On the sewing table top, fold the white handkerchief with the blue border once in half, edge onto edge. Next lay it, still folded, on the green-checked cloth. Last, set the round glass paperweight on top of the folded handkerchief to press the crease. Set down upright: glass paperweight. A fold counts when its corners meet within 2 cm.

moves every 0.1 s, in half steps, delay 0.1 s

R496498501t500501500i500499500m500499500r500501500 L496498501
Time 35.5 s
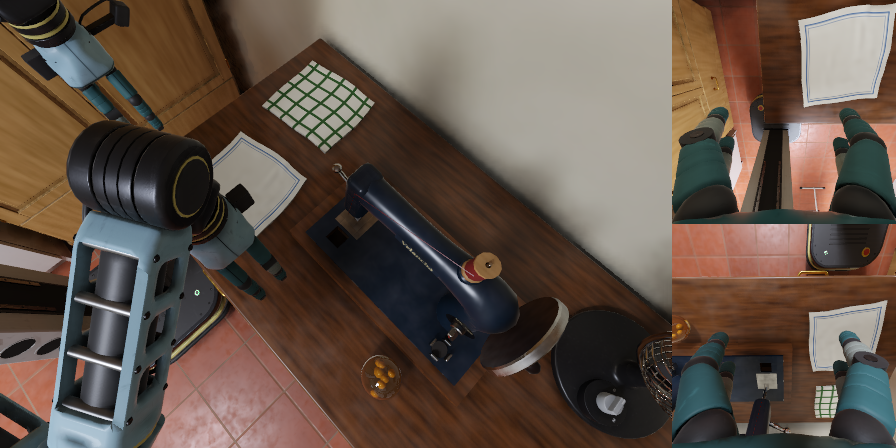C572 R466605276500600500430500572112t519434631i519566631m481566631r481434631e441581211 L413605335500600500569500428112t519566631i519434631m481434631r481566631e351568377

R497500505500496500500t500512500i500488500m500488500r500512500 L489498504
R496504513500488500500 L473498509e483486517
R495510527500478500500t500511499i500489499m500489499r500511499e512510522 L452500517e462470535
R493514540500468500500t500511499i500490499m500490499r500510499e516512532 L431500524e443464547
R492516548500462498500t500512500i500489500m500489500r500511500e517518538 L420500530
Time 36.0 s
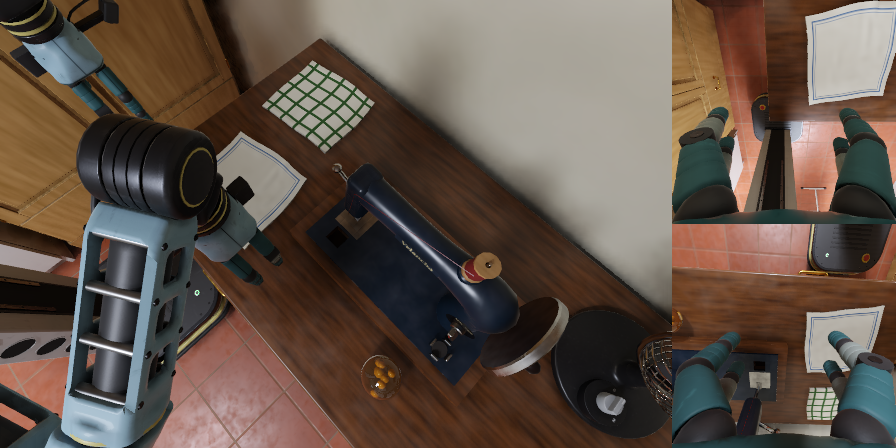C572 R466606279499600500424500565089t519448631i519553631m481553631r481447631e442583213 L408605337500600500569500428112t519566631i519434631m481434631r481566631e348565380

R491518550500458498500t500513500i500488500m500488500r500512500e518514544 L420498530
R493520552502456500500t500513500i500488500m500488500r500512500e515510540 L434498526
R493520552502456500500t500512500i500488500m500488500r500512500e515504538 L450500517
R493520550502458500500t500506500i500488500m500488500r500512500e515498538 L469500510
R493520550500460498500t500505500i500494500m500494500r500506500e513500536
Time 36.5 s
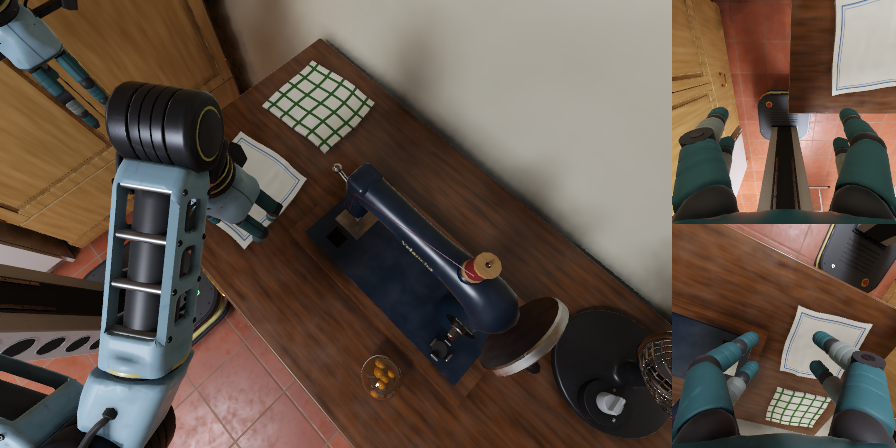C572 R464611290500600500407500536052t519468631i519536631m481536631r481464631e445585222 L393605343500600500569500428112t519566631i519434631m481434631r481566631e335563390

R493518550500460498500t500504500i500495500m500495500r500505500e513496536
R493520550502458500500t500504499i500494499m500494499r500506499e511498537 L496498501
R493520550502458500500t500514496i500478494m500478494r500522494e511494537
R493520550502458500500t500506499i500491498m500491498r500509498e511490537
R493518552502458500500t500497501i500504501m500504501r500496501e509492539
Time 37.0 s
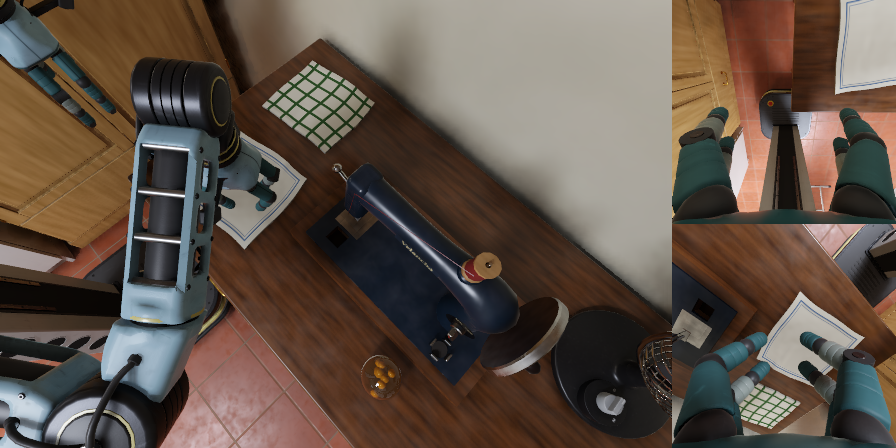C572 R463616302500600500400500504025t519479629i519520629m481520629r481480629e448585230 L392605343500600500569500428112t519566631i519434631m481434631r481566631e334563390

R493518550502458500500e508498543
R493518550502458498500e506502544
R493518550502458498500e506502544
R493518550502458498500e504504546
R493518550500458500500e501510551
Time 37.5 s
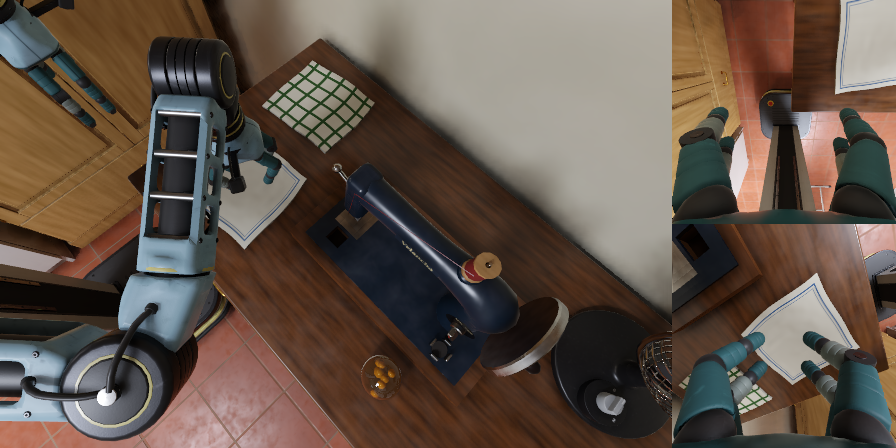C572 R462620314500600500404500471039t519473631i519528631m481528631r481472631e450584240 L392605343500600500569500428112t519566631i519434631m481434631r481566631e334563390

R493520552500458500500e499510549
R493520552502458500500
R491520552502458498500
R491520550502456498500
R493518550502458498500
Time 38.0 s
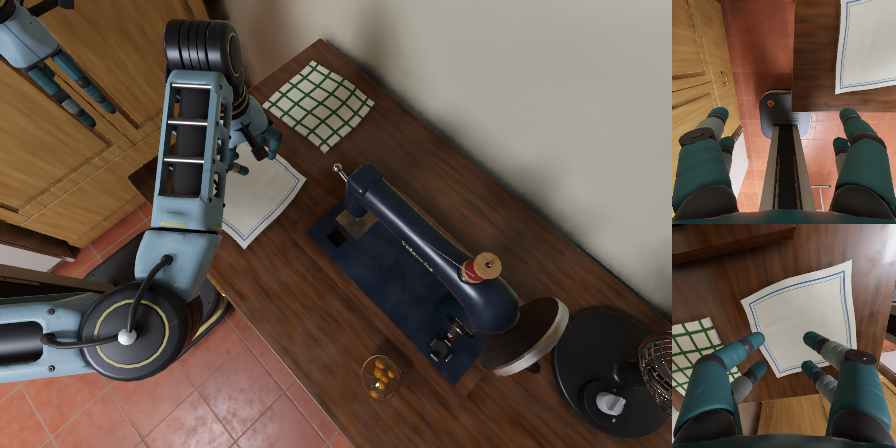C572 R461625326500600499420499440039t519473631i519528631m481528631r481472631e450585251 L392605343500600500569500428112t519566631i519434631m481434631r481566631e334563390

R494518546502460500500
R494514538502468500500
R495510527502476500500
R495506517502486498500
hold
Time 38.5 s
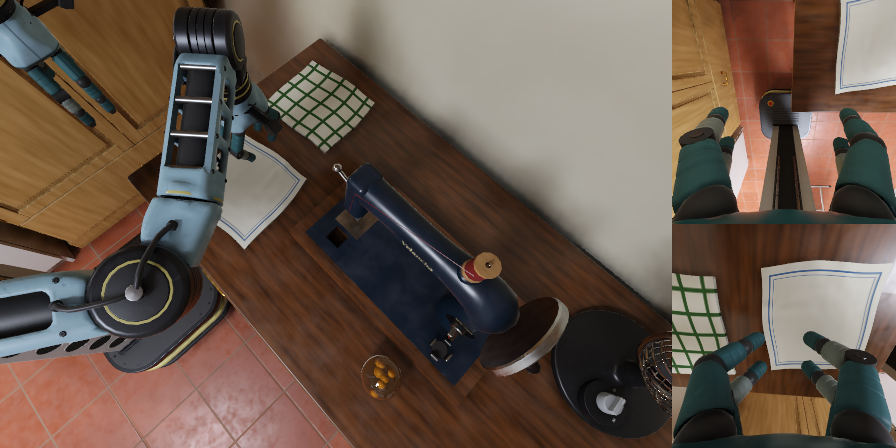C572 R460629335500600500438500421039t519473631i519528631m481528631r481472631e448586260 L392605343500600500569500428112t519566631i519434631m481434631r481566631e334563390

hold
R498498498500500500500
hold
hold
hold
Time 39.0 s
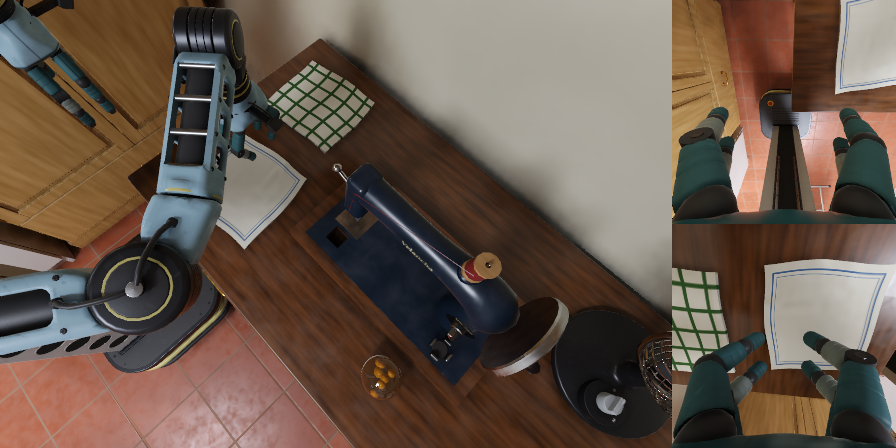C572 R460629335500600500439500421039t519473631i519528631m481528631r481472631e448586260 L392605343500600500569500428112t519566631i519434631m481434631r481566631e334563390

hold
R496496499 L496498499
hold
hold
hold
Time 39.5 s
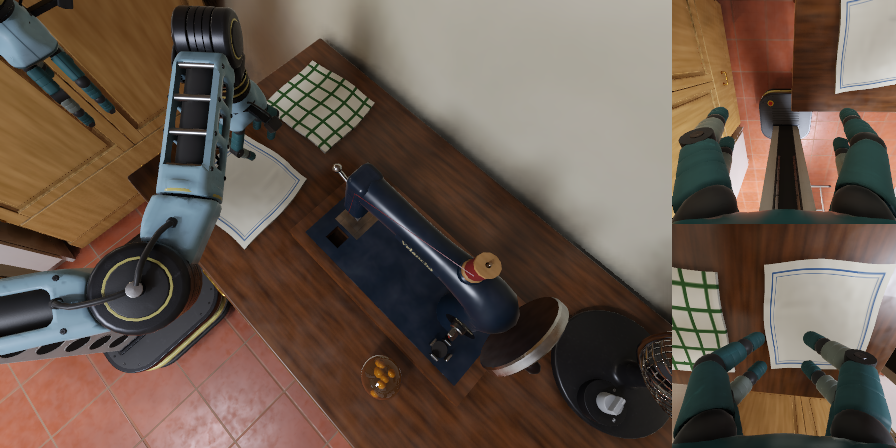C572 R460629335500600500439500421039t519473631i519528631m481528631r481472631e448586260 L392605343500600500569500428112t519566631i519434631m481434631r481566631e334563390

R501518504
R505540507
R508564513
R511574514
R506572511
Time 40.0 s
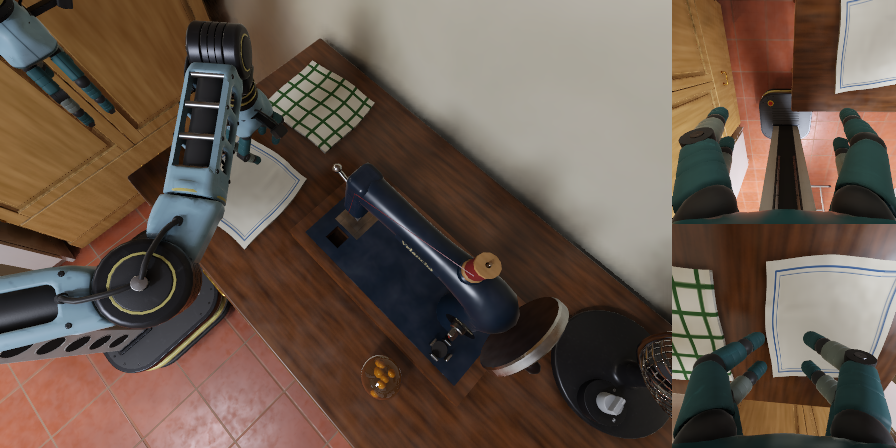C572 R461637337500600500439500421039t519473631i519528631m481528631r481472631e448588262 L392605343500600500569500428112t519566631i519434631m481434631r481566631e334563390

R503560506
R500542502
R500526500
hold
R498504498
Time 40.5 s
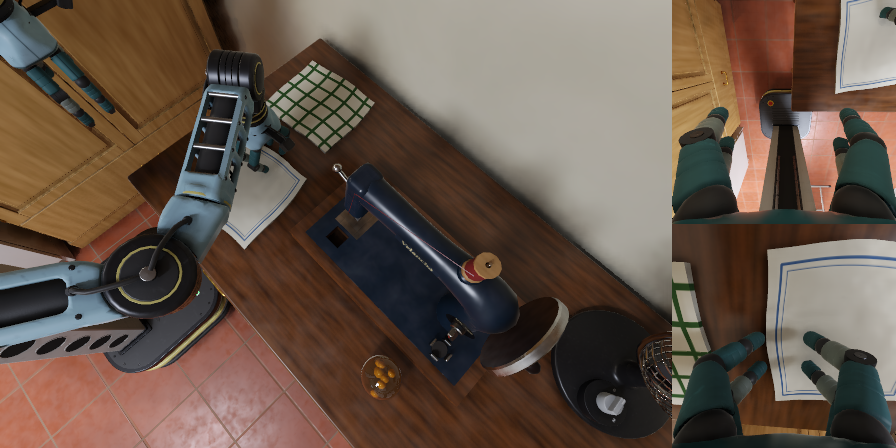C572 R462648338500600500439500421039t519473631i519528631m481528631r481472631e446592263 L392605343500600500569500428112t519566631i519434631m481434631r481566631e334563390

hold
hold
hold
hold
R498502500
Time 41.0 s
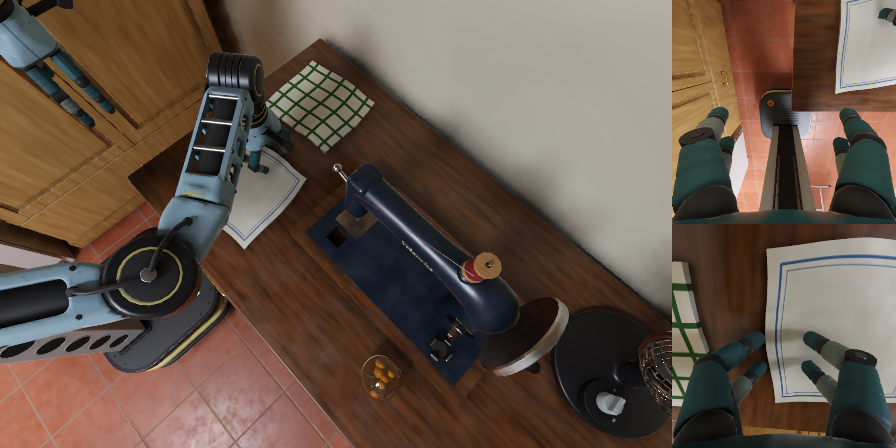C572 R462649338500600500439500421039t519473631i519528631m481528631r481472631e446593263 L392605343500600500569500428112t519566631i519434631m481434631r481566631e334563390

hold
R498502500
R498500498t500504500i500495500m500495500r500505500
R498500498
Rt500504500i500495500m500495500r500505500
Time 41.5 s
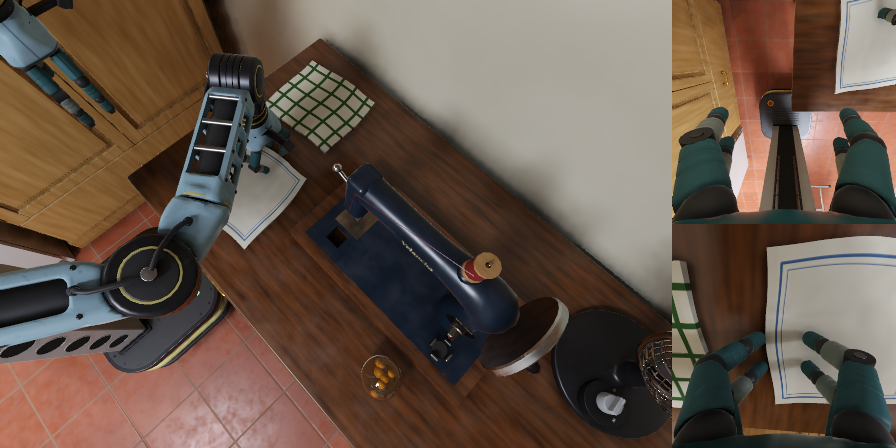C572 R462649338500600500439500421035t519475631i519526631m481526631r481474631e446593263 L392605343500600500569500428112t519566631i519434631m481434631r481566631e334563390

Rt500504500i500495500m500495500r500505500
Rt500504500i500495500m500495500r500505500
Rt500504500i500495500m500495500r500505500
Rt500504500i500495500m500495500r500505500
Rt500504500i500495500m500495500r500505500
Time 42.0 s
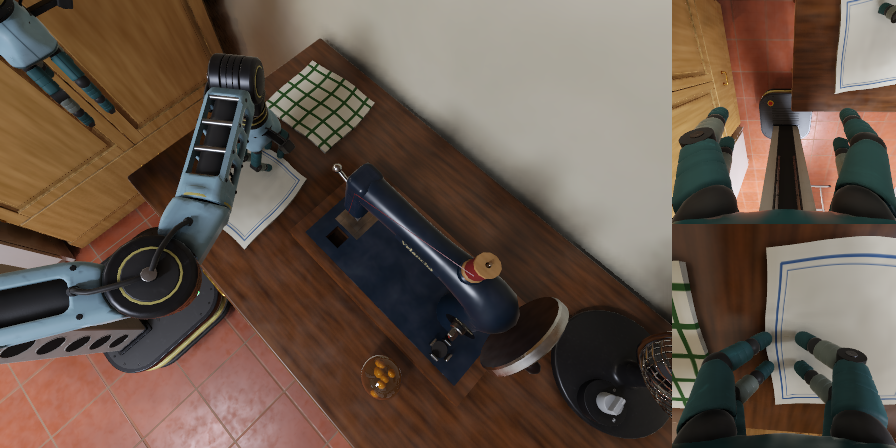C572 R462649338500600500439500421023t519480631i519519631m481519631r481481631e446593263 L392605343500600500569500428112t519566631i519434631m481434631r481566631e334563390

Rt500504500i500495500m500495500r500505500
Rt500504500i500495500m500495500r500505500
Rt500504500i500495500m500495500r500505500
Rt500504500i500495500m500495500r500505500
Rt500504500i500495500m500495500r500505500
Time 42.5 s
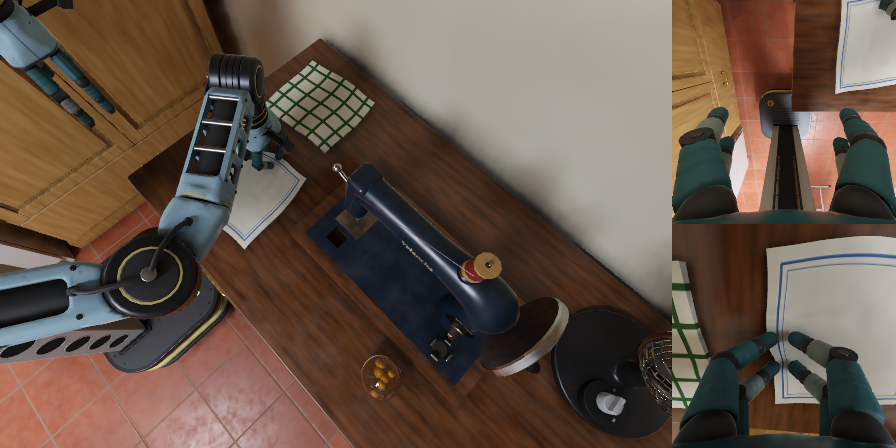C572 R462649338500600500439500421008t519487631i519511631m481511631r481488631e446593263 L392605343500600500569500428112t519566631i519434631m481434631r481566631e334563390

Rt500504500i500495500m500495500r500505500
Rt500504500i500495500m500495500r500505500
R498500498t500504500i500495500m500495500r500505500
R498502498t500504500i500495500m500495500r500506499
R498504498t500505500i500494500m500494500r500507499
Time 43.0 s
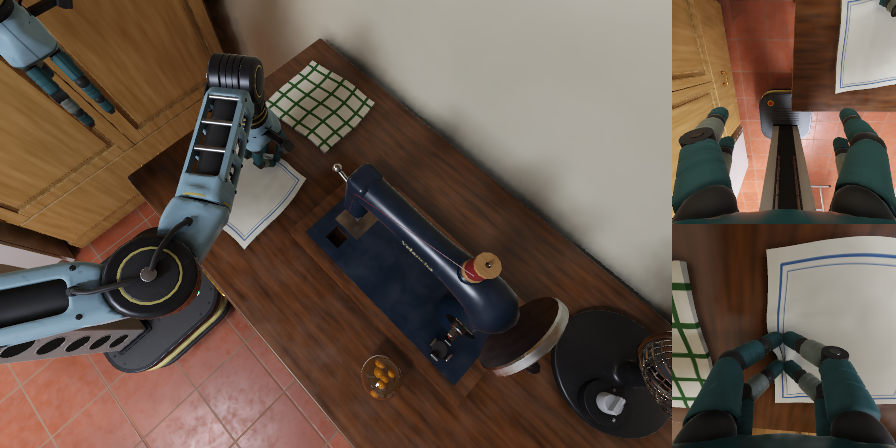C572 R462649338500600500439500421000t519492631i519506632m481506632r481492632e446593263 L392605343500600500569500428112t519566631i519434631m481434631r481566631e334563390

Rt500505500r500508499
Rt500506500
Rt500508496i500487494m500487494r500513494
Rt500520489i500470481m500470481r500530481
Rt500529480i500458465m500458465r500542465
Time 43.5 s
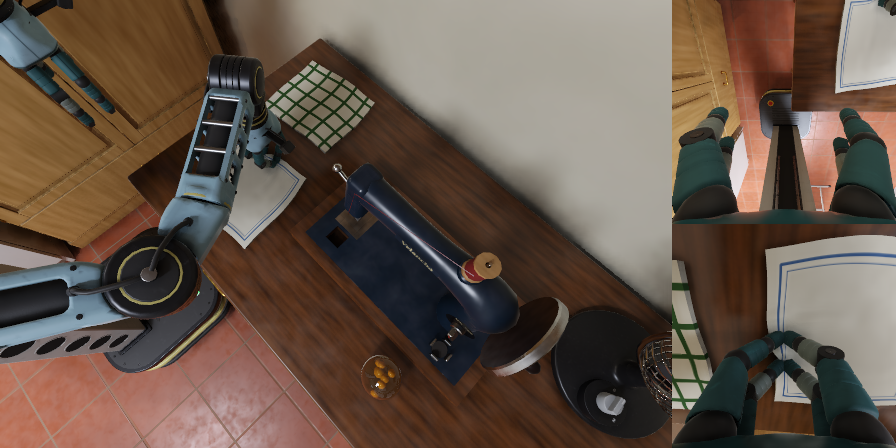C572 R462650338500600500439500421000t519494632i519505633m481505633r481494633e446593263 L392605343500600500569500428112t519566631i519434631m481434631r481566631e334563390

Rt500531477i500455459m500455459r500545459
Rm500456460r500544460
hold
Rt500529479
R498496500
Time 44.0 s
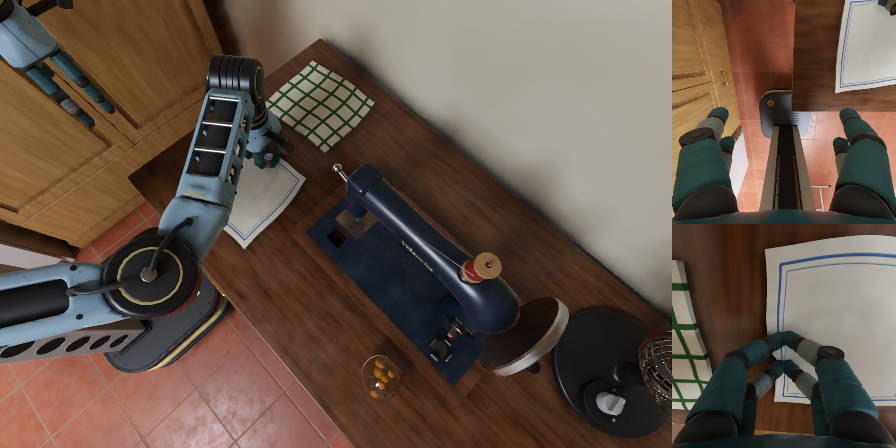C572 R462650338500600500439500421000t519496631i519505633m481504632r481495633e446593263 L392605343500600500569500428112t519566631i519434631m481434631r481566631e334563390

R498490500
R498486500t500525482i500459465m500460466r500540466
R498486498t500507494i500481486m500482486r500519486
R498490498t500484500i500511497m500512497r500489497
Rt500479501i500523499m500523499r500477499
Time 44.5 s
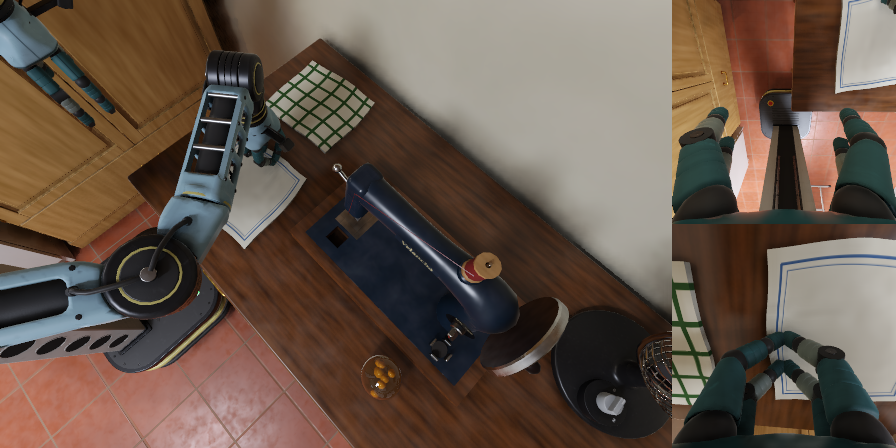C572 R462648338500600500439500421000t519494630i519504632m481505632r481495632e446593263 L392605343500600500569500428112t519566631i519434631m481434631r481566631e334563390

Rt500480501
Ri500516501m500515501
Rm500507500
hold
hold
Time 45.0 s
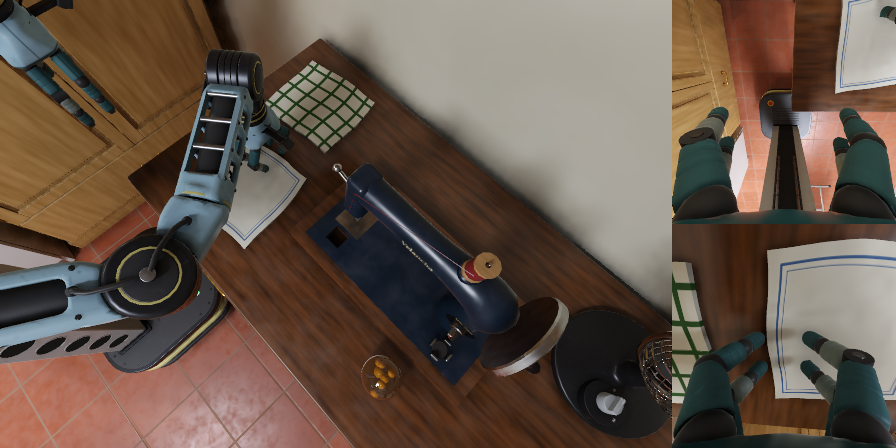C572 R462648338500600500439500421039t519472631i519527631m481527631r481473631e446592263 L392605343500600500569500428112t519566631i519434631m481434631r481566631e334563390

hold
R498502498
R498512498
R498516498
R498514500
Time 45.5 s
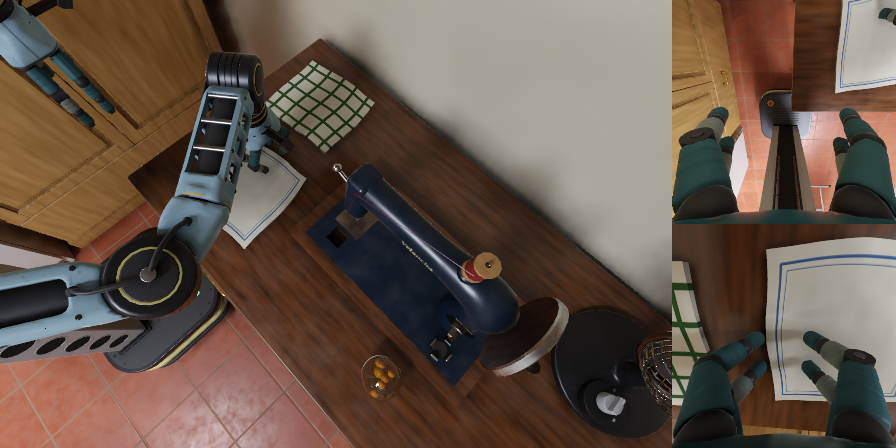C572 R462649338500600500439500421039t519472631i519528631m481528631r481472631e446593263 L392605343500600500569500428112t519566631i519434631m481434631r481566631e334563390

R500508500
R498506500
R498504498
hold
hold
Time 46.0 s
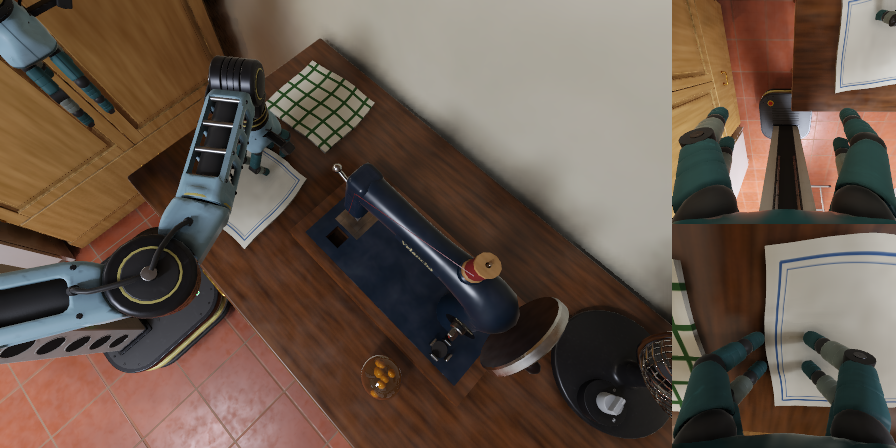C572 R462651338500600500439500421039t519472631i519528631m481528631r481472631e445593263 L392605343500600500569500428112t519566631i519434631m481434631r481566631e334563390

hold
R498504500
hold
Ri500500499
hold
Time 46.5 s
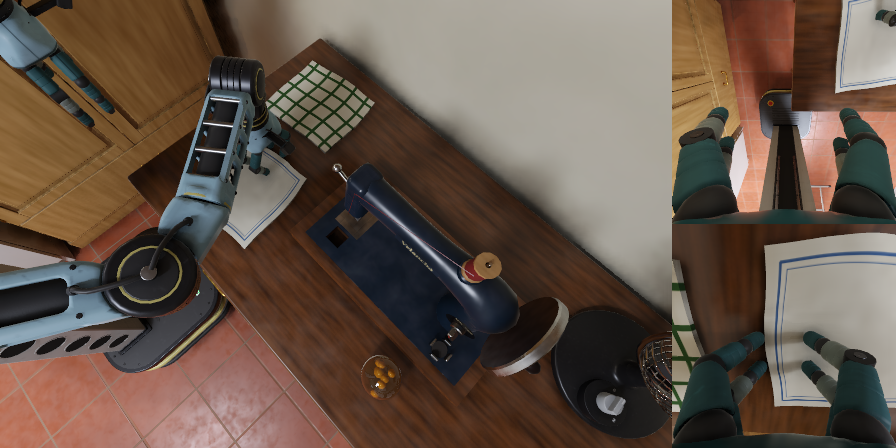C572 R462651338500600500439500421039t519472631i519528631m481528631r481472631e445594264 L392605343500600500569500428112t519566631i519434631m481434631r481566631e334563390

hold
Rt500504500i500496500m500496500r500506499
Ri500496501r500506500
Rt500504501
R500504500t500504500i500496500m500496500r500505500
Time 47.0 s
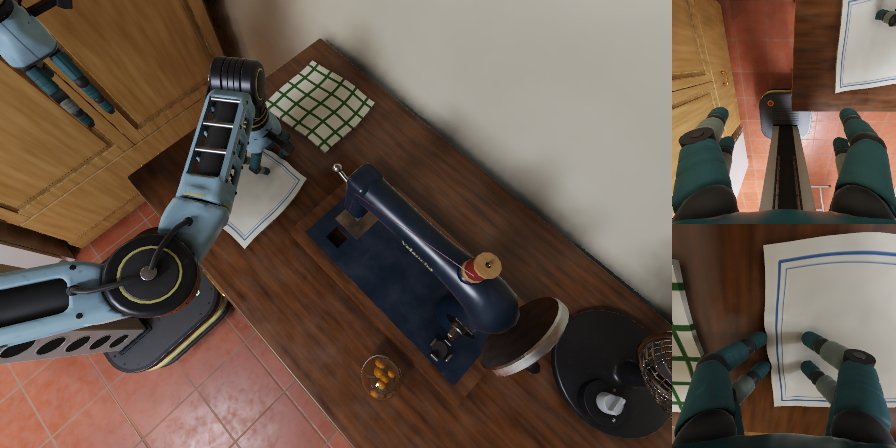C572 R462651338500600500439500421034t519476631i519526631m481527631r481476631e445594264 L392605343500600500569500428112t519566631i519434631m481434631r481566631e334563390

Rt500505500i500495500m500496500r500505500
Rt500505500m500501500r500505500
Rt500505500i500495500r500505500
Rt500505500i500495500r500505500
Rt500505500r500505500
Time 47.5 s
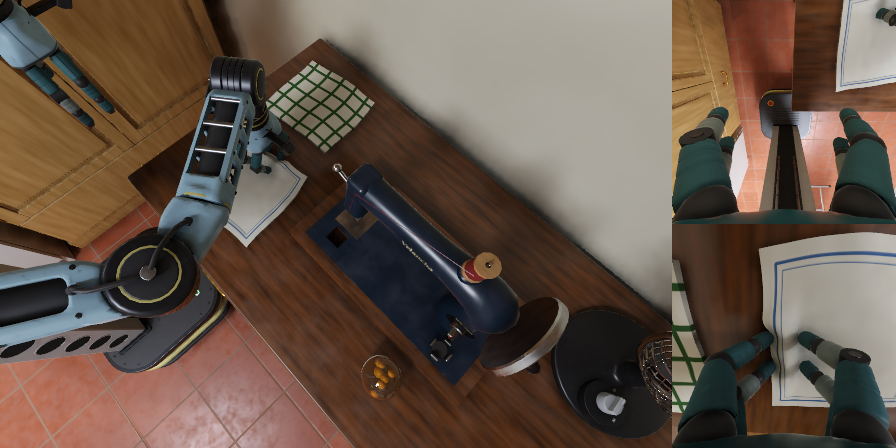C572 R462651338500600500439500421024t519482631i519522631m481526631r481482631e445594264 L392605343500600500569500428112t519566631i519434631m481434631r481566631e334563390

Rt500505500i500495500r500505500
Rt500505500r500505500
Rt500505500i500495500r500505500
Rt500505500r500505500
Rt500505500i500501500r500505500
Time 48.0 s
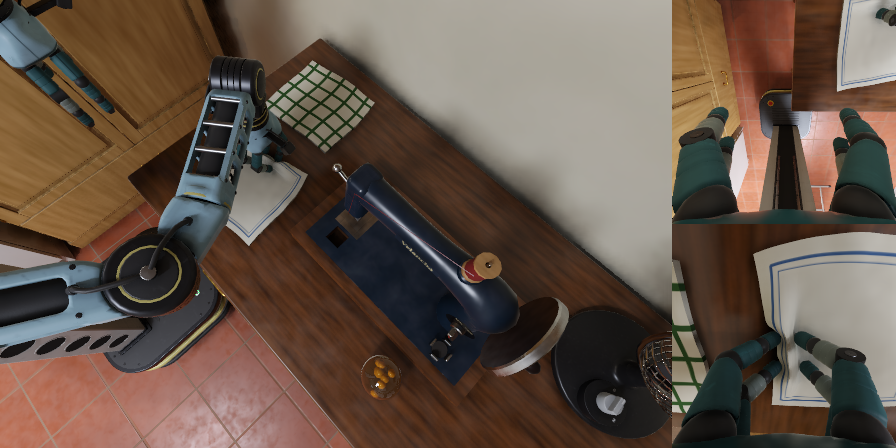C572 R462651338500600500439500421011t519490631i519518631m481526630r481490631e445594264 L392605343500600500569500428112t519566631i519434631m481434631r481566631e334563390

Rt500505500r500505500
Rt500505500r500505500
Rt500505500r500506500
Rt500506497i500492498m500492499r500509496
Rt500516490i500474489m500473491r500524484
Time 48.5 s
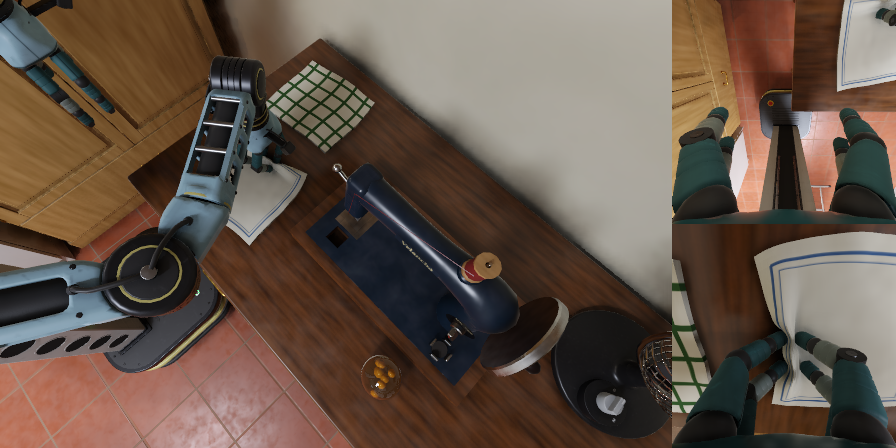C572 R462651338500600500439500421005t519497631i519519631m481526630r481498631e445594264 L392605343500600500569500428112t519566631i519434631m481434631r481566631e334563390

Rt500525482i500460476m500459479r500534471
Rt500527480i500458471m500460476r500534468
Ri500459472
hold
hold
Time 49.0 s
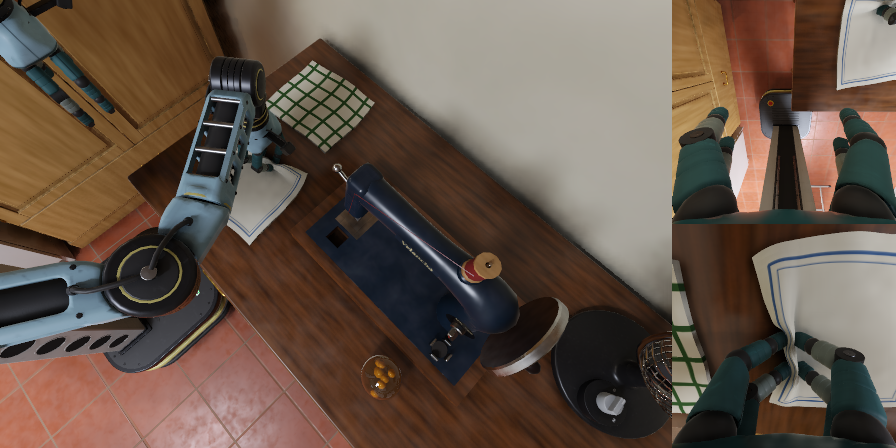C572 R462651338500600500439500421001t519499630i519516630m481520629r481503629e445594264 L392605343500600500569500428112t519566631i519434631m481434631r481566631e334563390

hold
hold
hold
hold
hold
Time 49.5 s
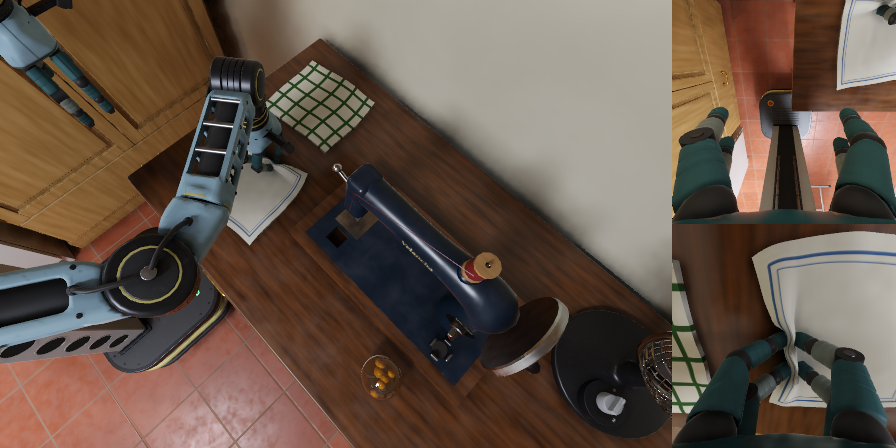C572 R462651338500600500439500421001t519499630i519516630m481519629r481503629e445594264 L392605343500600500569500428112t519566631i519434631m481434631r481566631e334563390

hold
hold
hold
hold
hold
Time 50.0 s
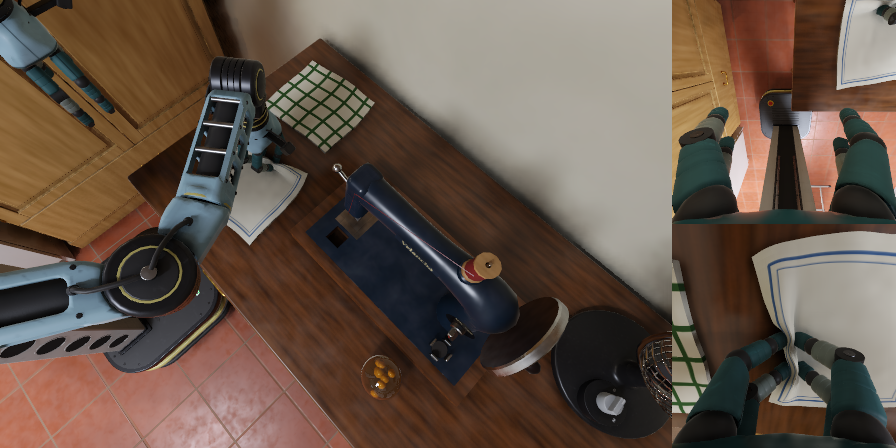C572 R462651338500600500439500421000t519499630i519516630m481519629r481503629e445594264 L392605343500600500569500428112t519566631i519434631m481434631r481566631e334563390

hold
hold
hold
hold
hold
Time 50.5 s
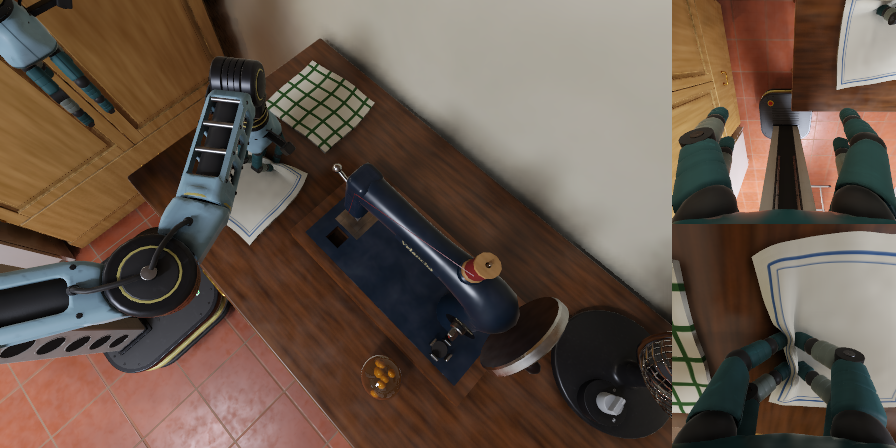C572 R462651338500600500439500421000t519499630i519516630m481519629r481503629e445594264 L392605343500600500569500428112t519566631i519434631m481434631r481566631e334563390

hold
hold
hold
hold
R495484497
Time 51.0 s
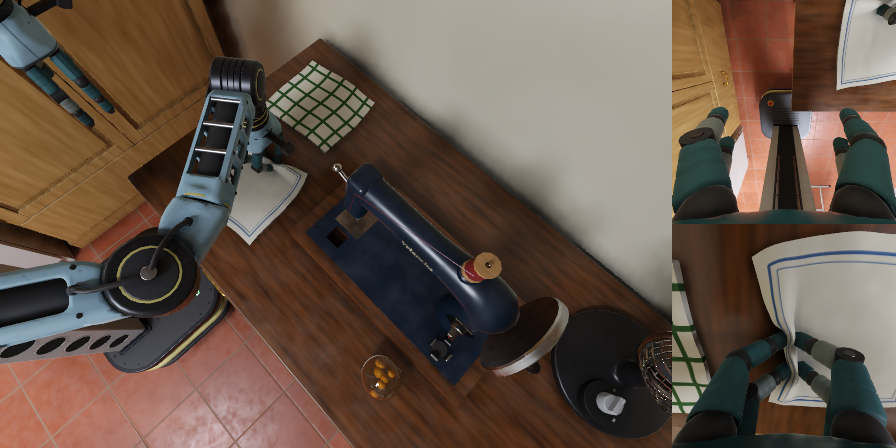C572 R462651338500600500439500421000t519499630i519516630m481519629r481503629e445594264 L392605343500600500569500428112t519566631i519434631m481434631r481566631e334563390

R493464493
R485442482
R477432472
R469436461
R463446454
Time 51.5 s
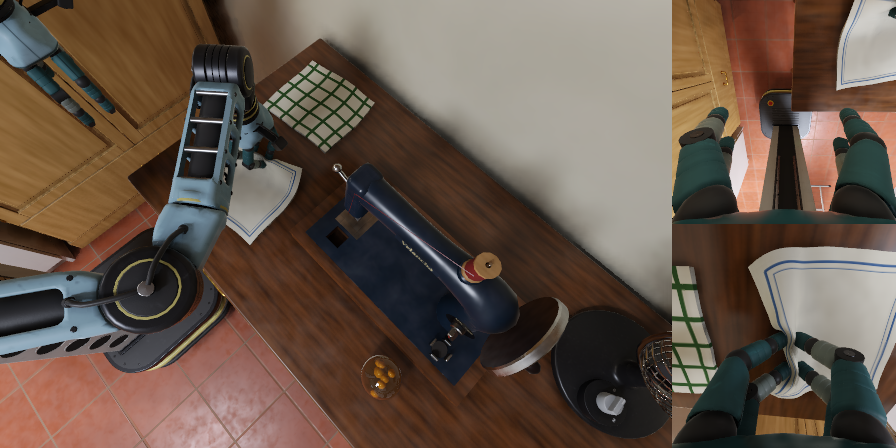C572 R459641335501600500439501421000t519499630i519516630m481519629r481503629e447591260 L392605343500600500569500428112t519566631i519434631m481434631r481566631e334563390

R458460447 L498500500
R451476442498500502500
R448494438
R448508436
R455524443
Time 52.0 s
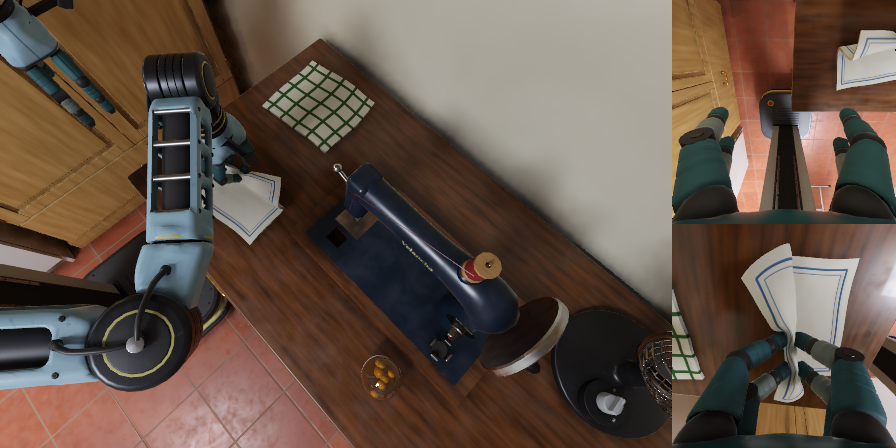C572 R451635324501600501439501421000t519499630i519516630m481519629r481503629e449589247 L392605343500600500569500428112t519566631i519434631m481434631r481566631e334563390

R463534454
R472544466
R477548476
R485542484
R490532492t500526481i500460473m500462477r500533470
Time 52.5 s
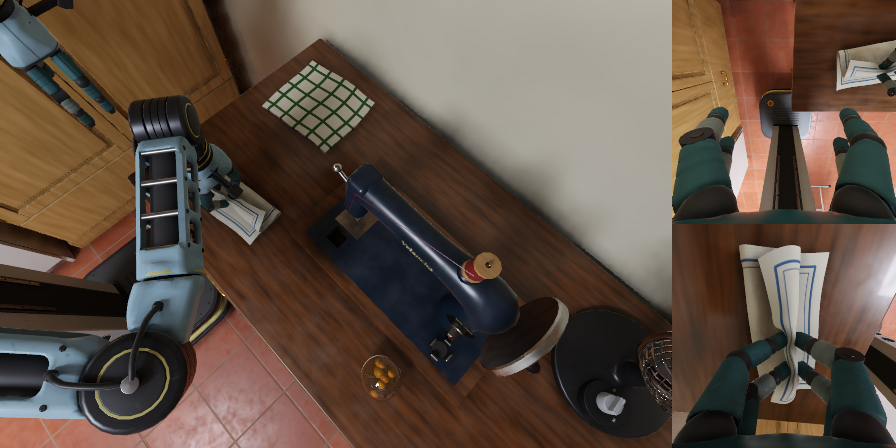C572 R443643314500600500439500421000t519499630i519516630m481519629r481503629e448591237 L392605343500600500569500428112t519566631i519434631m481434631r481566631e334563390

R495520495t500515488i500469482m500470485r500522481
R498508498t500493498i500491496m500490497r500495498
Rt500478501i500508501m500505501r500474502
Rt500476502i500513502m500509502r500472502
Rt500480502i500515503m500511503r500474502
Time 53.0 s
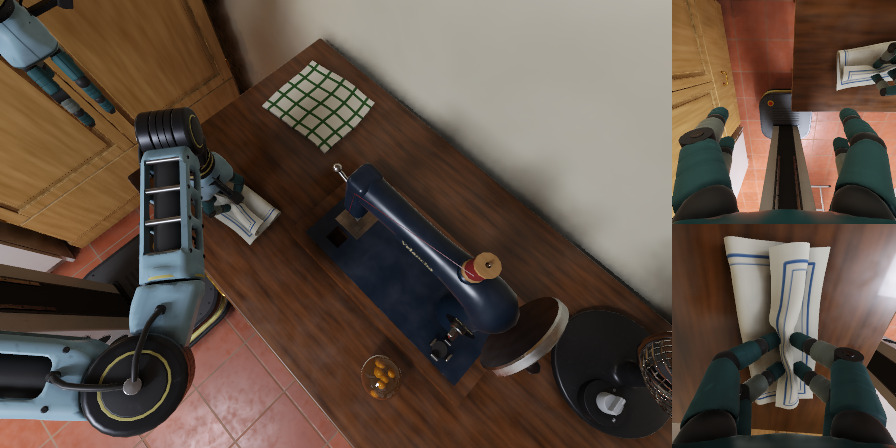C572 R443647313500600500439500421007t519490629i519514629m481517629r481494629e447593236 L392605343500600500569500428112t519566631i519434631m481434631r481566631e334563390

Rt500493500i500508501m500506501r500489500
Ri500502500m500501500r500498500
R496498499t500502500
R490498488
R479498475
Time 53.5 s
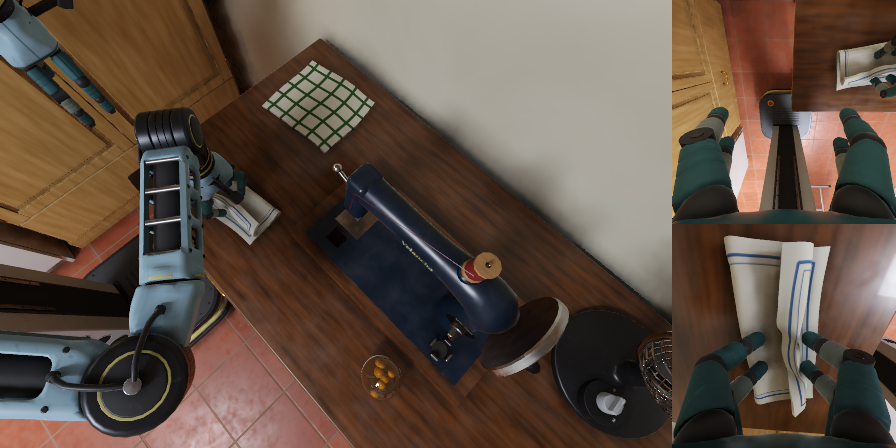C572 R442647313500600500439500421037t519473631i519526631m481526631r481473631e447593236 L392605343500600500569500428112t519566631i519434631m481434631r481566631e334563390

R471496462
R464490456
R466476457
R472462466
R493450493
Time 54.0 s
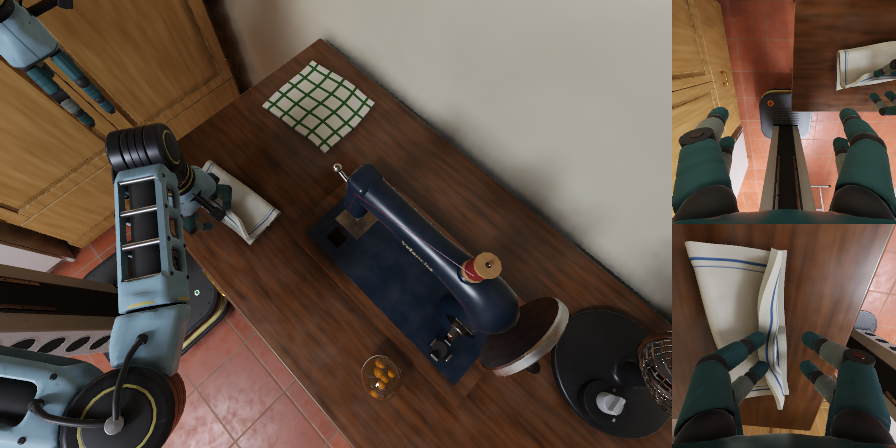C572 R436644304500600501439501421036t519474631i519526631m481526631r481474631e446591229 L392605343500600500569500428112t519566631i519434631m481434631r481566631e334563390

R516444524
R541446558
R556452577500498500500
R554462576
R543472559
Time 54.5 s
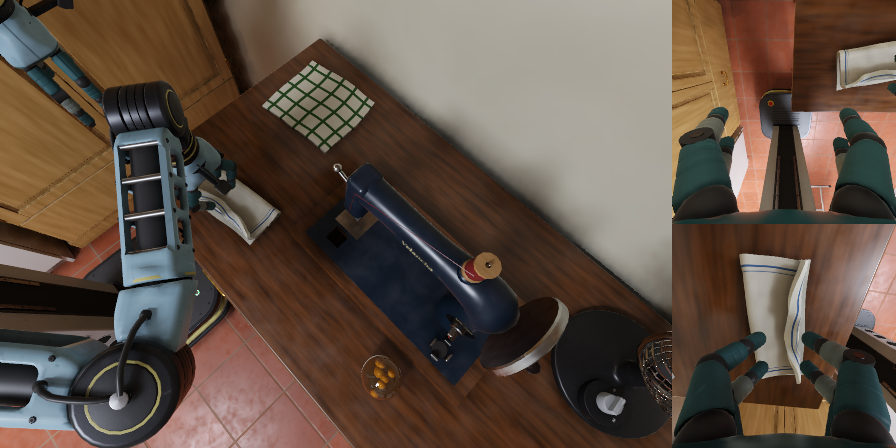C572 R442634311499600500439500420036t519474631i519526631m481526631r481474631e448589236 L392605343500600500569500428112t519566631i519434631m481434631r481566631e334563390

R522482535
R509492515502498498500
hold
hold
R498498500500500500500
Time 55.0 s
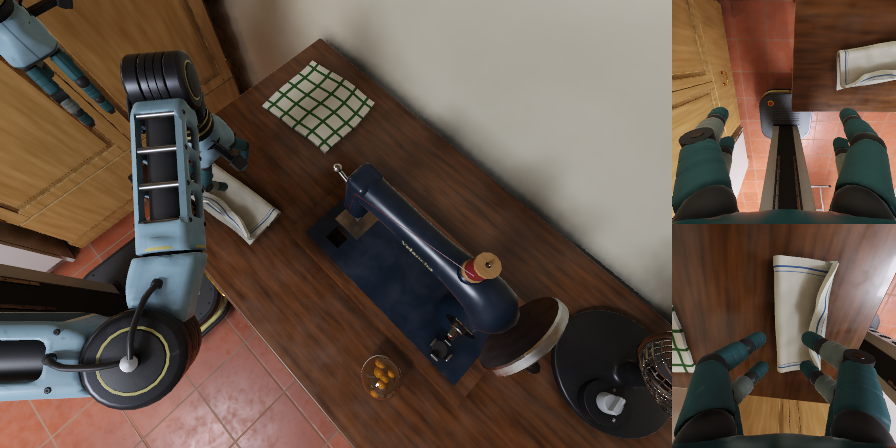C572 R448630320500600500440500420036t519474631i519526631m481526631r481474631e449588244 L392605343500600500569500428112t519566631i519434631m481434631r481566631e334563390

hold
hold
R487514482t500494500i500506500m500506500r500494500
R473532464
R462548448
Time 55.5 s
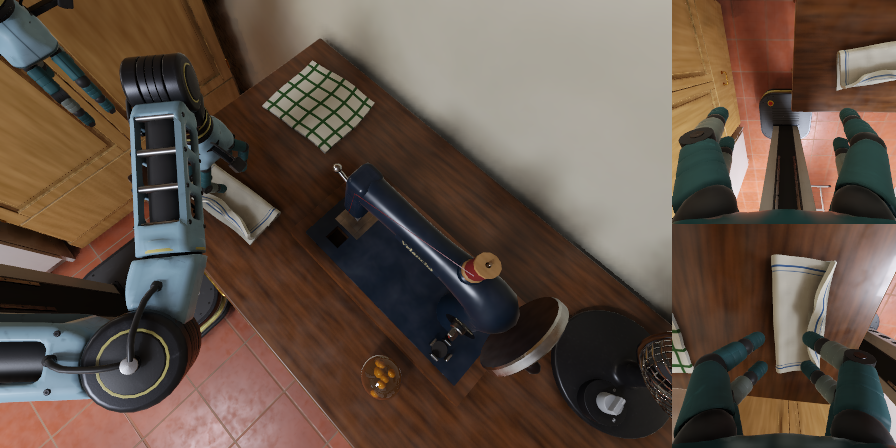C572 R447631319500600500440500420038t519473631i519527631m481527631r481473631e449589243 L392605343500600500569500428112t519566631i519434631m481434631r481566631e334563390

R458556447
R466560459
R477558474
R479546475498500500500
R474528468
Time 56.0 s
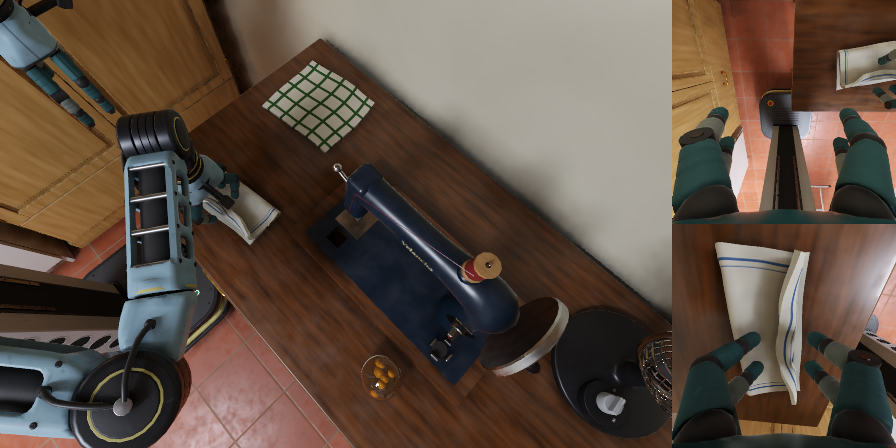C572 R440645309500600500440500420047t519468631i519532631m481532631r481468631e447592233 L392605343500600500569500428112t519566631i519434631m481434631r481566631e334563390

R468512459
R466502455
R466494457
R471484464t500505500i500495500m500495500r500505500
R484462480
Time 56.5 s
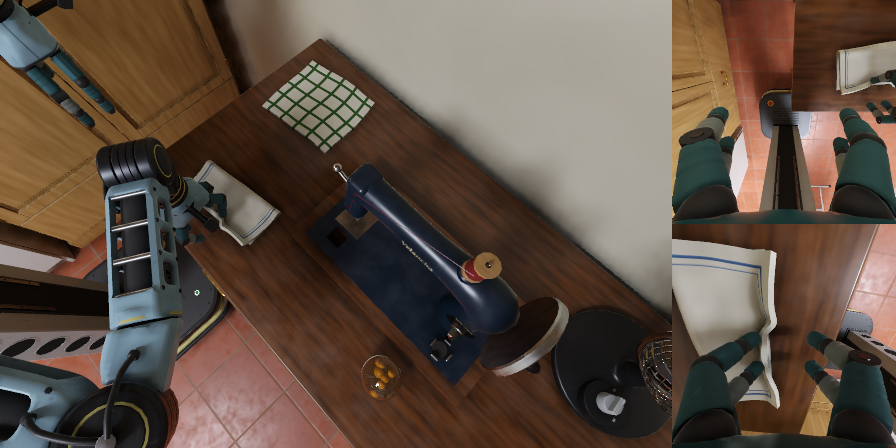C572 R434647300500600500440500420047t519468631i519532631m481532631r481468631e445591225 L392605343500600500569500428112t519566631i519434631m481434631r481566631e334563390

R500444502t500505500i500495500m500495500
R522442535t500506498i500491498m500490498r500509498
R544452563t500518495i500473491m500473491r500526492e520500566
R559460583t500499501i500500501m500501501r500500501e521502582
R564464588t500494502m500508502e517500586
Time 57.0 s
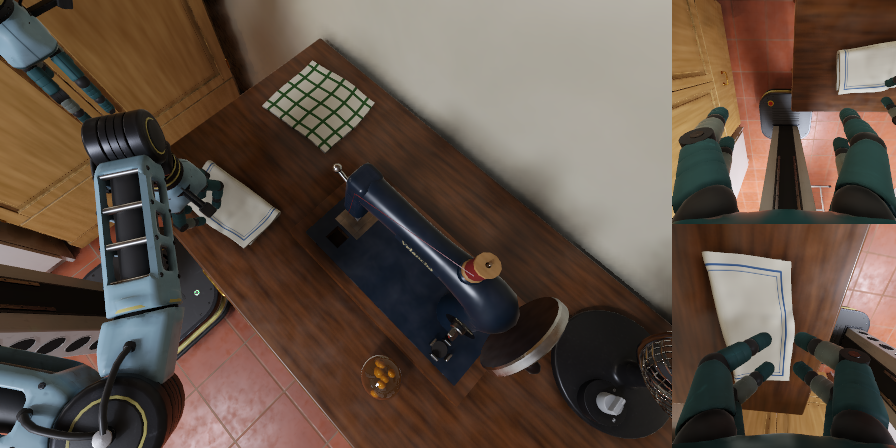C572 R437636305499600500440500420014t519483628i519514627m481513628r481486628e447588228 L392605343500600500569500428112t519566631i519434631m481434631r481566631e334563390

R554468578
R541476560i500507501
R522484535i500503500
hold
R501498504
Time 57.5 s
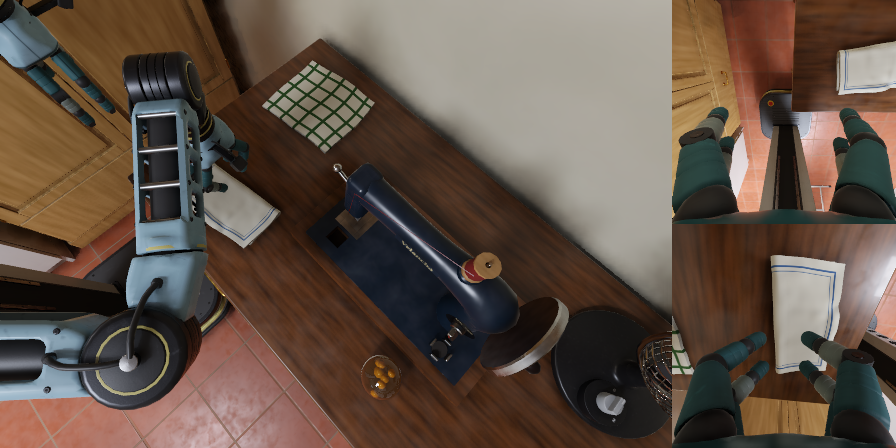C572 R448631319499600499440499420035t519474631i519526631m481525631r481475631e449588244 L392605343500600500569500428112t519566631i519434631m481434631r481566631e334563390

hold
hold
hold
hold
R500516498
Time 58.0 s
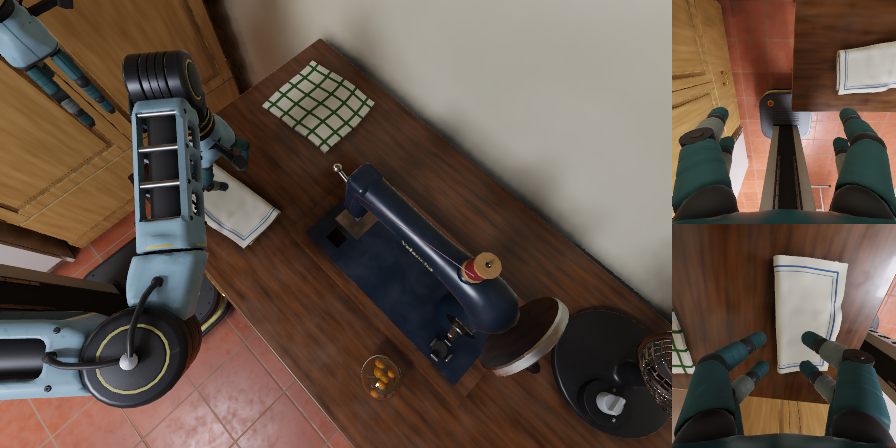C572 R448631320500600500440500420036t519474631i519526631m481526631r481474631e449588244 L392605343500600500569500428112t519566631i519434631m481434631r481566631e334563390

R499538496
R499562496
R497576496
R497574496502498498500
R497562496
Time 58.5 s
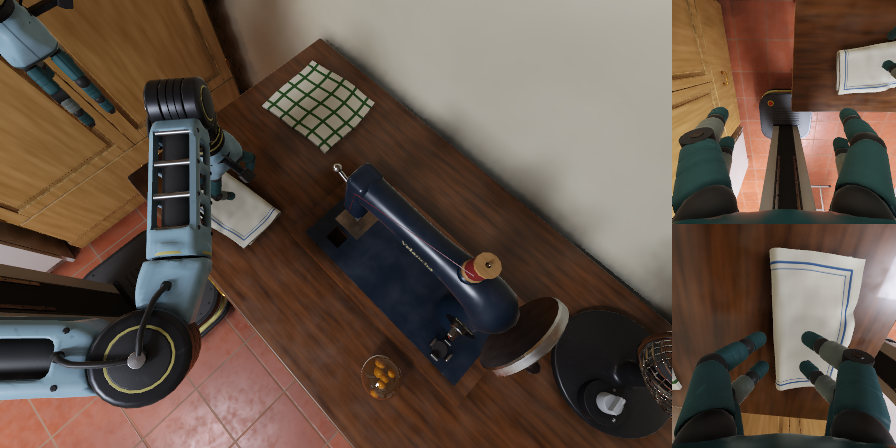C572 R448643319500600500441499420036t519474631i519526631m481526631r481474631e449591243 L392605343500600500569500428112t519566631i519434631m481434631r481566631e334563390

R498542498
R498524500
R498512500
hold
hold
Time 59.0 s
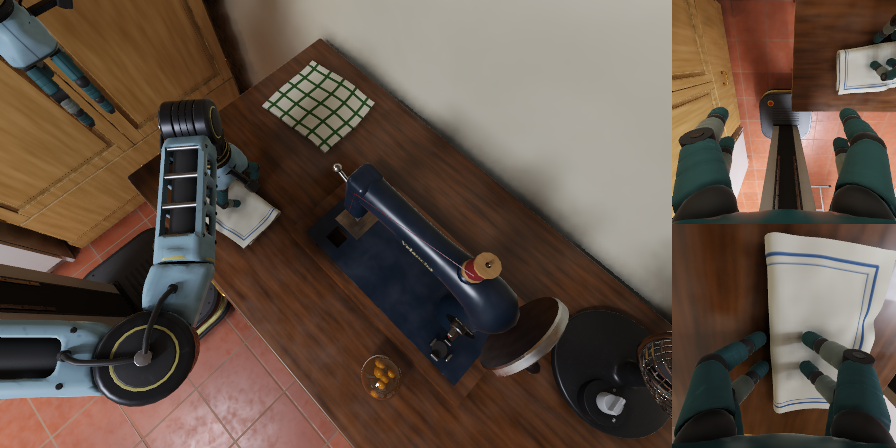C572 R448650319500600500441500419036t519474631i519526631m481526631r481474631e448594242 L392605343500600500569500428112t519566631i519434631m481434631r481566631e334563390

hold
hold
Rm500501501
hold
R498504498
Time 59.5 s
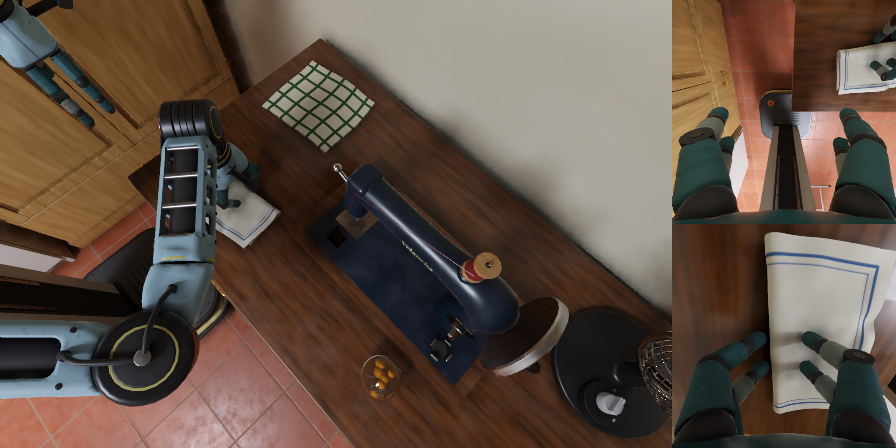C572 R448650319500600500441500419036t519474631i519526631m481526631r481474631e448594242 L392605343500600500569500428112t519566631i519434631m481434631r481566631e334563390

Rt500505500i500495500m500495500r500506500
hold
R498504500t500505500m500495500r500506500
Rt500505500i500495500m500495500r500506500
Rt500505500m500495500r500506500
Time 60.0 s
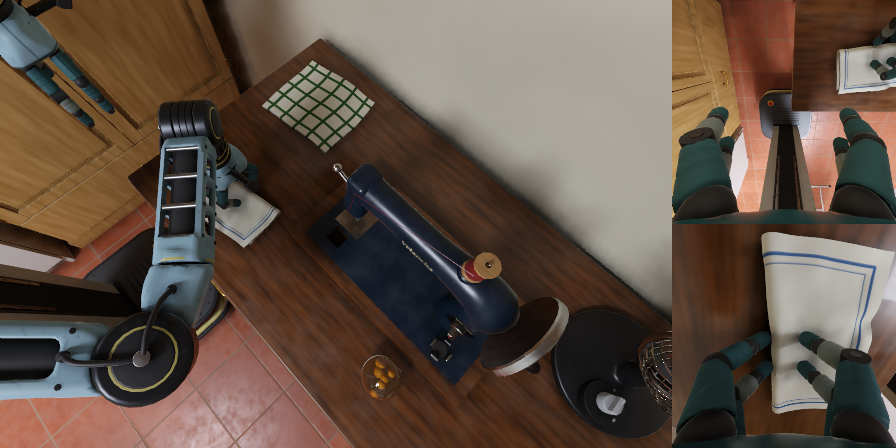C572 R448650319500600500441500419028t519479631i519523631m481523631r481480631e448594242 L392605343500600500569500428112t519566631i519434631m481434631r481566631e334563390

Rt500505500i500496500m500495500r500506500
Rt500505500i500496500m500495500r500506500
Rt500505500i500496500r500506500
Rt500505500i500496500m500496500r500506500
Rt500505500i500496500m500501500r500506499
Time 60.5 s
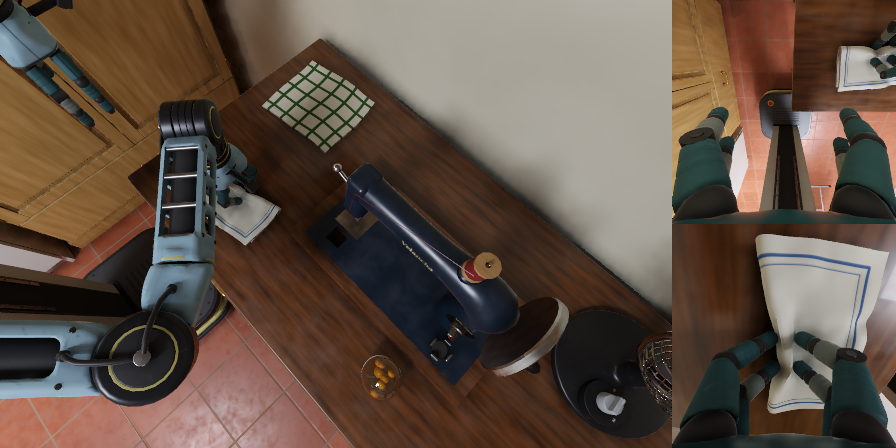C572 R448650319500600500441500419016t519487631i519519631m481518631r481488631e448594242 L392605343500600500569500428112t519566631i519434631m481434631r481566631e334563390

Rt500505500i500496500r500506499
Rt500505500i500496500r500506499
Rt500505500i500501500r500505500
Rt500505500r500505500
Rt500506500r500506500
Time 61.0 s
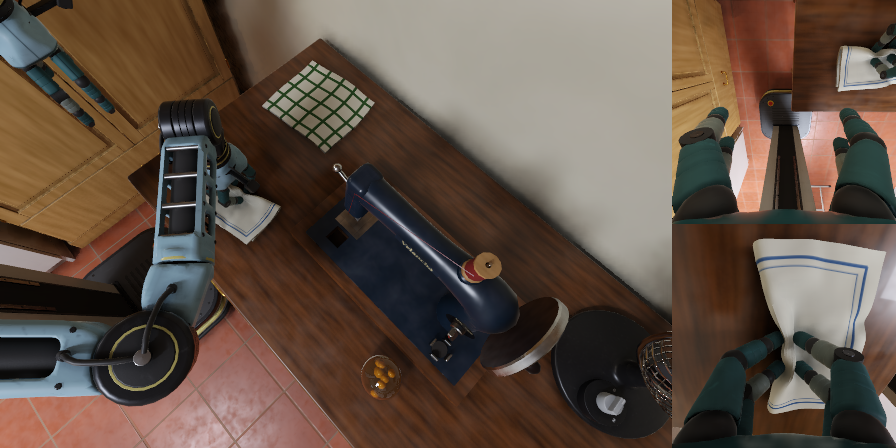C572 R448650319500600500441500419007t519494631i519517631m481519631r481494631e448594242 L392605343500600500569500428112t519566631i519434631m481434631r481566631e334563390

Rt500506497i500491497m500493498r500509495
Rt500516490i500473488m500474489r500526484
Rt500525482i500459475m500460476r500537469
Rt500528479i500457470m500458471r500539464
Rm500459472
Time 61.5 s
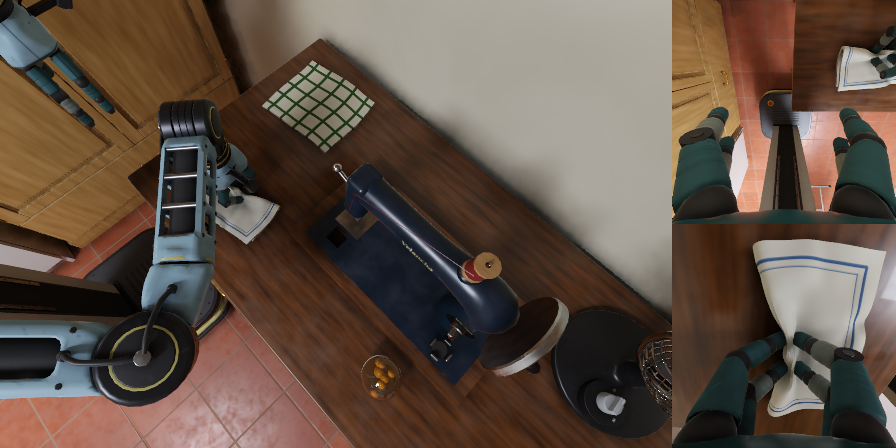C572 R448650319500600500441501419002t519498630i519515630m481516630r481498631e448594242 L392605343500600500569500428112t519566631i519434631m481434631r481566631e334563390

Rr500539465
hold
hold
R502492502
R505478507500502500500
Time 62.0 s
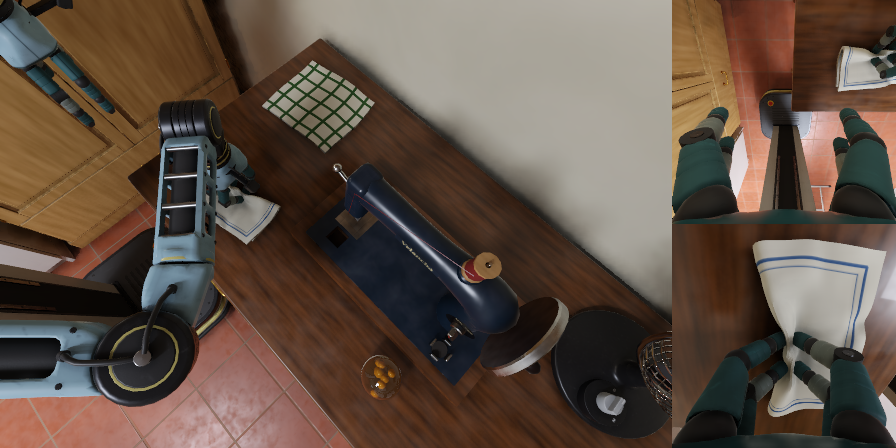C572 R448650319500600500441501419001t519498630i519515630m481516630r481498631e447594242 L392605343500600500569500428112t519566631i519434631m481434631r481566631e334563390

R514460520
R520450531
R531452547502502498500
R539464560505504495500
R547480569512504488500
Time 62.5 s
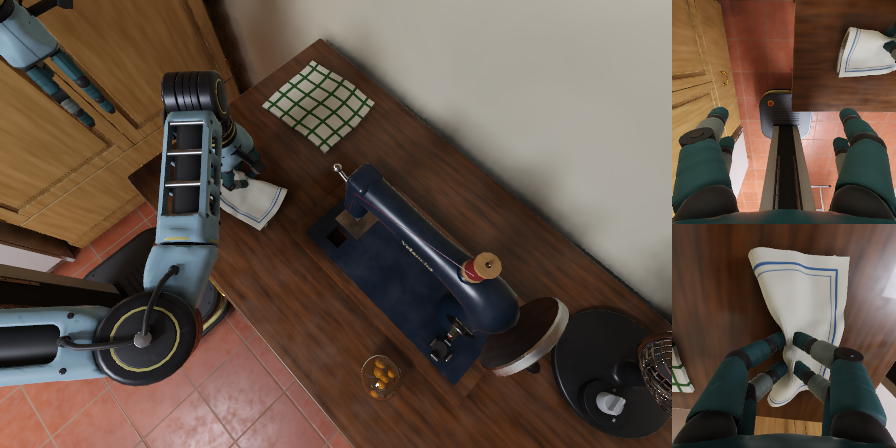C572 R453642326500600501440501420001t518498630i519515630m481516630r481498631e448592248 L392605343500600500569500428112t519566631i519434631m481434631r481566631e334563390

R552490574521504482500
R552494574526504477500
R552496574530504474500
R552496576532504474500
R552498576532504474500
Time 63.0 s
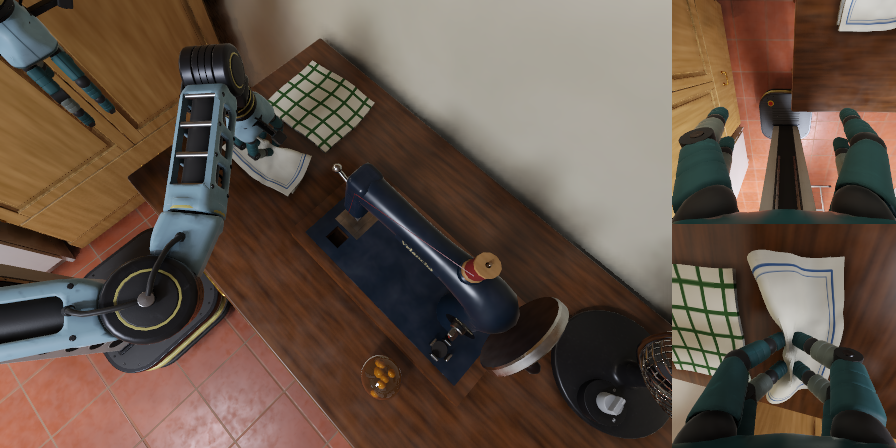C572 R464640341512598515439519423001t518498630i519515630m481515630r481497631e448591257 L392605343500600500569500428112t519566631i519434631m481434631r481566631e334563390

R554498576530504474500i500459471
R554500574528504477500
R554504574528502477500r500540464
R553510572528500477500
R551514568524500477500
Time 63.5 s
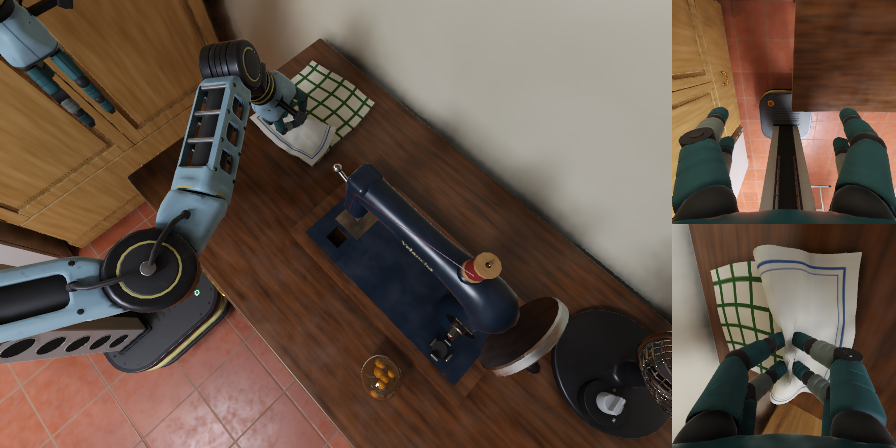C572 R478640361531588536443547433001t518497631i519514630m481515629r481497631e445593265 L392605343500600500569500428112t519566631i519434631m481434631r481566631e334563390

R550516562521500482500
R545516557516500487500m500461473
R539514550510500490500
R531510539
R521506527t500527480i500460472r500539465
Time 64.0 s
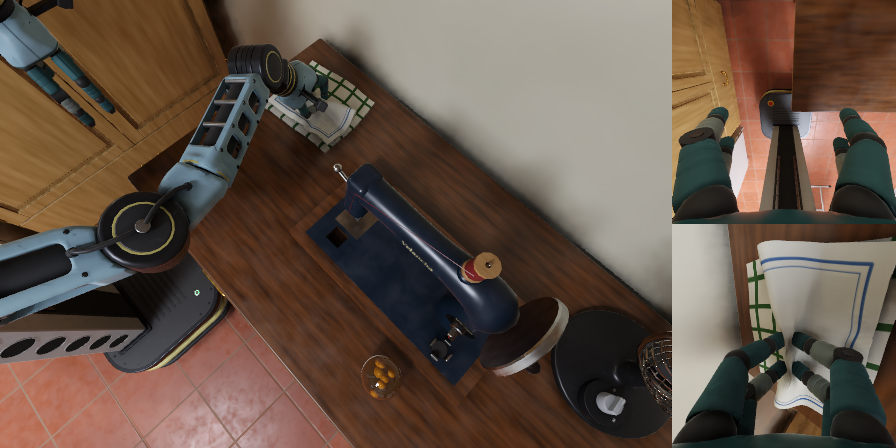C572 R488643374538580546448560439001t518497631i519514630m481514629r481497631e440594277 L392605343500600500569500428112t519566631i519434631m481434631r481566631e334563390

Rt500519487i500468481m500469482r500530476
Rt500500496i500486495m500487495r500506493
R500498498t500487500i500502501m500502501r500488499
Rt500486501i500505502m500504502r500486500
Rt500488501i500507502m500506502r500487500
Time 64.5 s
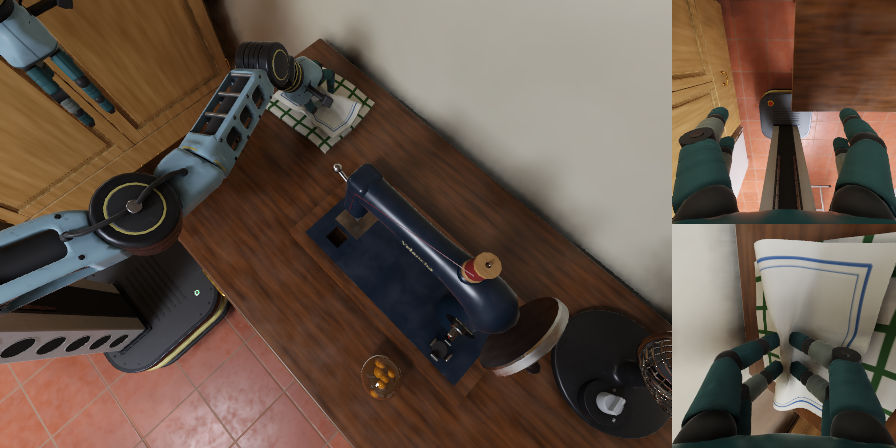C572 R491644378540579547449561439008t518488630i519513630m481514629r481490630e437593283 L392605343500600500569500428112t519566631i519434631m481434631r481566631e334563390

Rt500494500i500504501r500492500
Rt500499500m500502500r500498500
R498496498t500495500i500507500m500507500r500494500
R498482498t500489500i500512500m500512500r500489500
R495466497t500495500i500506500m500506500r500494500
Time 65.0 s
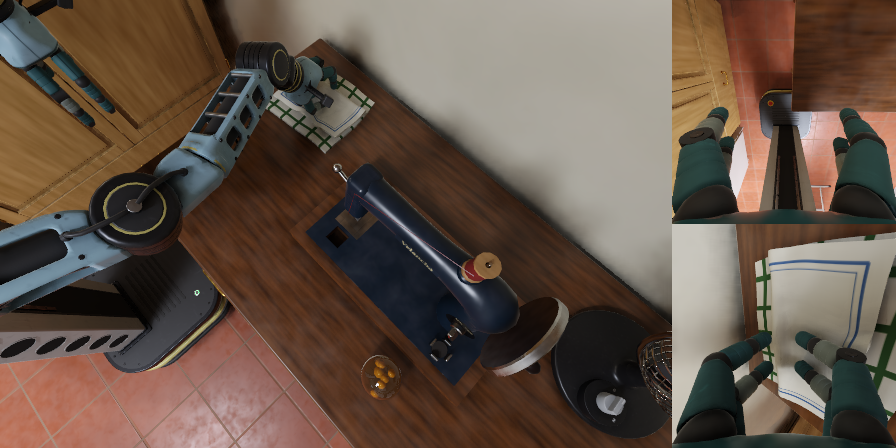C572 R491644378540579547449561440024t518480631i519520631m481520631r481480631e437593283 L392605343500600500569500428112t519566631i519434631m481434631r481566631e334563390

R492448491t500487500i500514500m500514500r500486500
R485434484t500479500i500522500m500521500r500479500
R472426468
R459424454
R461436454i500505499
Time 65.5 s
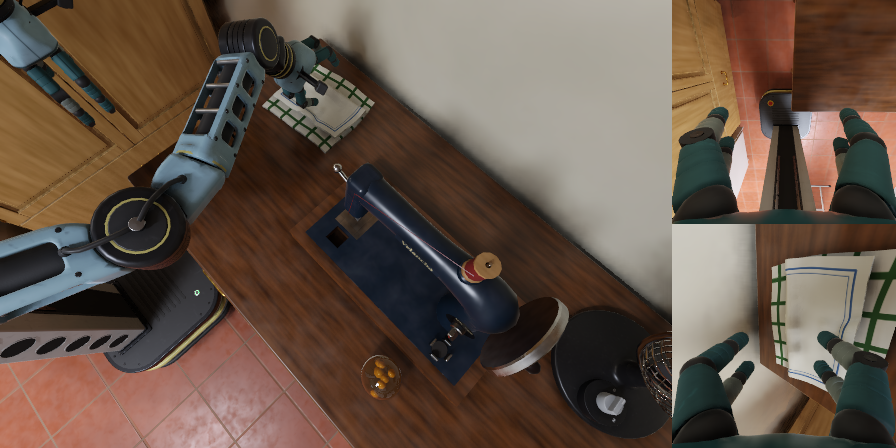C572 R488631374540579547449562440075t518454631i519545632m481544631r481455631e441590277 L392605343500600500569500428112t519566631i519434631m481434631r481566631e334563390

R469452463
R480472479
Rm500501500
hold
R498498498
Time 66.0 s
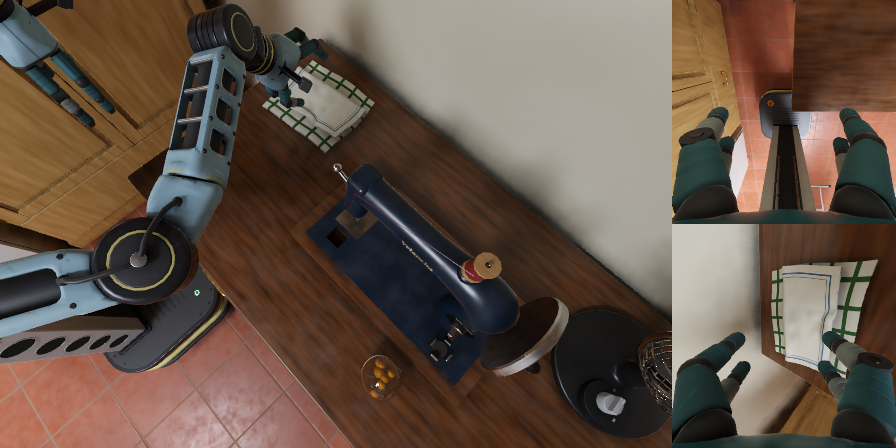C572 R483623368540579547449562440080t518452631i519548631m481547631r481453631e446588268 L392605343500600500569500428112t519566631i519434631m481434631r481566631e334563390

hold
R497498494
R490498479498498498500
R482498458493496497500
R471498430489492494500
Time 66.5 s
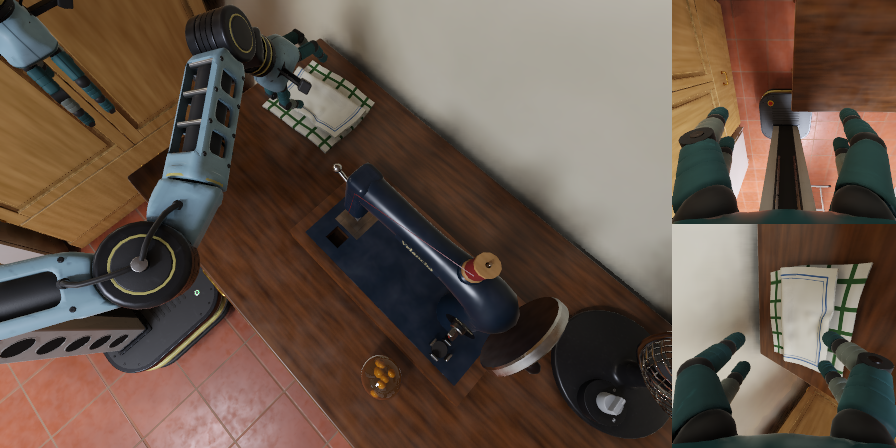C572 R483623366540579547450561439080t518452631i519548631m481548631r481453631e446588266 L392605343500600500569500428112t519566631i519434631m481434631r481566631e334563390

R463498405484488493500
R456498388481486493500
R452498379480484491500
R451498375478484492500
R451498375478484492500
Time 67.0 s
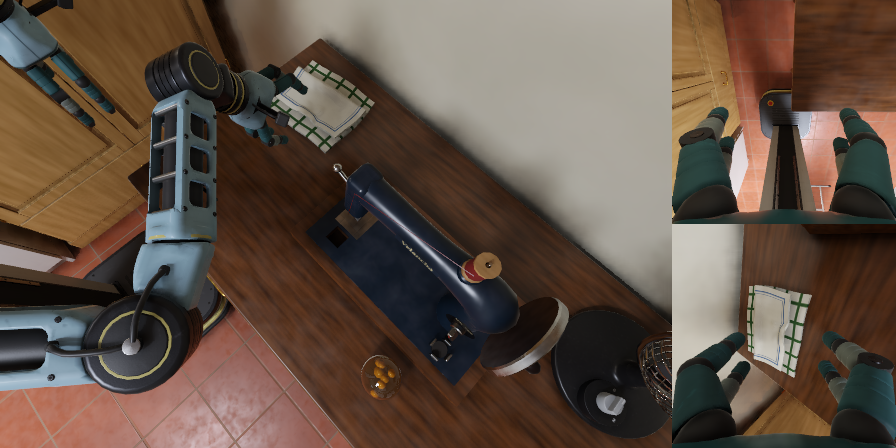C572 R474622343542581541461557428080t518452631i519548631m481548631r481452631e450588247 L392605343500600500569500428112t519566631i519434631m481434631r481566631e334563390

R451498375476484492500
R449498375476484492500
R449498375478484492500
R451498375478486492500
R458500375478486492500
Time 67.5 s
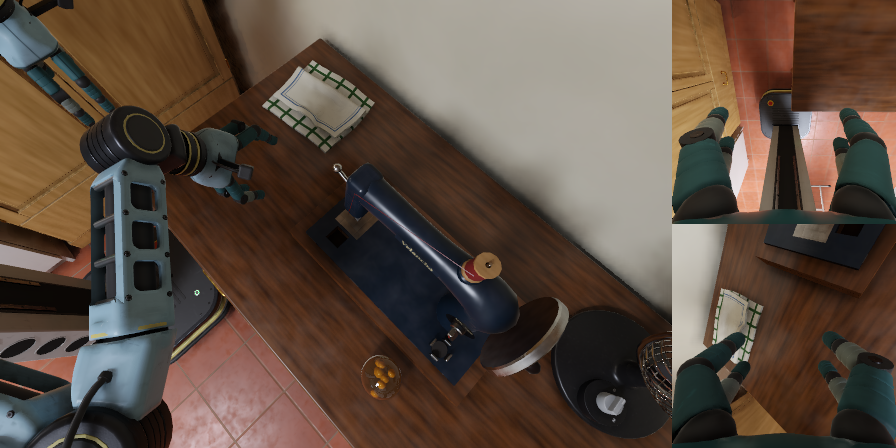C572 R463622315544583534475547416080t518452631i519548631m481548631r481452631e446582223 L392605343500600500569500428112t519566631i519434631m481434631r481566631e334563390

R470500377476484492500
R494502383476484492500
R519504387478484492500
R544506391478486492500
R562508392478486492500e428460438
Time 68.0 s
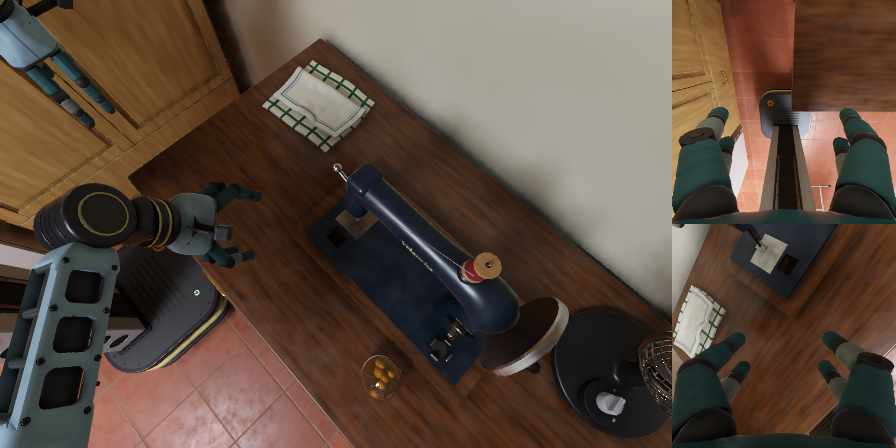C572 R461622290546585526488536407080t518452631i519548631m481548631r481452631e433571199 L392605343500600500569500428112t519566631i519434631m481434631r481566631e334563390

R573508394478486492500
R577506393480484489500
R577508393480484489500
R576508391480484489500
R577506393480486489500
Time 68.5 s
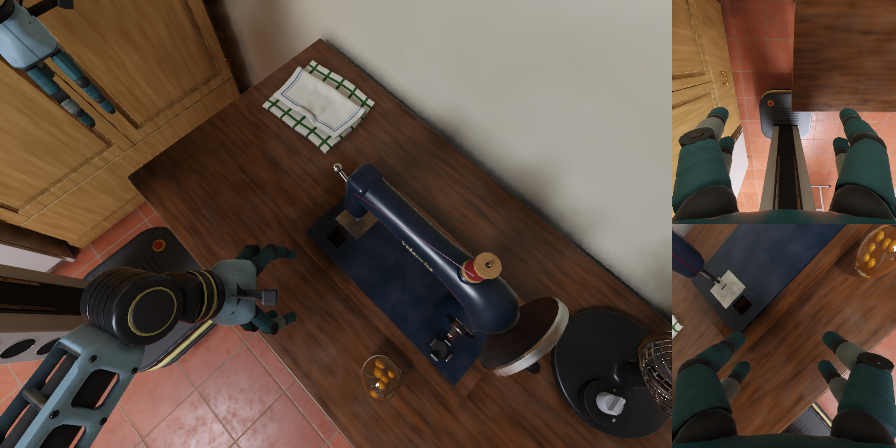C572 R479625263550585518503519402080t518452631i519548631m481548631r481452631e417563188 L392605343500600500569500428112t519566631i519434631m481434631r481566631e334563390

R577506393478486488500e474486488
R577506393478484488500e483492493
R575508393480484489500e489494496
R568508403482486489500e496496499
R560506414484488491500
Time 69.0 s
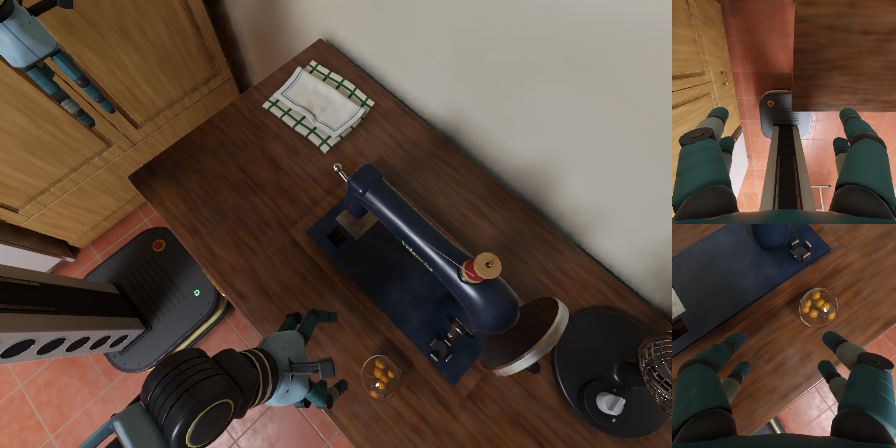C572 R498627239555583512516503401080t518452631i519548631m481548631r481452631e411559185 L392605343500600500569500428112t519566631i519434631m481434631r481566631e334563390

R543504435486492492500
R529500458491494494500
R515498479
R505498491498500498500
hold
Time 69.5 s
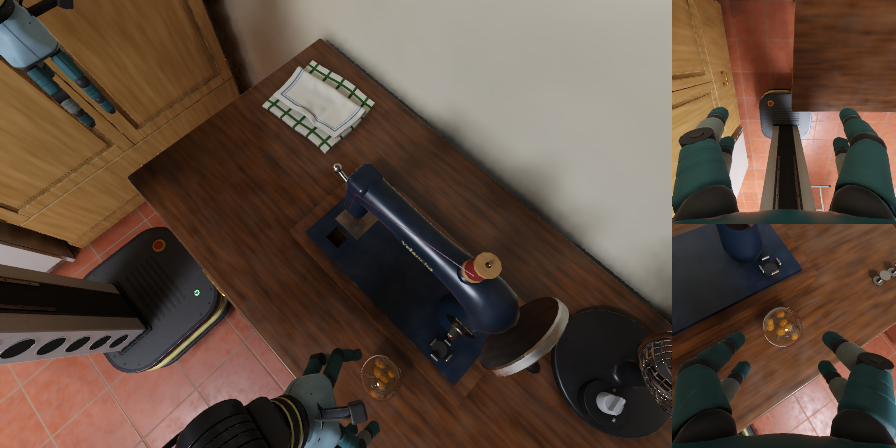C572 R506628227558581509522494403080t518452631i519548631m481548631r481452631e412558185 L392605343500600500569500428112t519566631i519434631m481434631r481566631e333563390

hold
hold
hold
R496498503
hold
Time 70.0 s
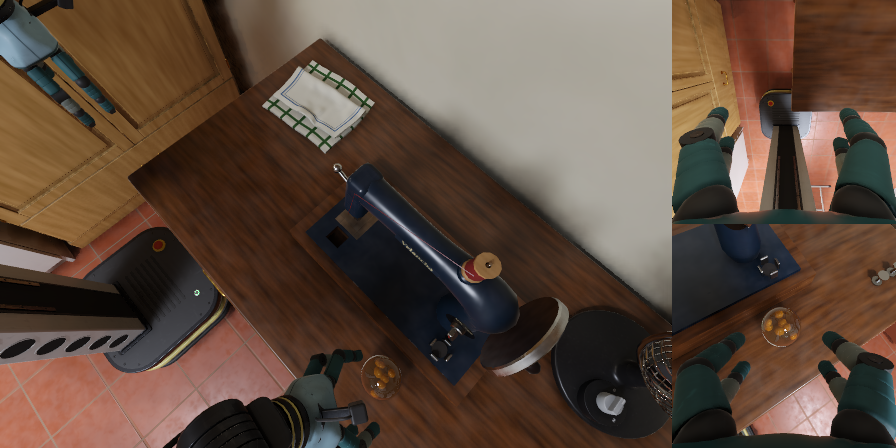C572 R506628227558581508522494403080t518452631i519548631m481548631r481452631e412558185 L392605343500600500569500428112t519566631i519434631m481434631r481566631e333563390

R496498503
hold
hold
hold
R511516504
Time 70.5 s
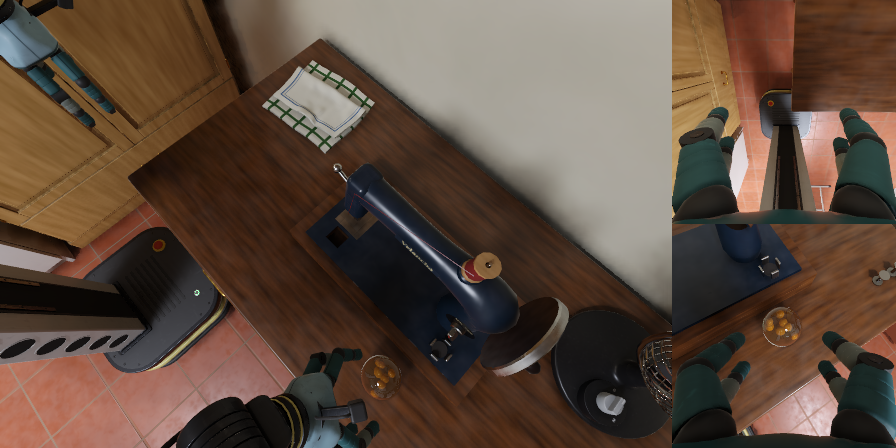C572 R506628227558581508522494403080t518452631i519548631m481548631r481452631e412558185 L392605343500600500569500428112t519566631i519434631m481434631r481566631e333563390

R526536510500498500500
R541554511
R547562512
R542558509
R534548506
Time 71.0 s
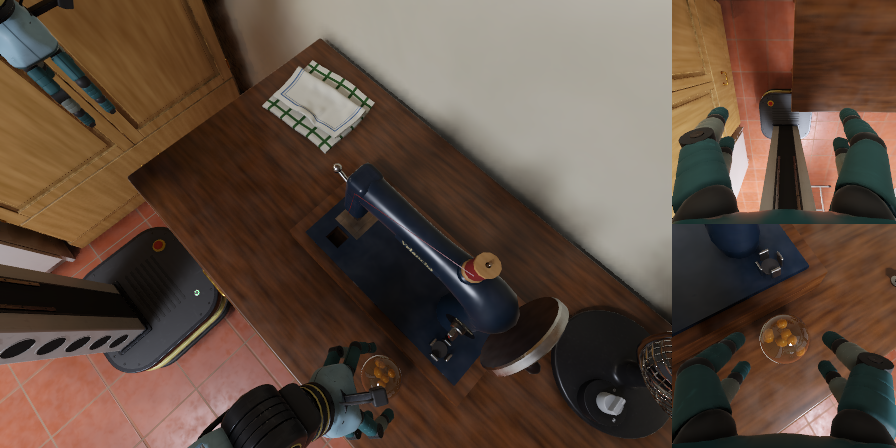C572 R514638229557582509523494403080t518452631i519548631m481548631r481452631e419563189 L392605343500600500569500428112t519566631i519434631m481434631r481566631e333563390

R523534504
R516522501
R508512501
R502504500500500498500
hold
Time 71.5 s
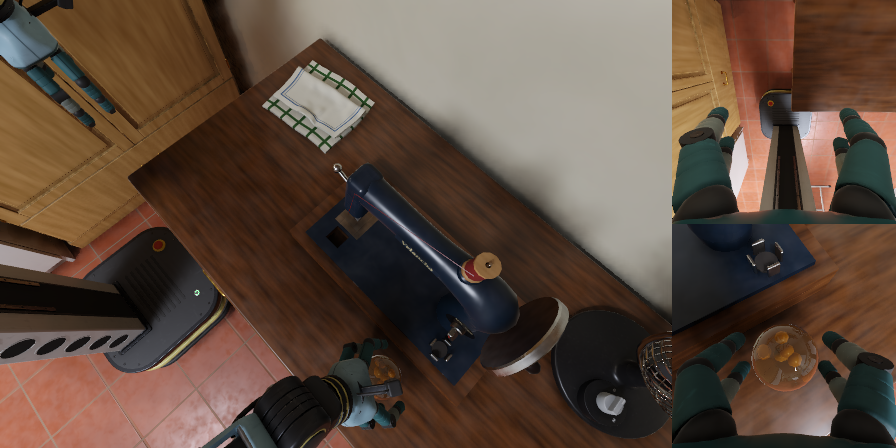C572 R519645230558581509523494403080t518452631i519548631m481548631r481452631e426567193 L392605343500600500569500428112t519566631i519434631m481434631r481566631e333563390

Rt500505500i500494500m500495500r500506500
hold
Rt500505500i500494500m500495500
Rt500505500i500495500m500495500r500506500
Rt500505500i500495500m500495500r500506500
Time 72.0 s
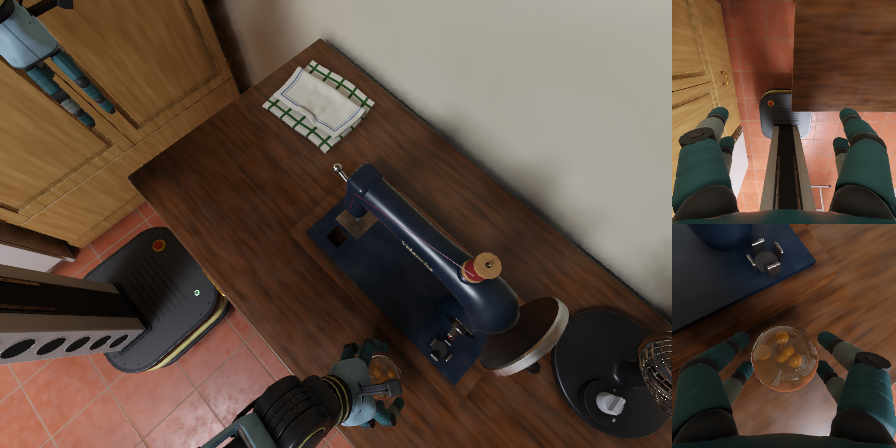C572 R519645230558581508523494403069t518457631i519542631m481543631r481458631e426567193 L392605343500600500569500428112t519566631i519434631m481434631r481566631e333563390

Rt500505500i500495500m500495500r500505500
Rt500505500i500495500m500495500r500505500
Rt500505500i500495500m500495500r500505500
Rt500505500i500495500m500495500r500505500
Rt500505500i500499500m500495500r500500501
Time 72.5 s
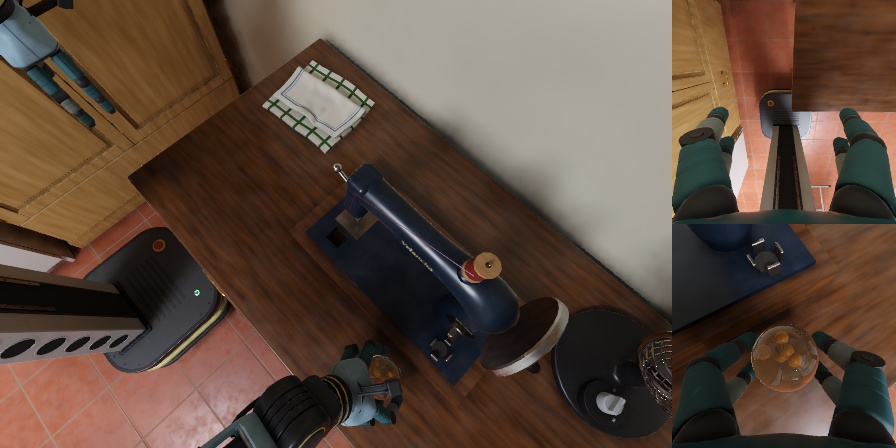C572 R519645230558581508523494403055t518465631i519536631m481537631r481465631e426567193 L392605343500600500569500428112t519566631i519434631m481434631r481566631e333563390

Rt500503500i500495500m500495500r500505500
Rt500510498i500483497m500484497r500517497
Rt500517496i500473493m500473493r500528492
Rt500519495i500471492m500471492r500530491
hold
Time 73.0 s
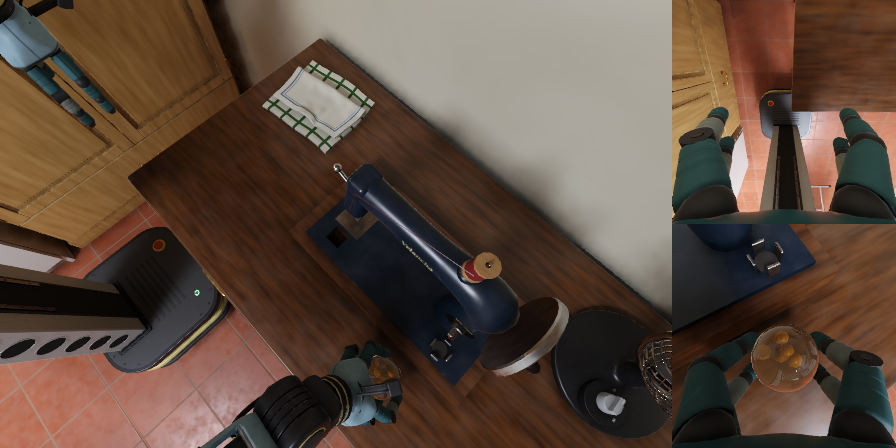C572 R519645230558581508523494403049t519468630i519534631m481534631r481467631e426567193 L392605343500600500569500428112t519566631i519434631m481434631r481566631e333563390

Rt500517496
Rr500528492
hold
hold
hold
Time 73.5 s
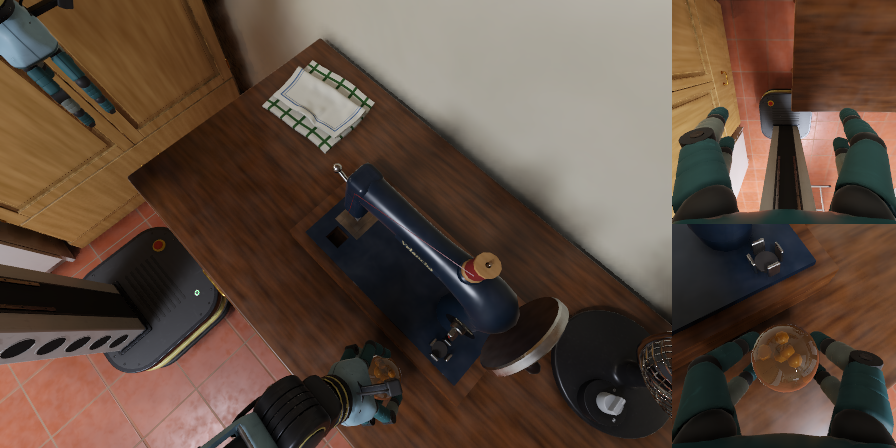C572 R519645230558581508523494403049t519468630i519533631m481534631r481467631e426567193 L392605343500600500569500428112t519566631i519434631m481434631r481566631e333563390

hold
hold
hold
R498496498
hold
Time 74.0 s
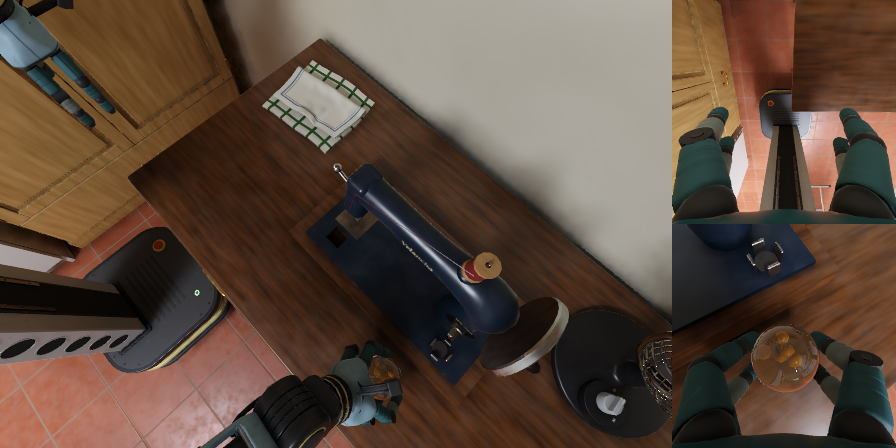C572 R519645230558581508523494403049t519468630i519533631m481534631r481467631e426567193 L392605343500600500569500428112t519566631i519434631m481434631r481566631e333563390

hold
R496482499
R490464500
R479438508
R465418518
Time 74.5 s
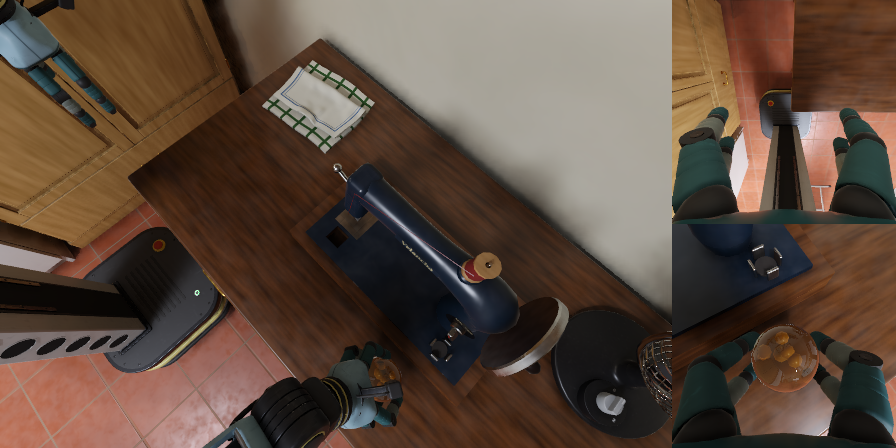C572 R519643230558581508522494403049t519468630i519533631m481534631r481467631e425566192 L392605343500600500569500428112t519566631i519434631m481434631r481566631e333563390

R452418539500498500500e471482483
R443428557500496500500e475488486
R437450578500492500500e489498494
R434468595500488500500
R431482606500486500500
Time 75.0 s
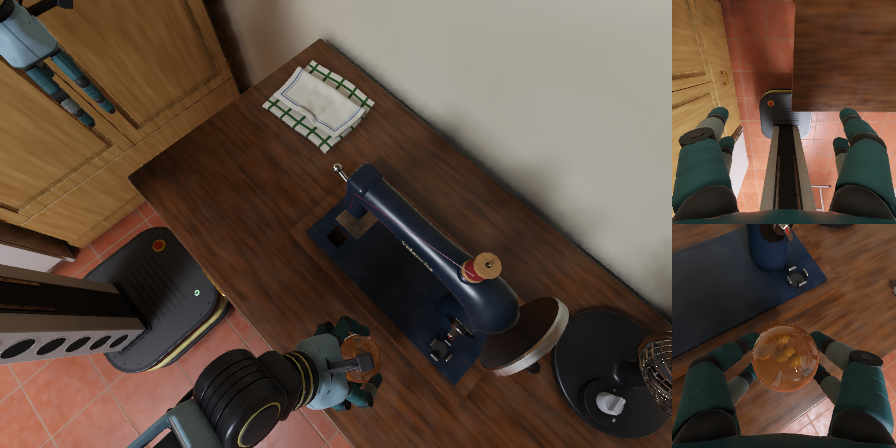C572 R507628241558581510525494403049t519468630i519533631m481534631r481467631e418562188 L392605343500600500569500428112t519566631i519434631m481434631r481566631e333563390

R430488610500486500500
R426492611500486500500
R427492613502484500500
R427492613502484500500
R427490615502484500500
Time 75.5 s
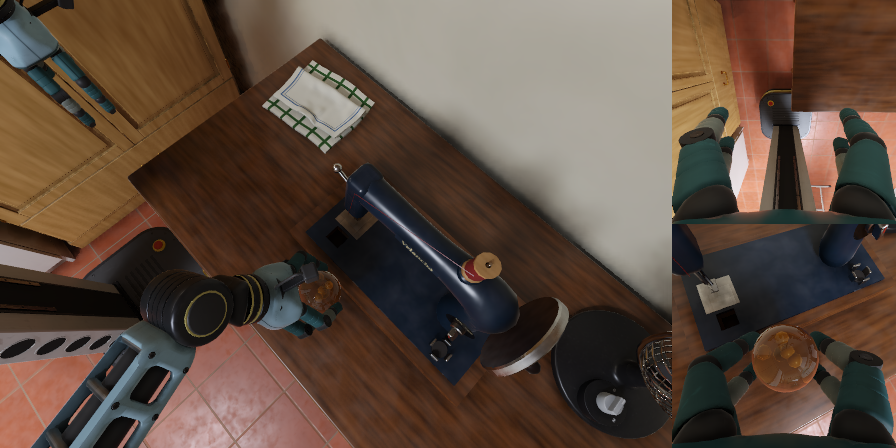C572 R491626266557581516536493407049t519468630i519533631m481534631r481467631e423565191 L392605343500600500569500428112t519566631i519434631m481434631r481566631e333563390

R428490612500486500500
R430492610500486500500
R438492610500486500500
R449494615500484500500
R474496618502484500500e559550593
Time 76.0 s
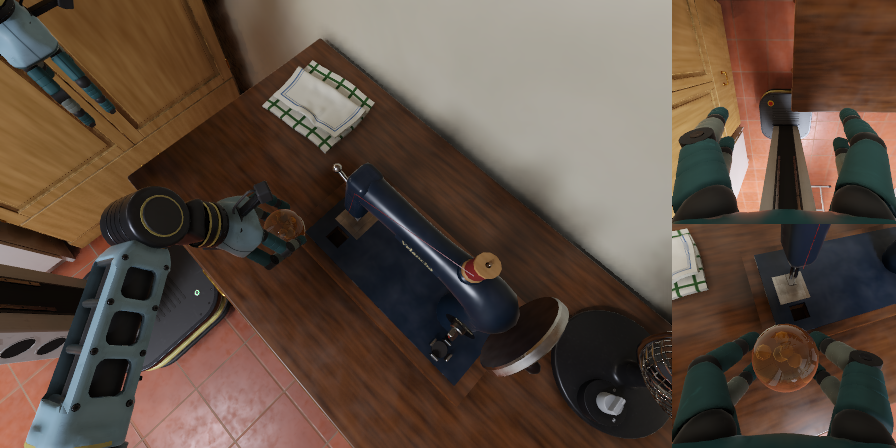C572 R477625292554581522546493411049t519468630i519533631m481534631r481467631e435574202 L392605343500600500569500428112t519566631i519434631m481434631r481566631e334563390

R495500621502484500500e553546602
R514500623502484500500e545538608
R522502626500484500500
R527502627502484500500
R527502627502484498500
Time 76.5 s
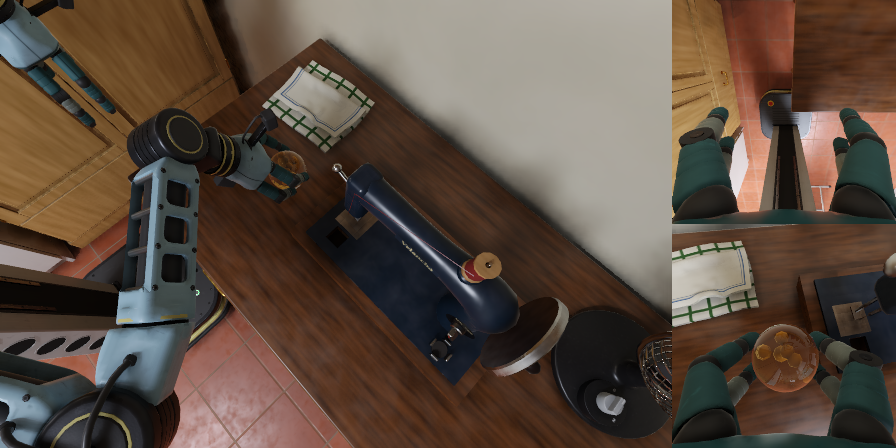C572 R478626320551582528556493418049t519468630i519533631m481534631r481467631e447584226 L392605343500600500569500428112t519566631i519434631m481434631r481566631e334563390

R524502626502484498500
R524502624502484498500i501472492m501472492r501529492
R526502623502484498500i501472492m501472492r501529492
R526502621502484498500i501472492m501472492r501528492
R525506615502486498500i501472492m501472492r501528492
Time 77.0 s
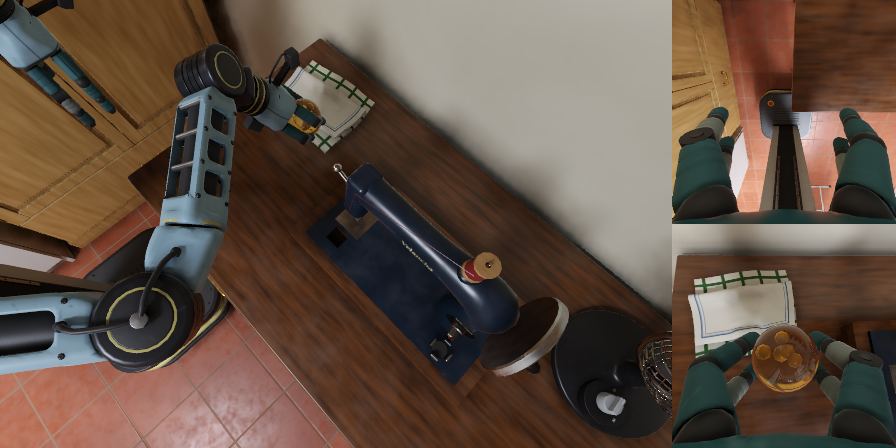C572 R484628350547582534566493425049t519468630i519533631m481534631r481467631e449589252 L392605343500600500569500428112t519566631i519434631m481434631r481566631e334563390

R523512608504490497500t499516497i501472492m501472492r501528492
R521522594504494497500i501472492m501472492r501528492
R519530582i501472492m501472492r501528492
R512536559i501472492m501472492r501528492
R509536539i501472492m501472492r501528491
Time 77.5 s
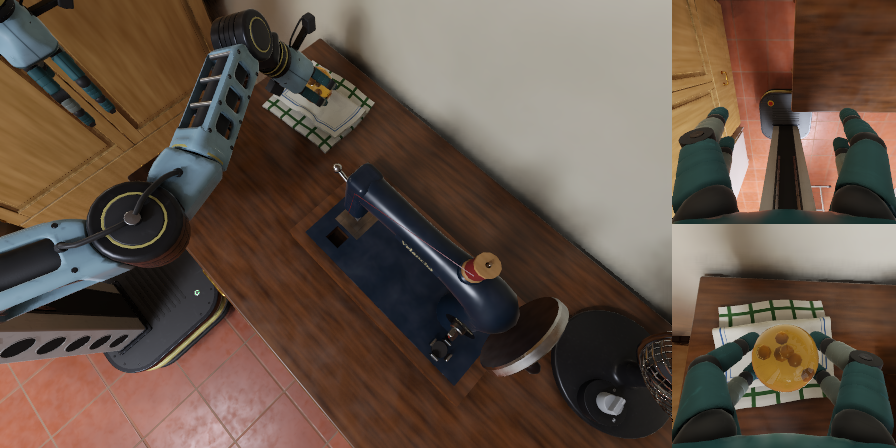C572 R489634373544582537570494429049t518468630i519533631m481534631r481467631e442588277 L392605343500600500569500428112t519566631i519434631m481434631r481566631e334563390

R505530517i501472492m501472492r501528491
R503520506i501472492m501472492r501528492
Ri501472492m501472492r501528492
Ri501472492m501472492r501528492
Ri501472492m501472492r501528491
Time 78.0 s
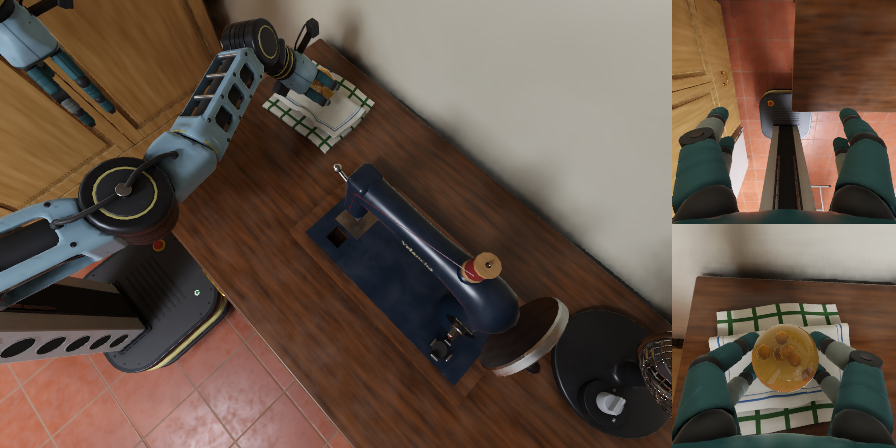C572 R490640377545581537570494429049t518468630i519533631m481534631r481467631e436589285 L392605343500600500569500428112t519566631i519434631m481434631r481566631e334563390

R497496496i501472492m501472492r501528491
Ri501472492m501472492r501528492
R497496496i501472492m501472492r501528492
Ri501472492m502472492r501528492
R497496494i502472492m502472492r501528492
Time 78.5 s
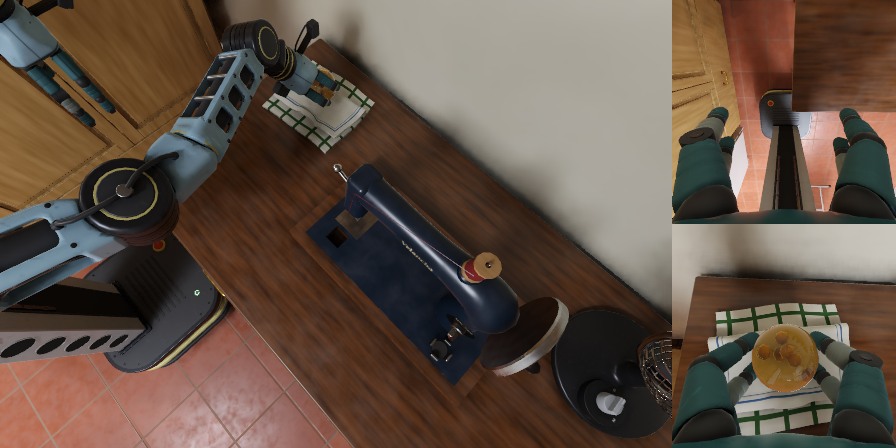C572 R490641377545581537570494429049t518468630i519533631m481534631r481467631e436590285 L392605343500600500569500428112t519566631i519434631m481434631r481566631e334563390

Ri502472492m502472492r502528492
Ri502472492m502472492r502528492
R497494496i502472492m502472492r502528492
Ri502472492m502472492r502528492
Ri502472492m502472492r502528492
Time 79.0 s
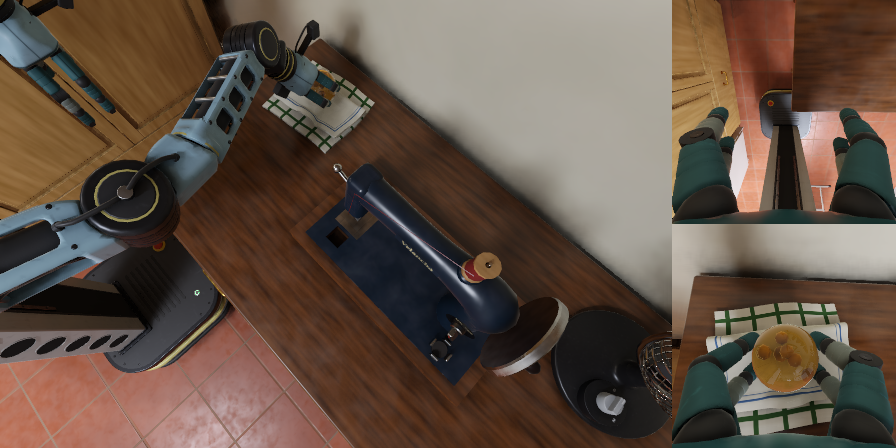C572 R491641377545581537570494429049t518468630i519533631m481534631r481467631e437590285 L392605343500600500569500428112t519566631i519434631m481434631r481566631e334563390

Ri502472492m502472492r502528492
R495498497i502472492m502472492r502528492
R495502497i502472492m502472492r502528492
R495506497i502472492m502472492r502528492
R496508499i502472492m502472492r502529492
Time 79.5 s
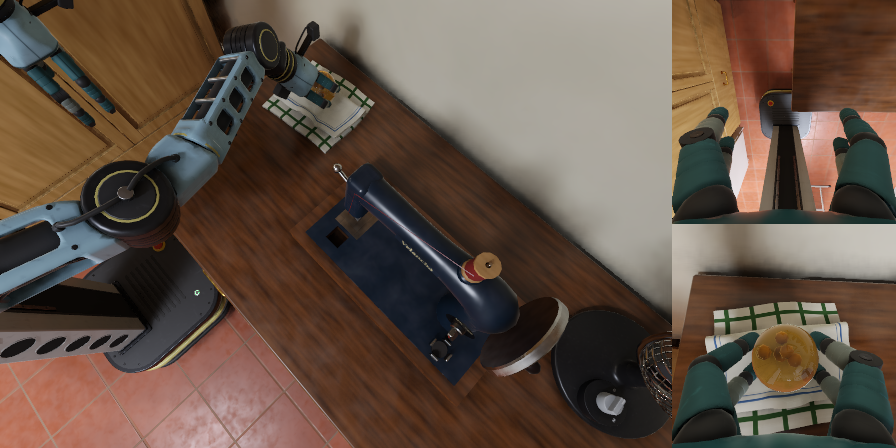C572 R491641376545581537570494429049t518468630i519533631m481534631r481467631e437590285 L392605343500600500569500428112t519566631i519434631m481434631r481566631e334563390

R498508498i502472492m502472492r502529492
R497508496i502472492m502472492r502528492
R497510496i502472492m502472492r502528492
R497512496i502472492m502472492r502528492
R497496496i502472492m502472492r502528492
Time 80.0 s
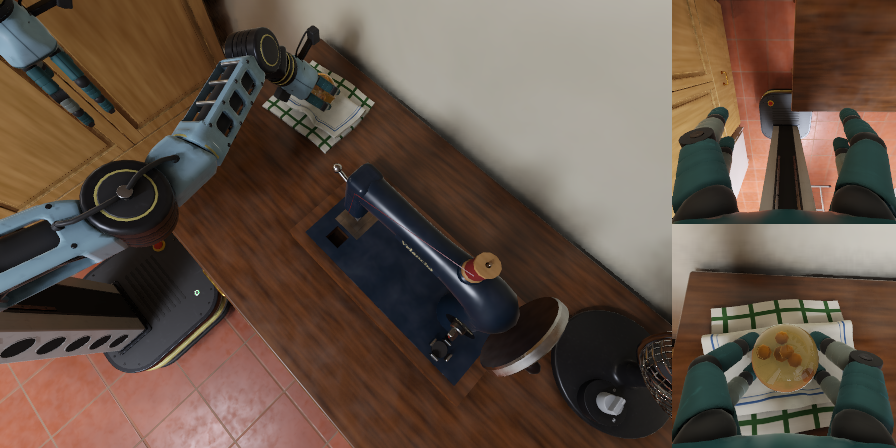C572 R491643377545581538570494429049t518468630i519533631m481534631r481467631e436591285 L392605343500600500569500428112t519566631i519434631m481434631r481566631e334563390

Ri502472492m502472492r502528492
R498496498i502472492m502472492r502528492
Ri502472492m502472492r502529492
Ri502472492m502472492r502529492
Ri502472492m502472492r502528492
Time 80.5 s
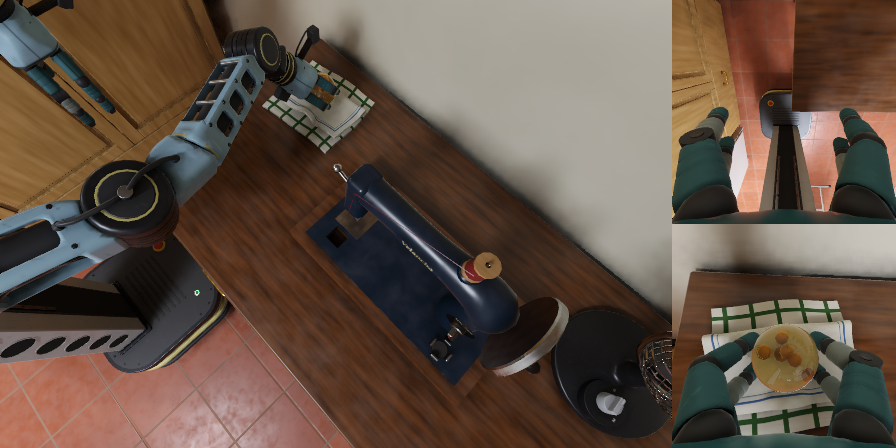C572 R490643377545581538570494429049t518468630i519533631m481534631r481467631e436591285 L392605343500600500569500428112t519566631i519434631m481434631r481566631e334563390

R497496496i502472492m502472492r502528492
Ri502472492m502472492r502528492
Ri502472492m502472492r502529492
Ri502472492m502472492r502529492
Rt500516497i502473493m502473493r502527492
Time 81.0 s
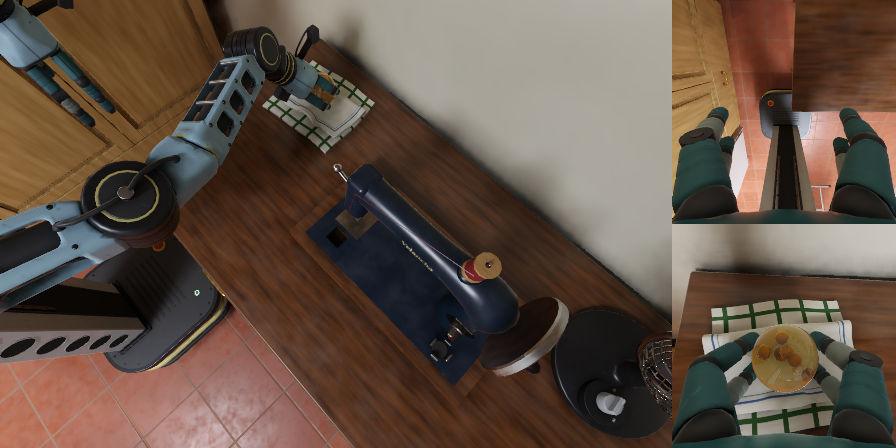C572 R490643376545581538570494429049t518468630i519533631m481534631r481467631e436591285 L392605343500600500569500428112t519566631i519434631m481434631r481566631e334563390

R498500498t500508499i501487498m501487498r501513498
Rt500499500i500501500m500501500r500499500
Rt500498500i500502500m500502500r500498500
Rt500496500i500504500m500504500r500496500
Rt500488500i500511500m500511500r500489500
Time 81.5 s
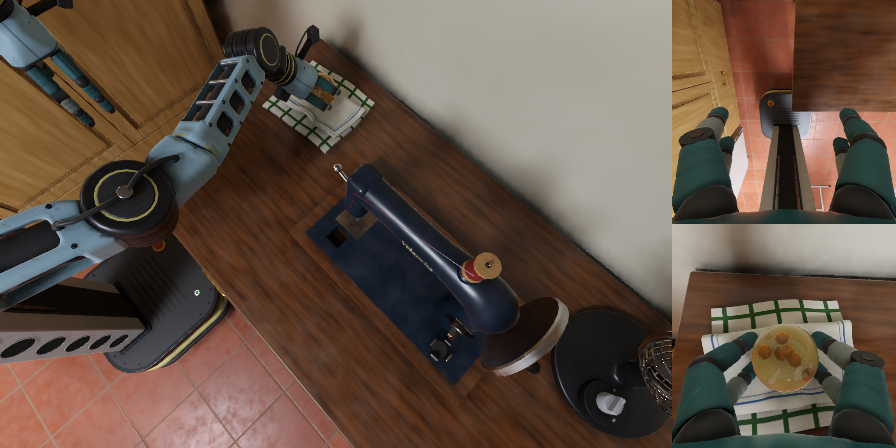C572 R491643376545581538570493429054t519466631i519536631m481536631r481465631e436591285 L392605343500600500569500428112t519566631i519434631m481434631r481566631e334563390

Rt500483500i500515500m500515500r500486500
Rt500489500i500511500m500509500r500490500
Rt500496500i500504500
Rt500501500
hold
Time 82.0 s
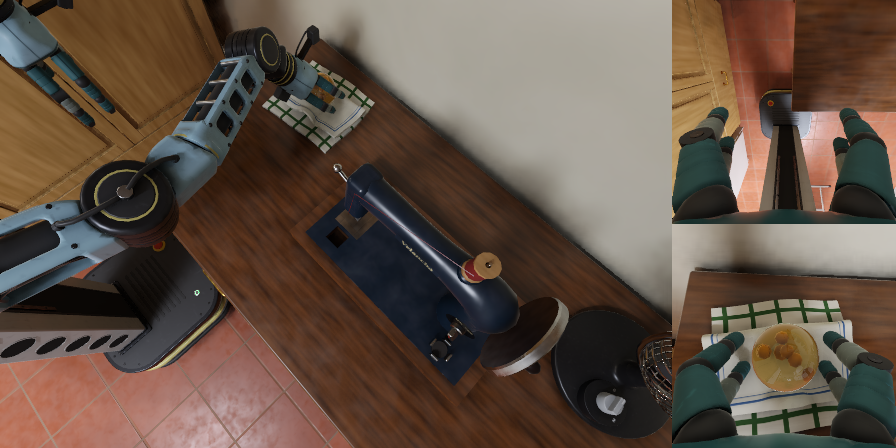C572 R490643376545581537570494429081t519451631i519549631m481548631r481452631e436591285 L392605343500600500569500428112t519566631i519434631m481434631r481566631e334563390

R493490495
R488478490
R480462481
R471444477
R465428472
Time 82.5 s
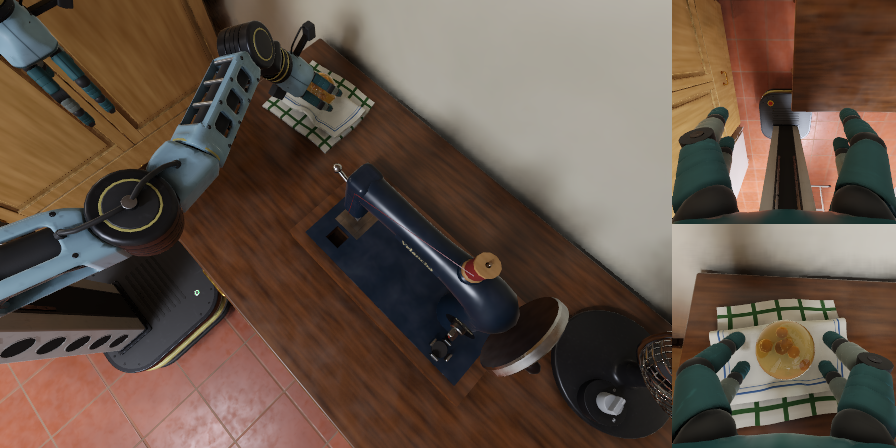C572 R489640375545581538570493429080t519452631i519548631m481548631r481452631e438590282 L392605343500600500569500428112t519566631i519434631m481434631r481566631e334563390

R460414469
R457406465
R457398463
R460410467
R469432475
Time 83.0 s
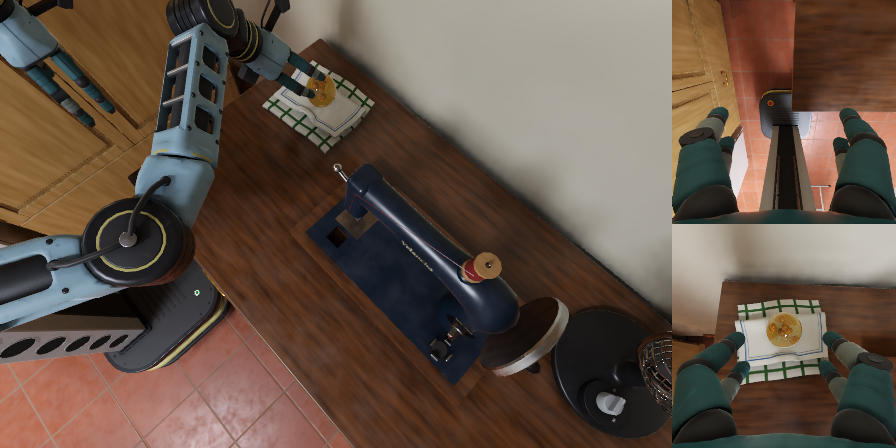C572 R479619367546580538570494429080t519452631i519548631m481548631r481452631e445585271 L392605343500600500569500428112t519566631i519434631m481434631r481566631e334563390

R481460485
R491480494
hold
hold
hold
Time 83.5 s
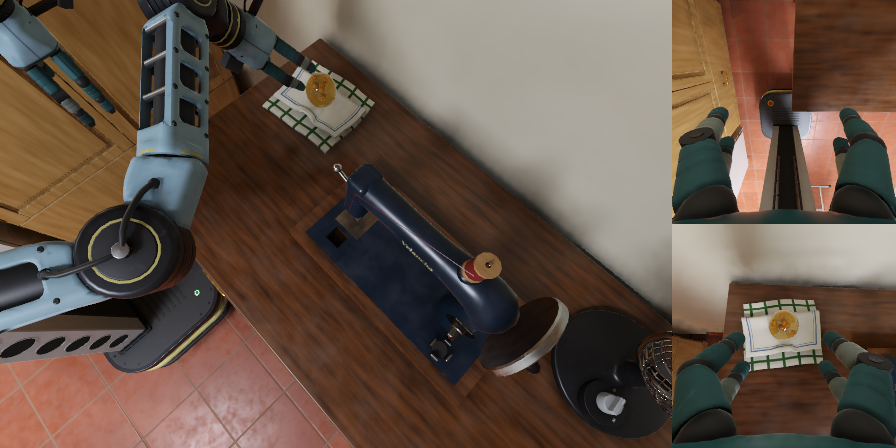C572 R476612365545581538570493429080t519452631i519548631m481548631r481452631e447582269 L392605343500600500569500428112t519566631i519434631m481434631r481566631e334563390

hold
hold
R498498500
hold
hold
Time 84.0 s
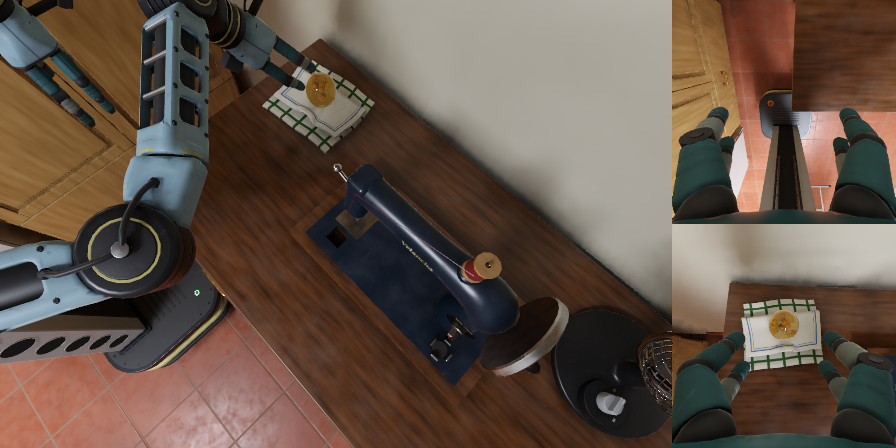C572 R476612365545581538570494429080t519452631i519548631m481548631r481452631e447581269 L392605343500600500569500428112t519566631i519434631m481434631r481566631e334563390

R498500500
hold
hold
R498498498
hold
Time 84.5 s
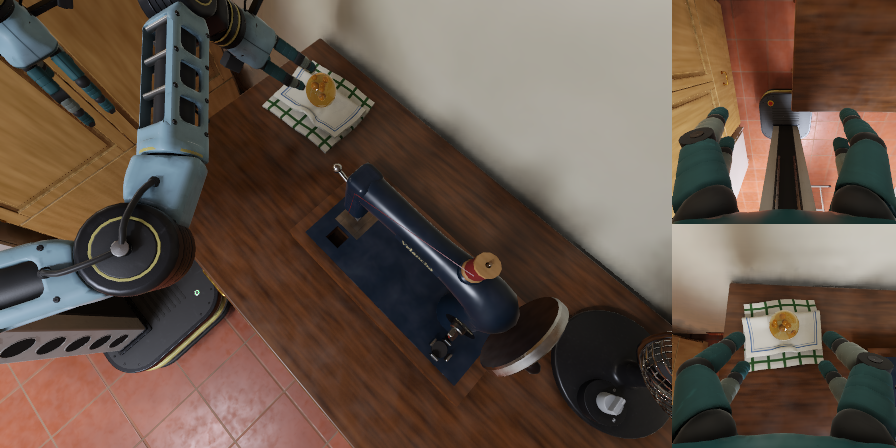C572 R476612365545581538570494429080t519452631i519548631m481548631r481452631e447581269 L392605343500600500569500428112t519566631i519434631m481434631r481566631e334563390

hold
hold
hold
hold
hold
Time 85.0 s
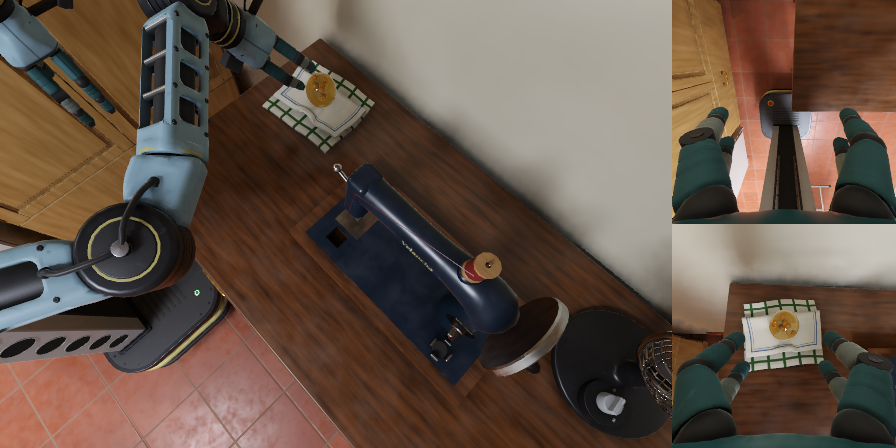C572 R476612365545581538570494429080t519452631i519548631m481548631r481452631e447581269 L392605343500600500569500428112t519566631i519434631m481434631r481566631e334563390

hold
hold
hold
hold
hold
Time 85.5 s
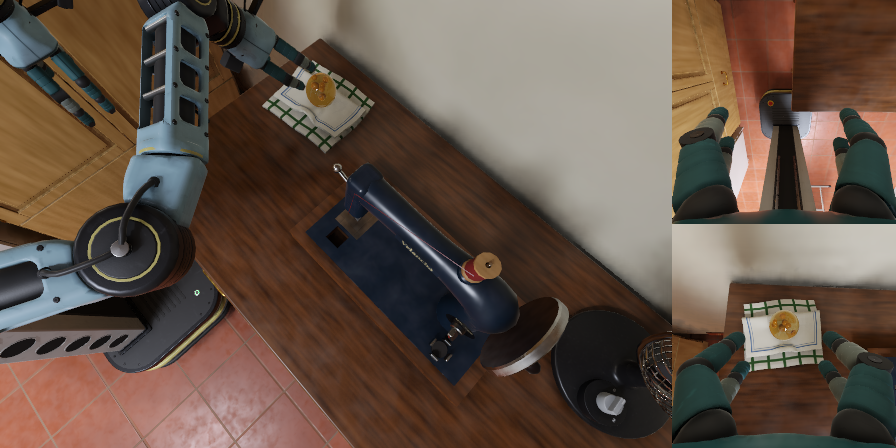C572 R476612365545581538570494429080t519452631i519548631m481548631r481452631e447581269 L392605343500600500569500428112t519566631i519434631m481434631r481566631e334563390

done
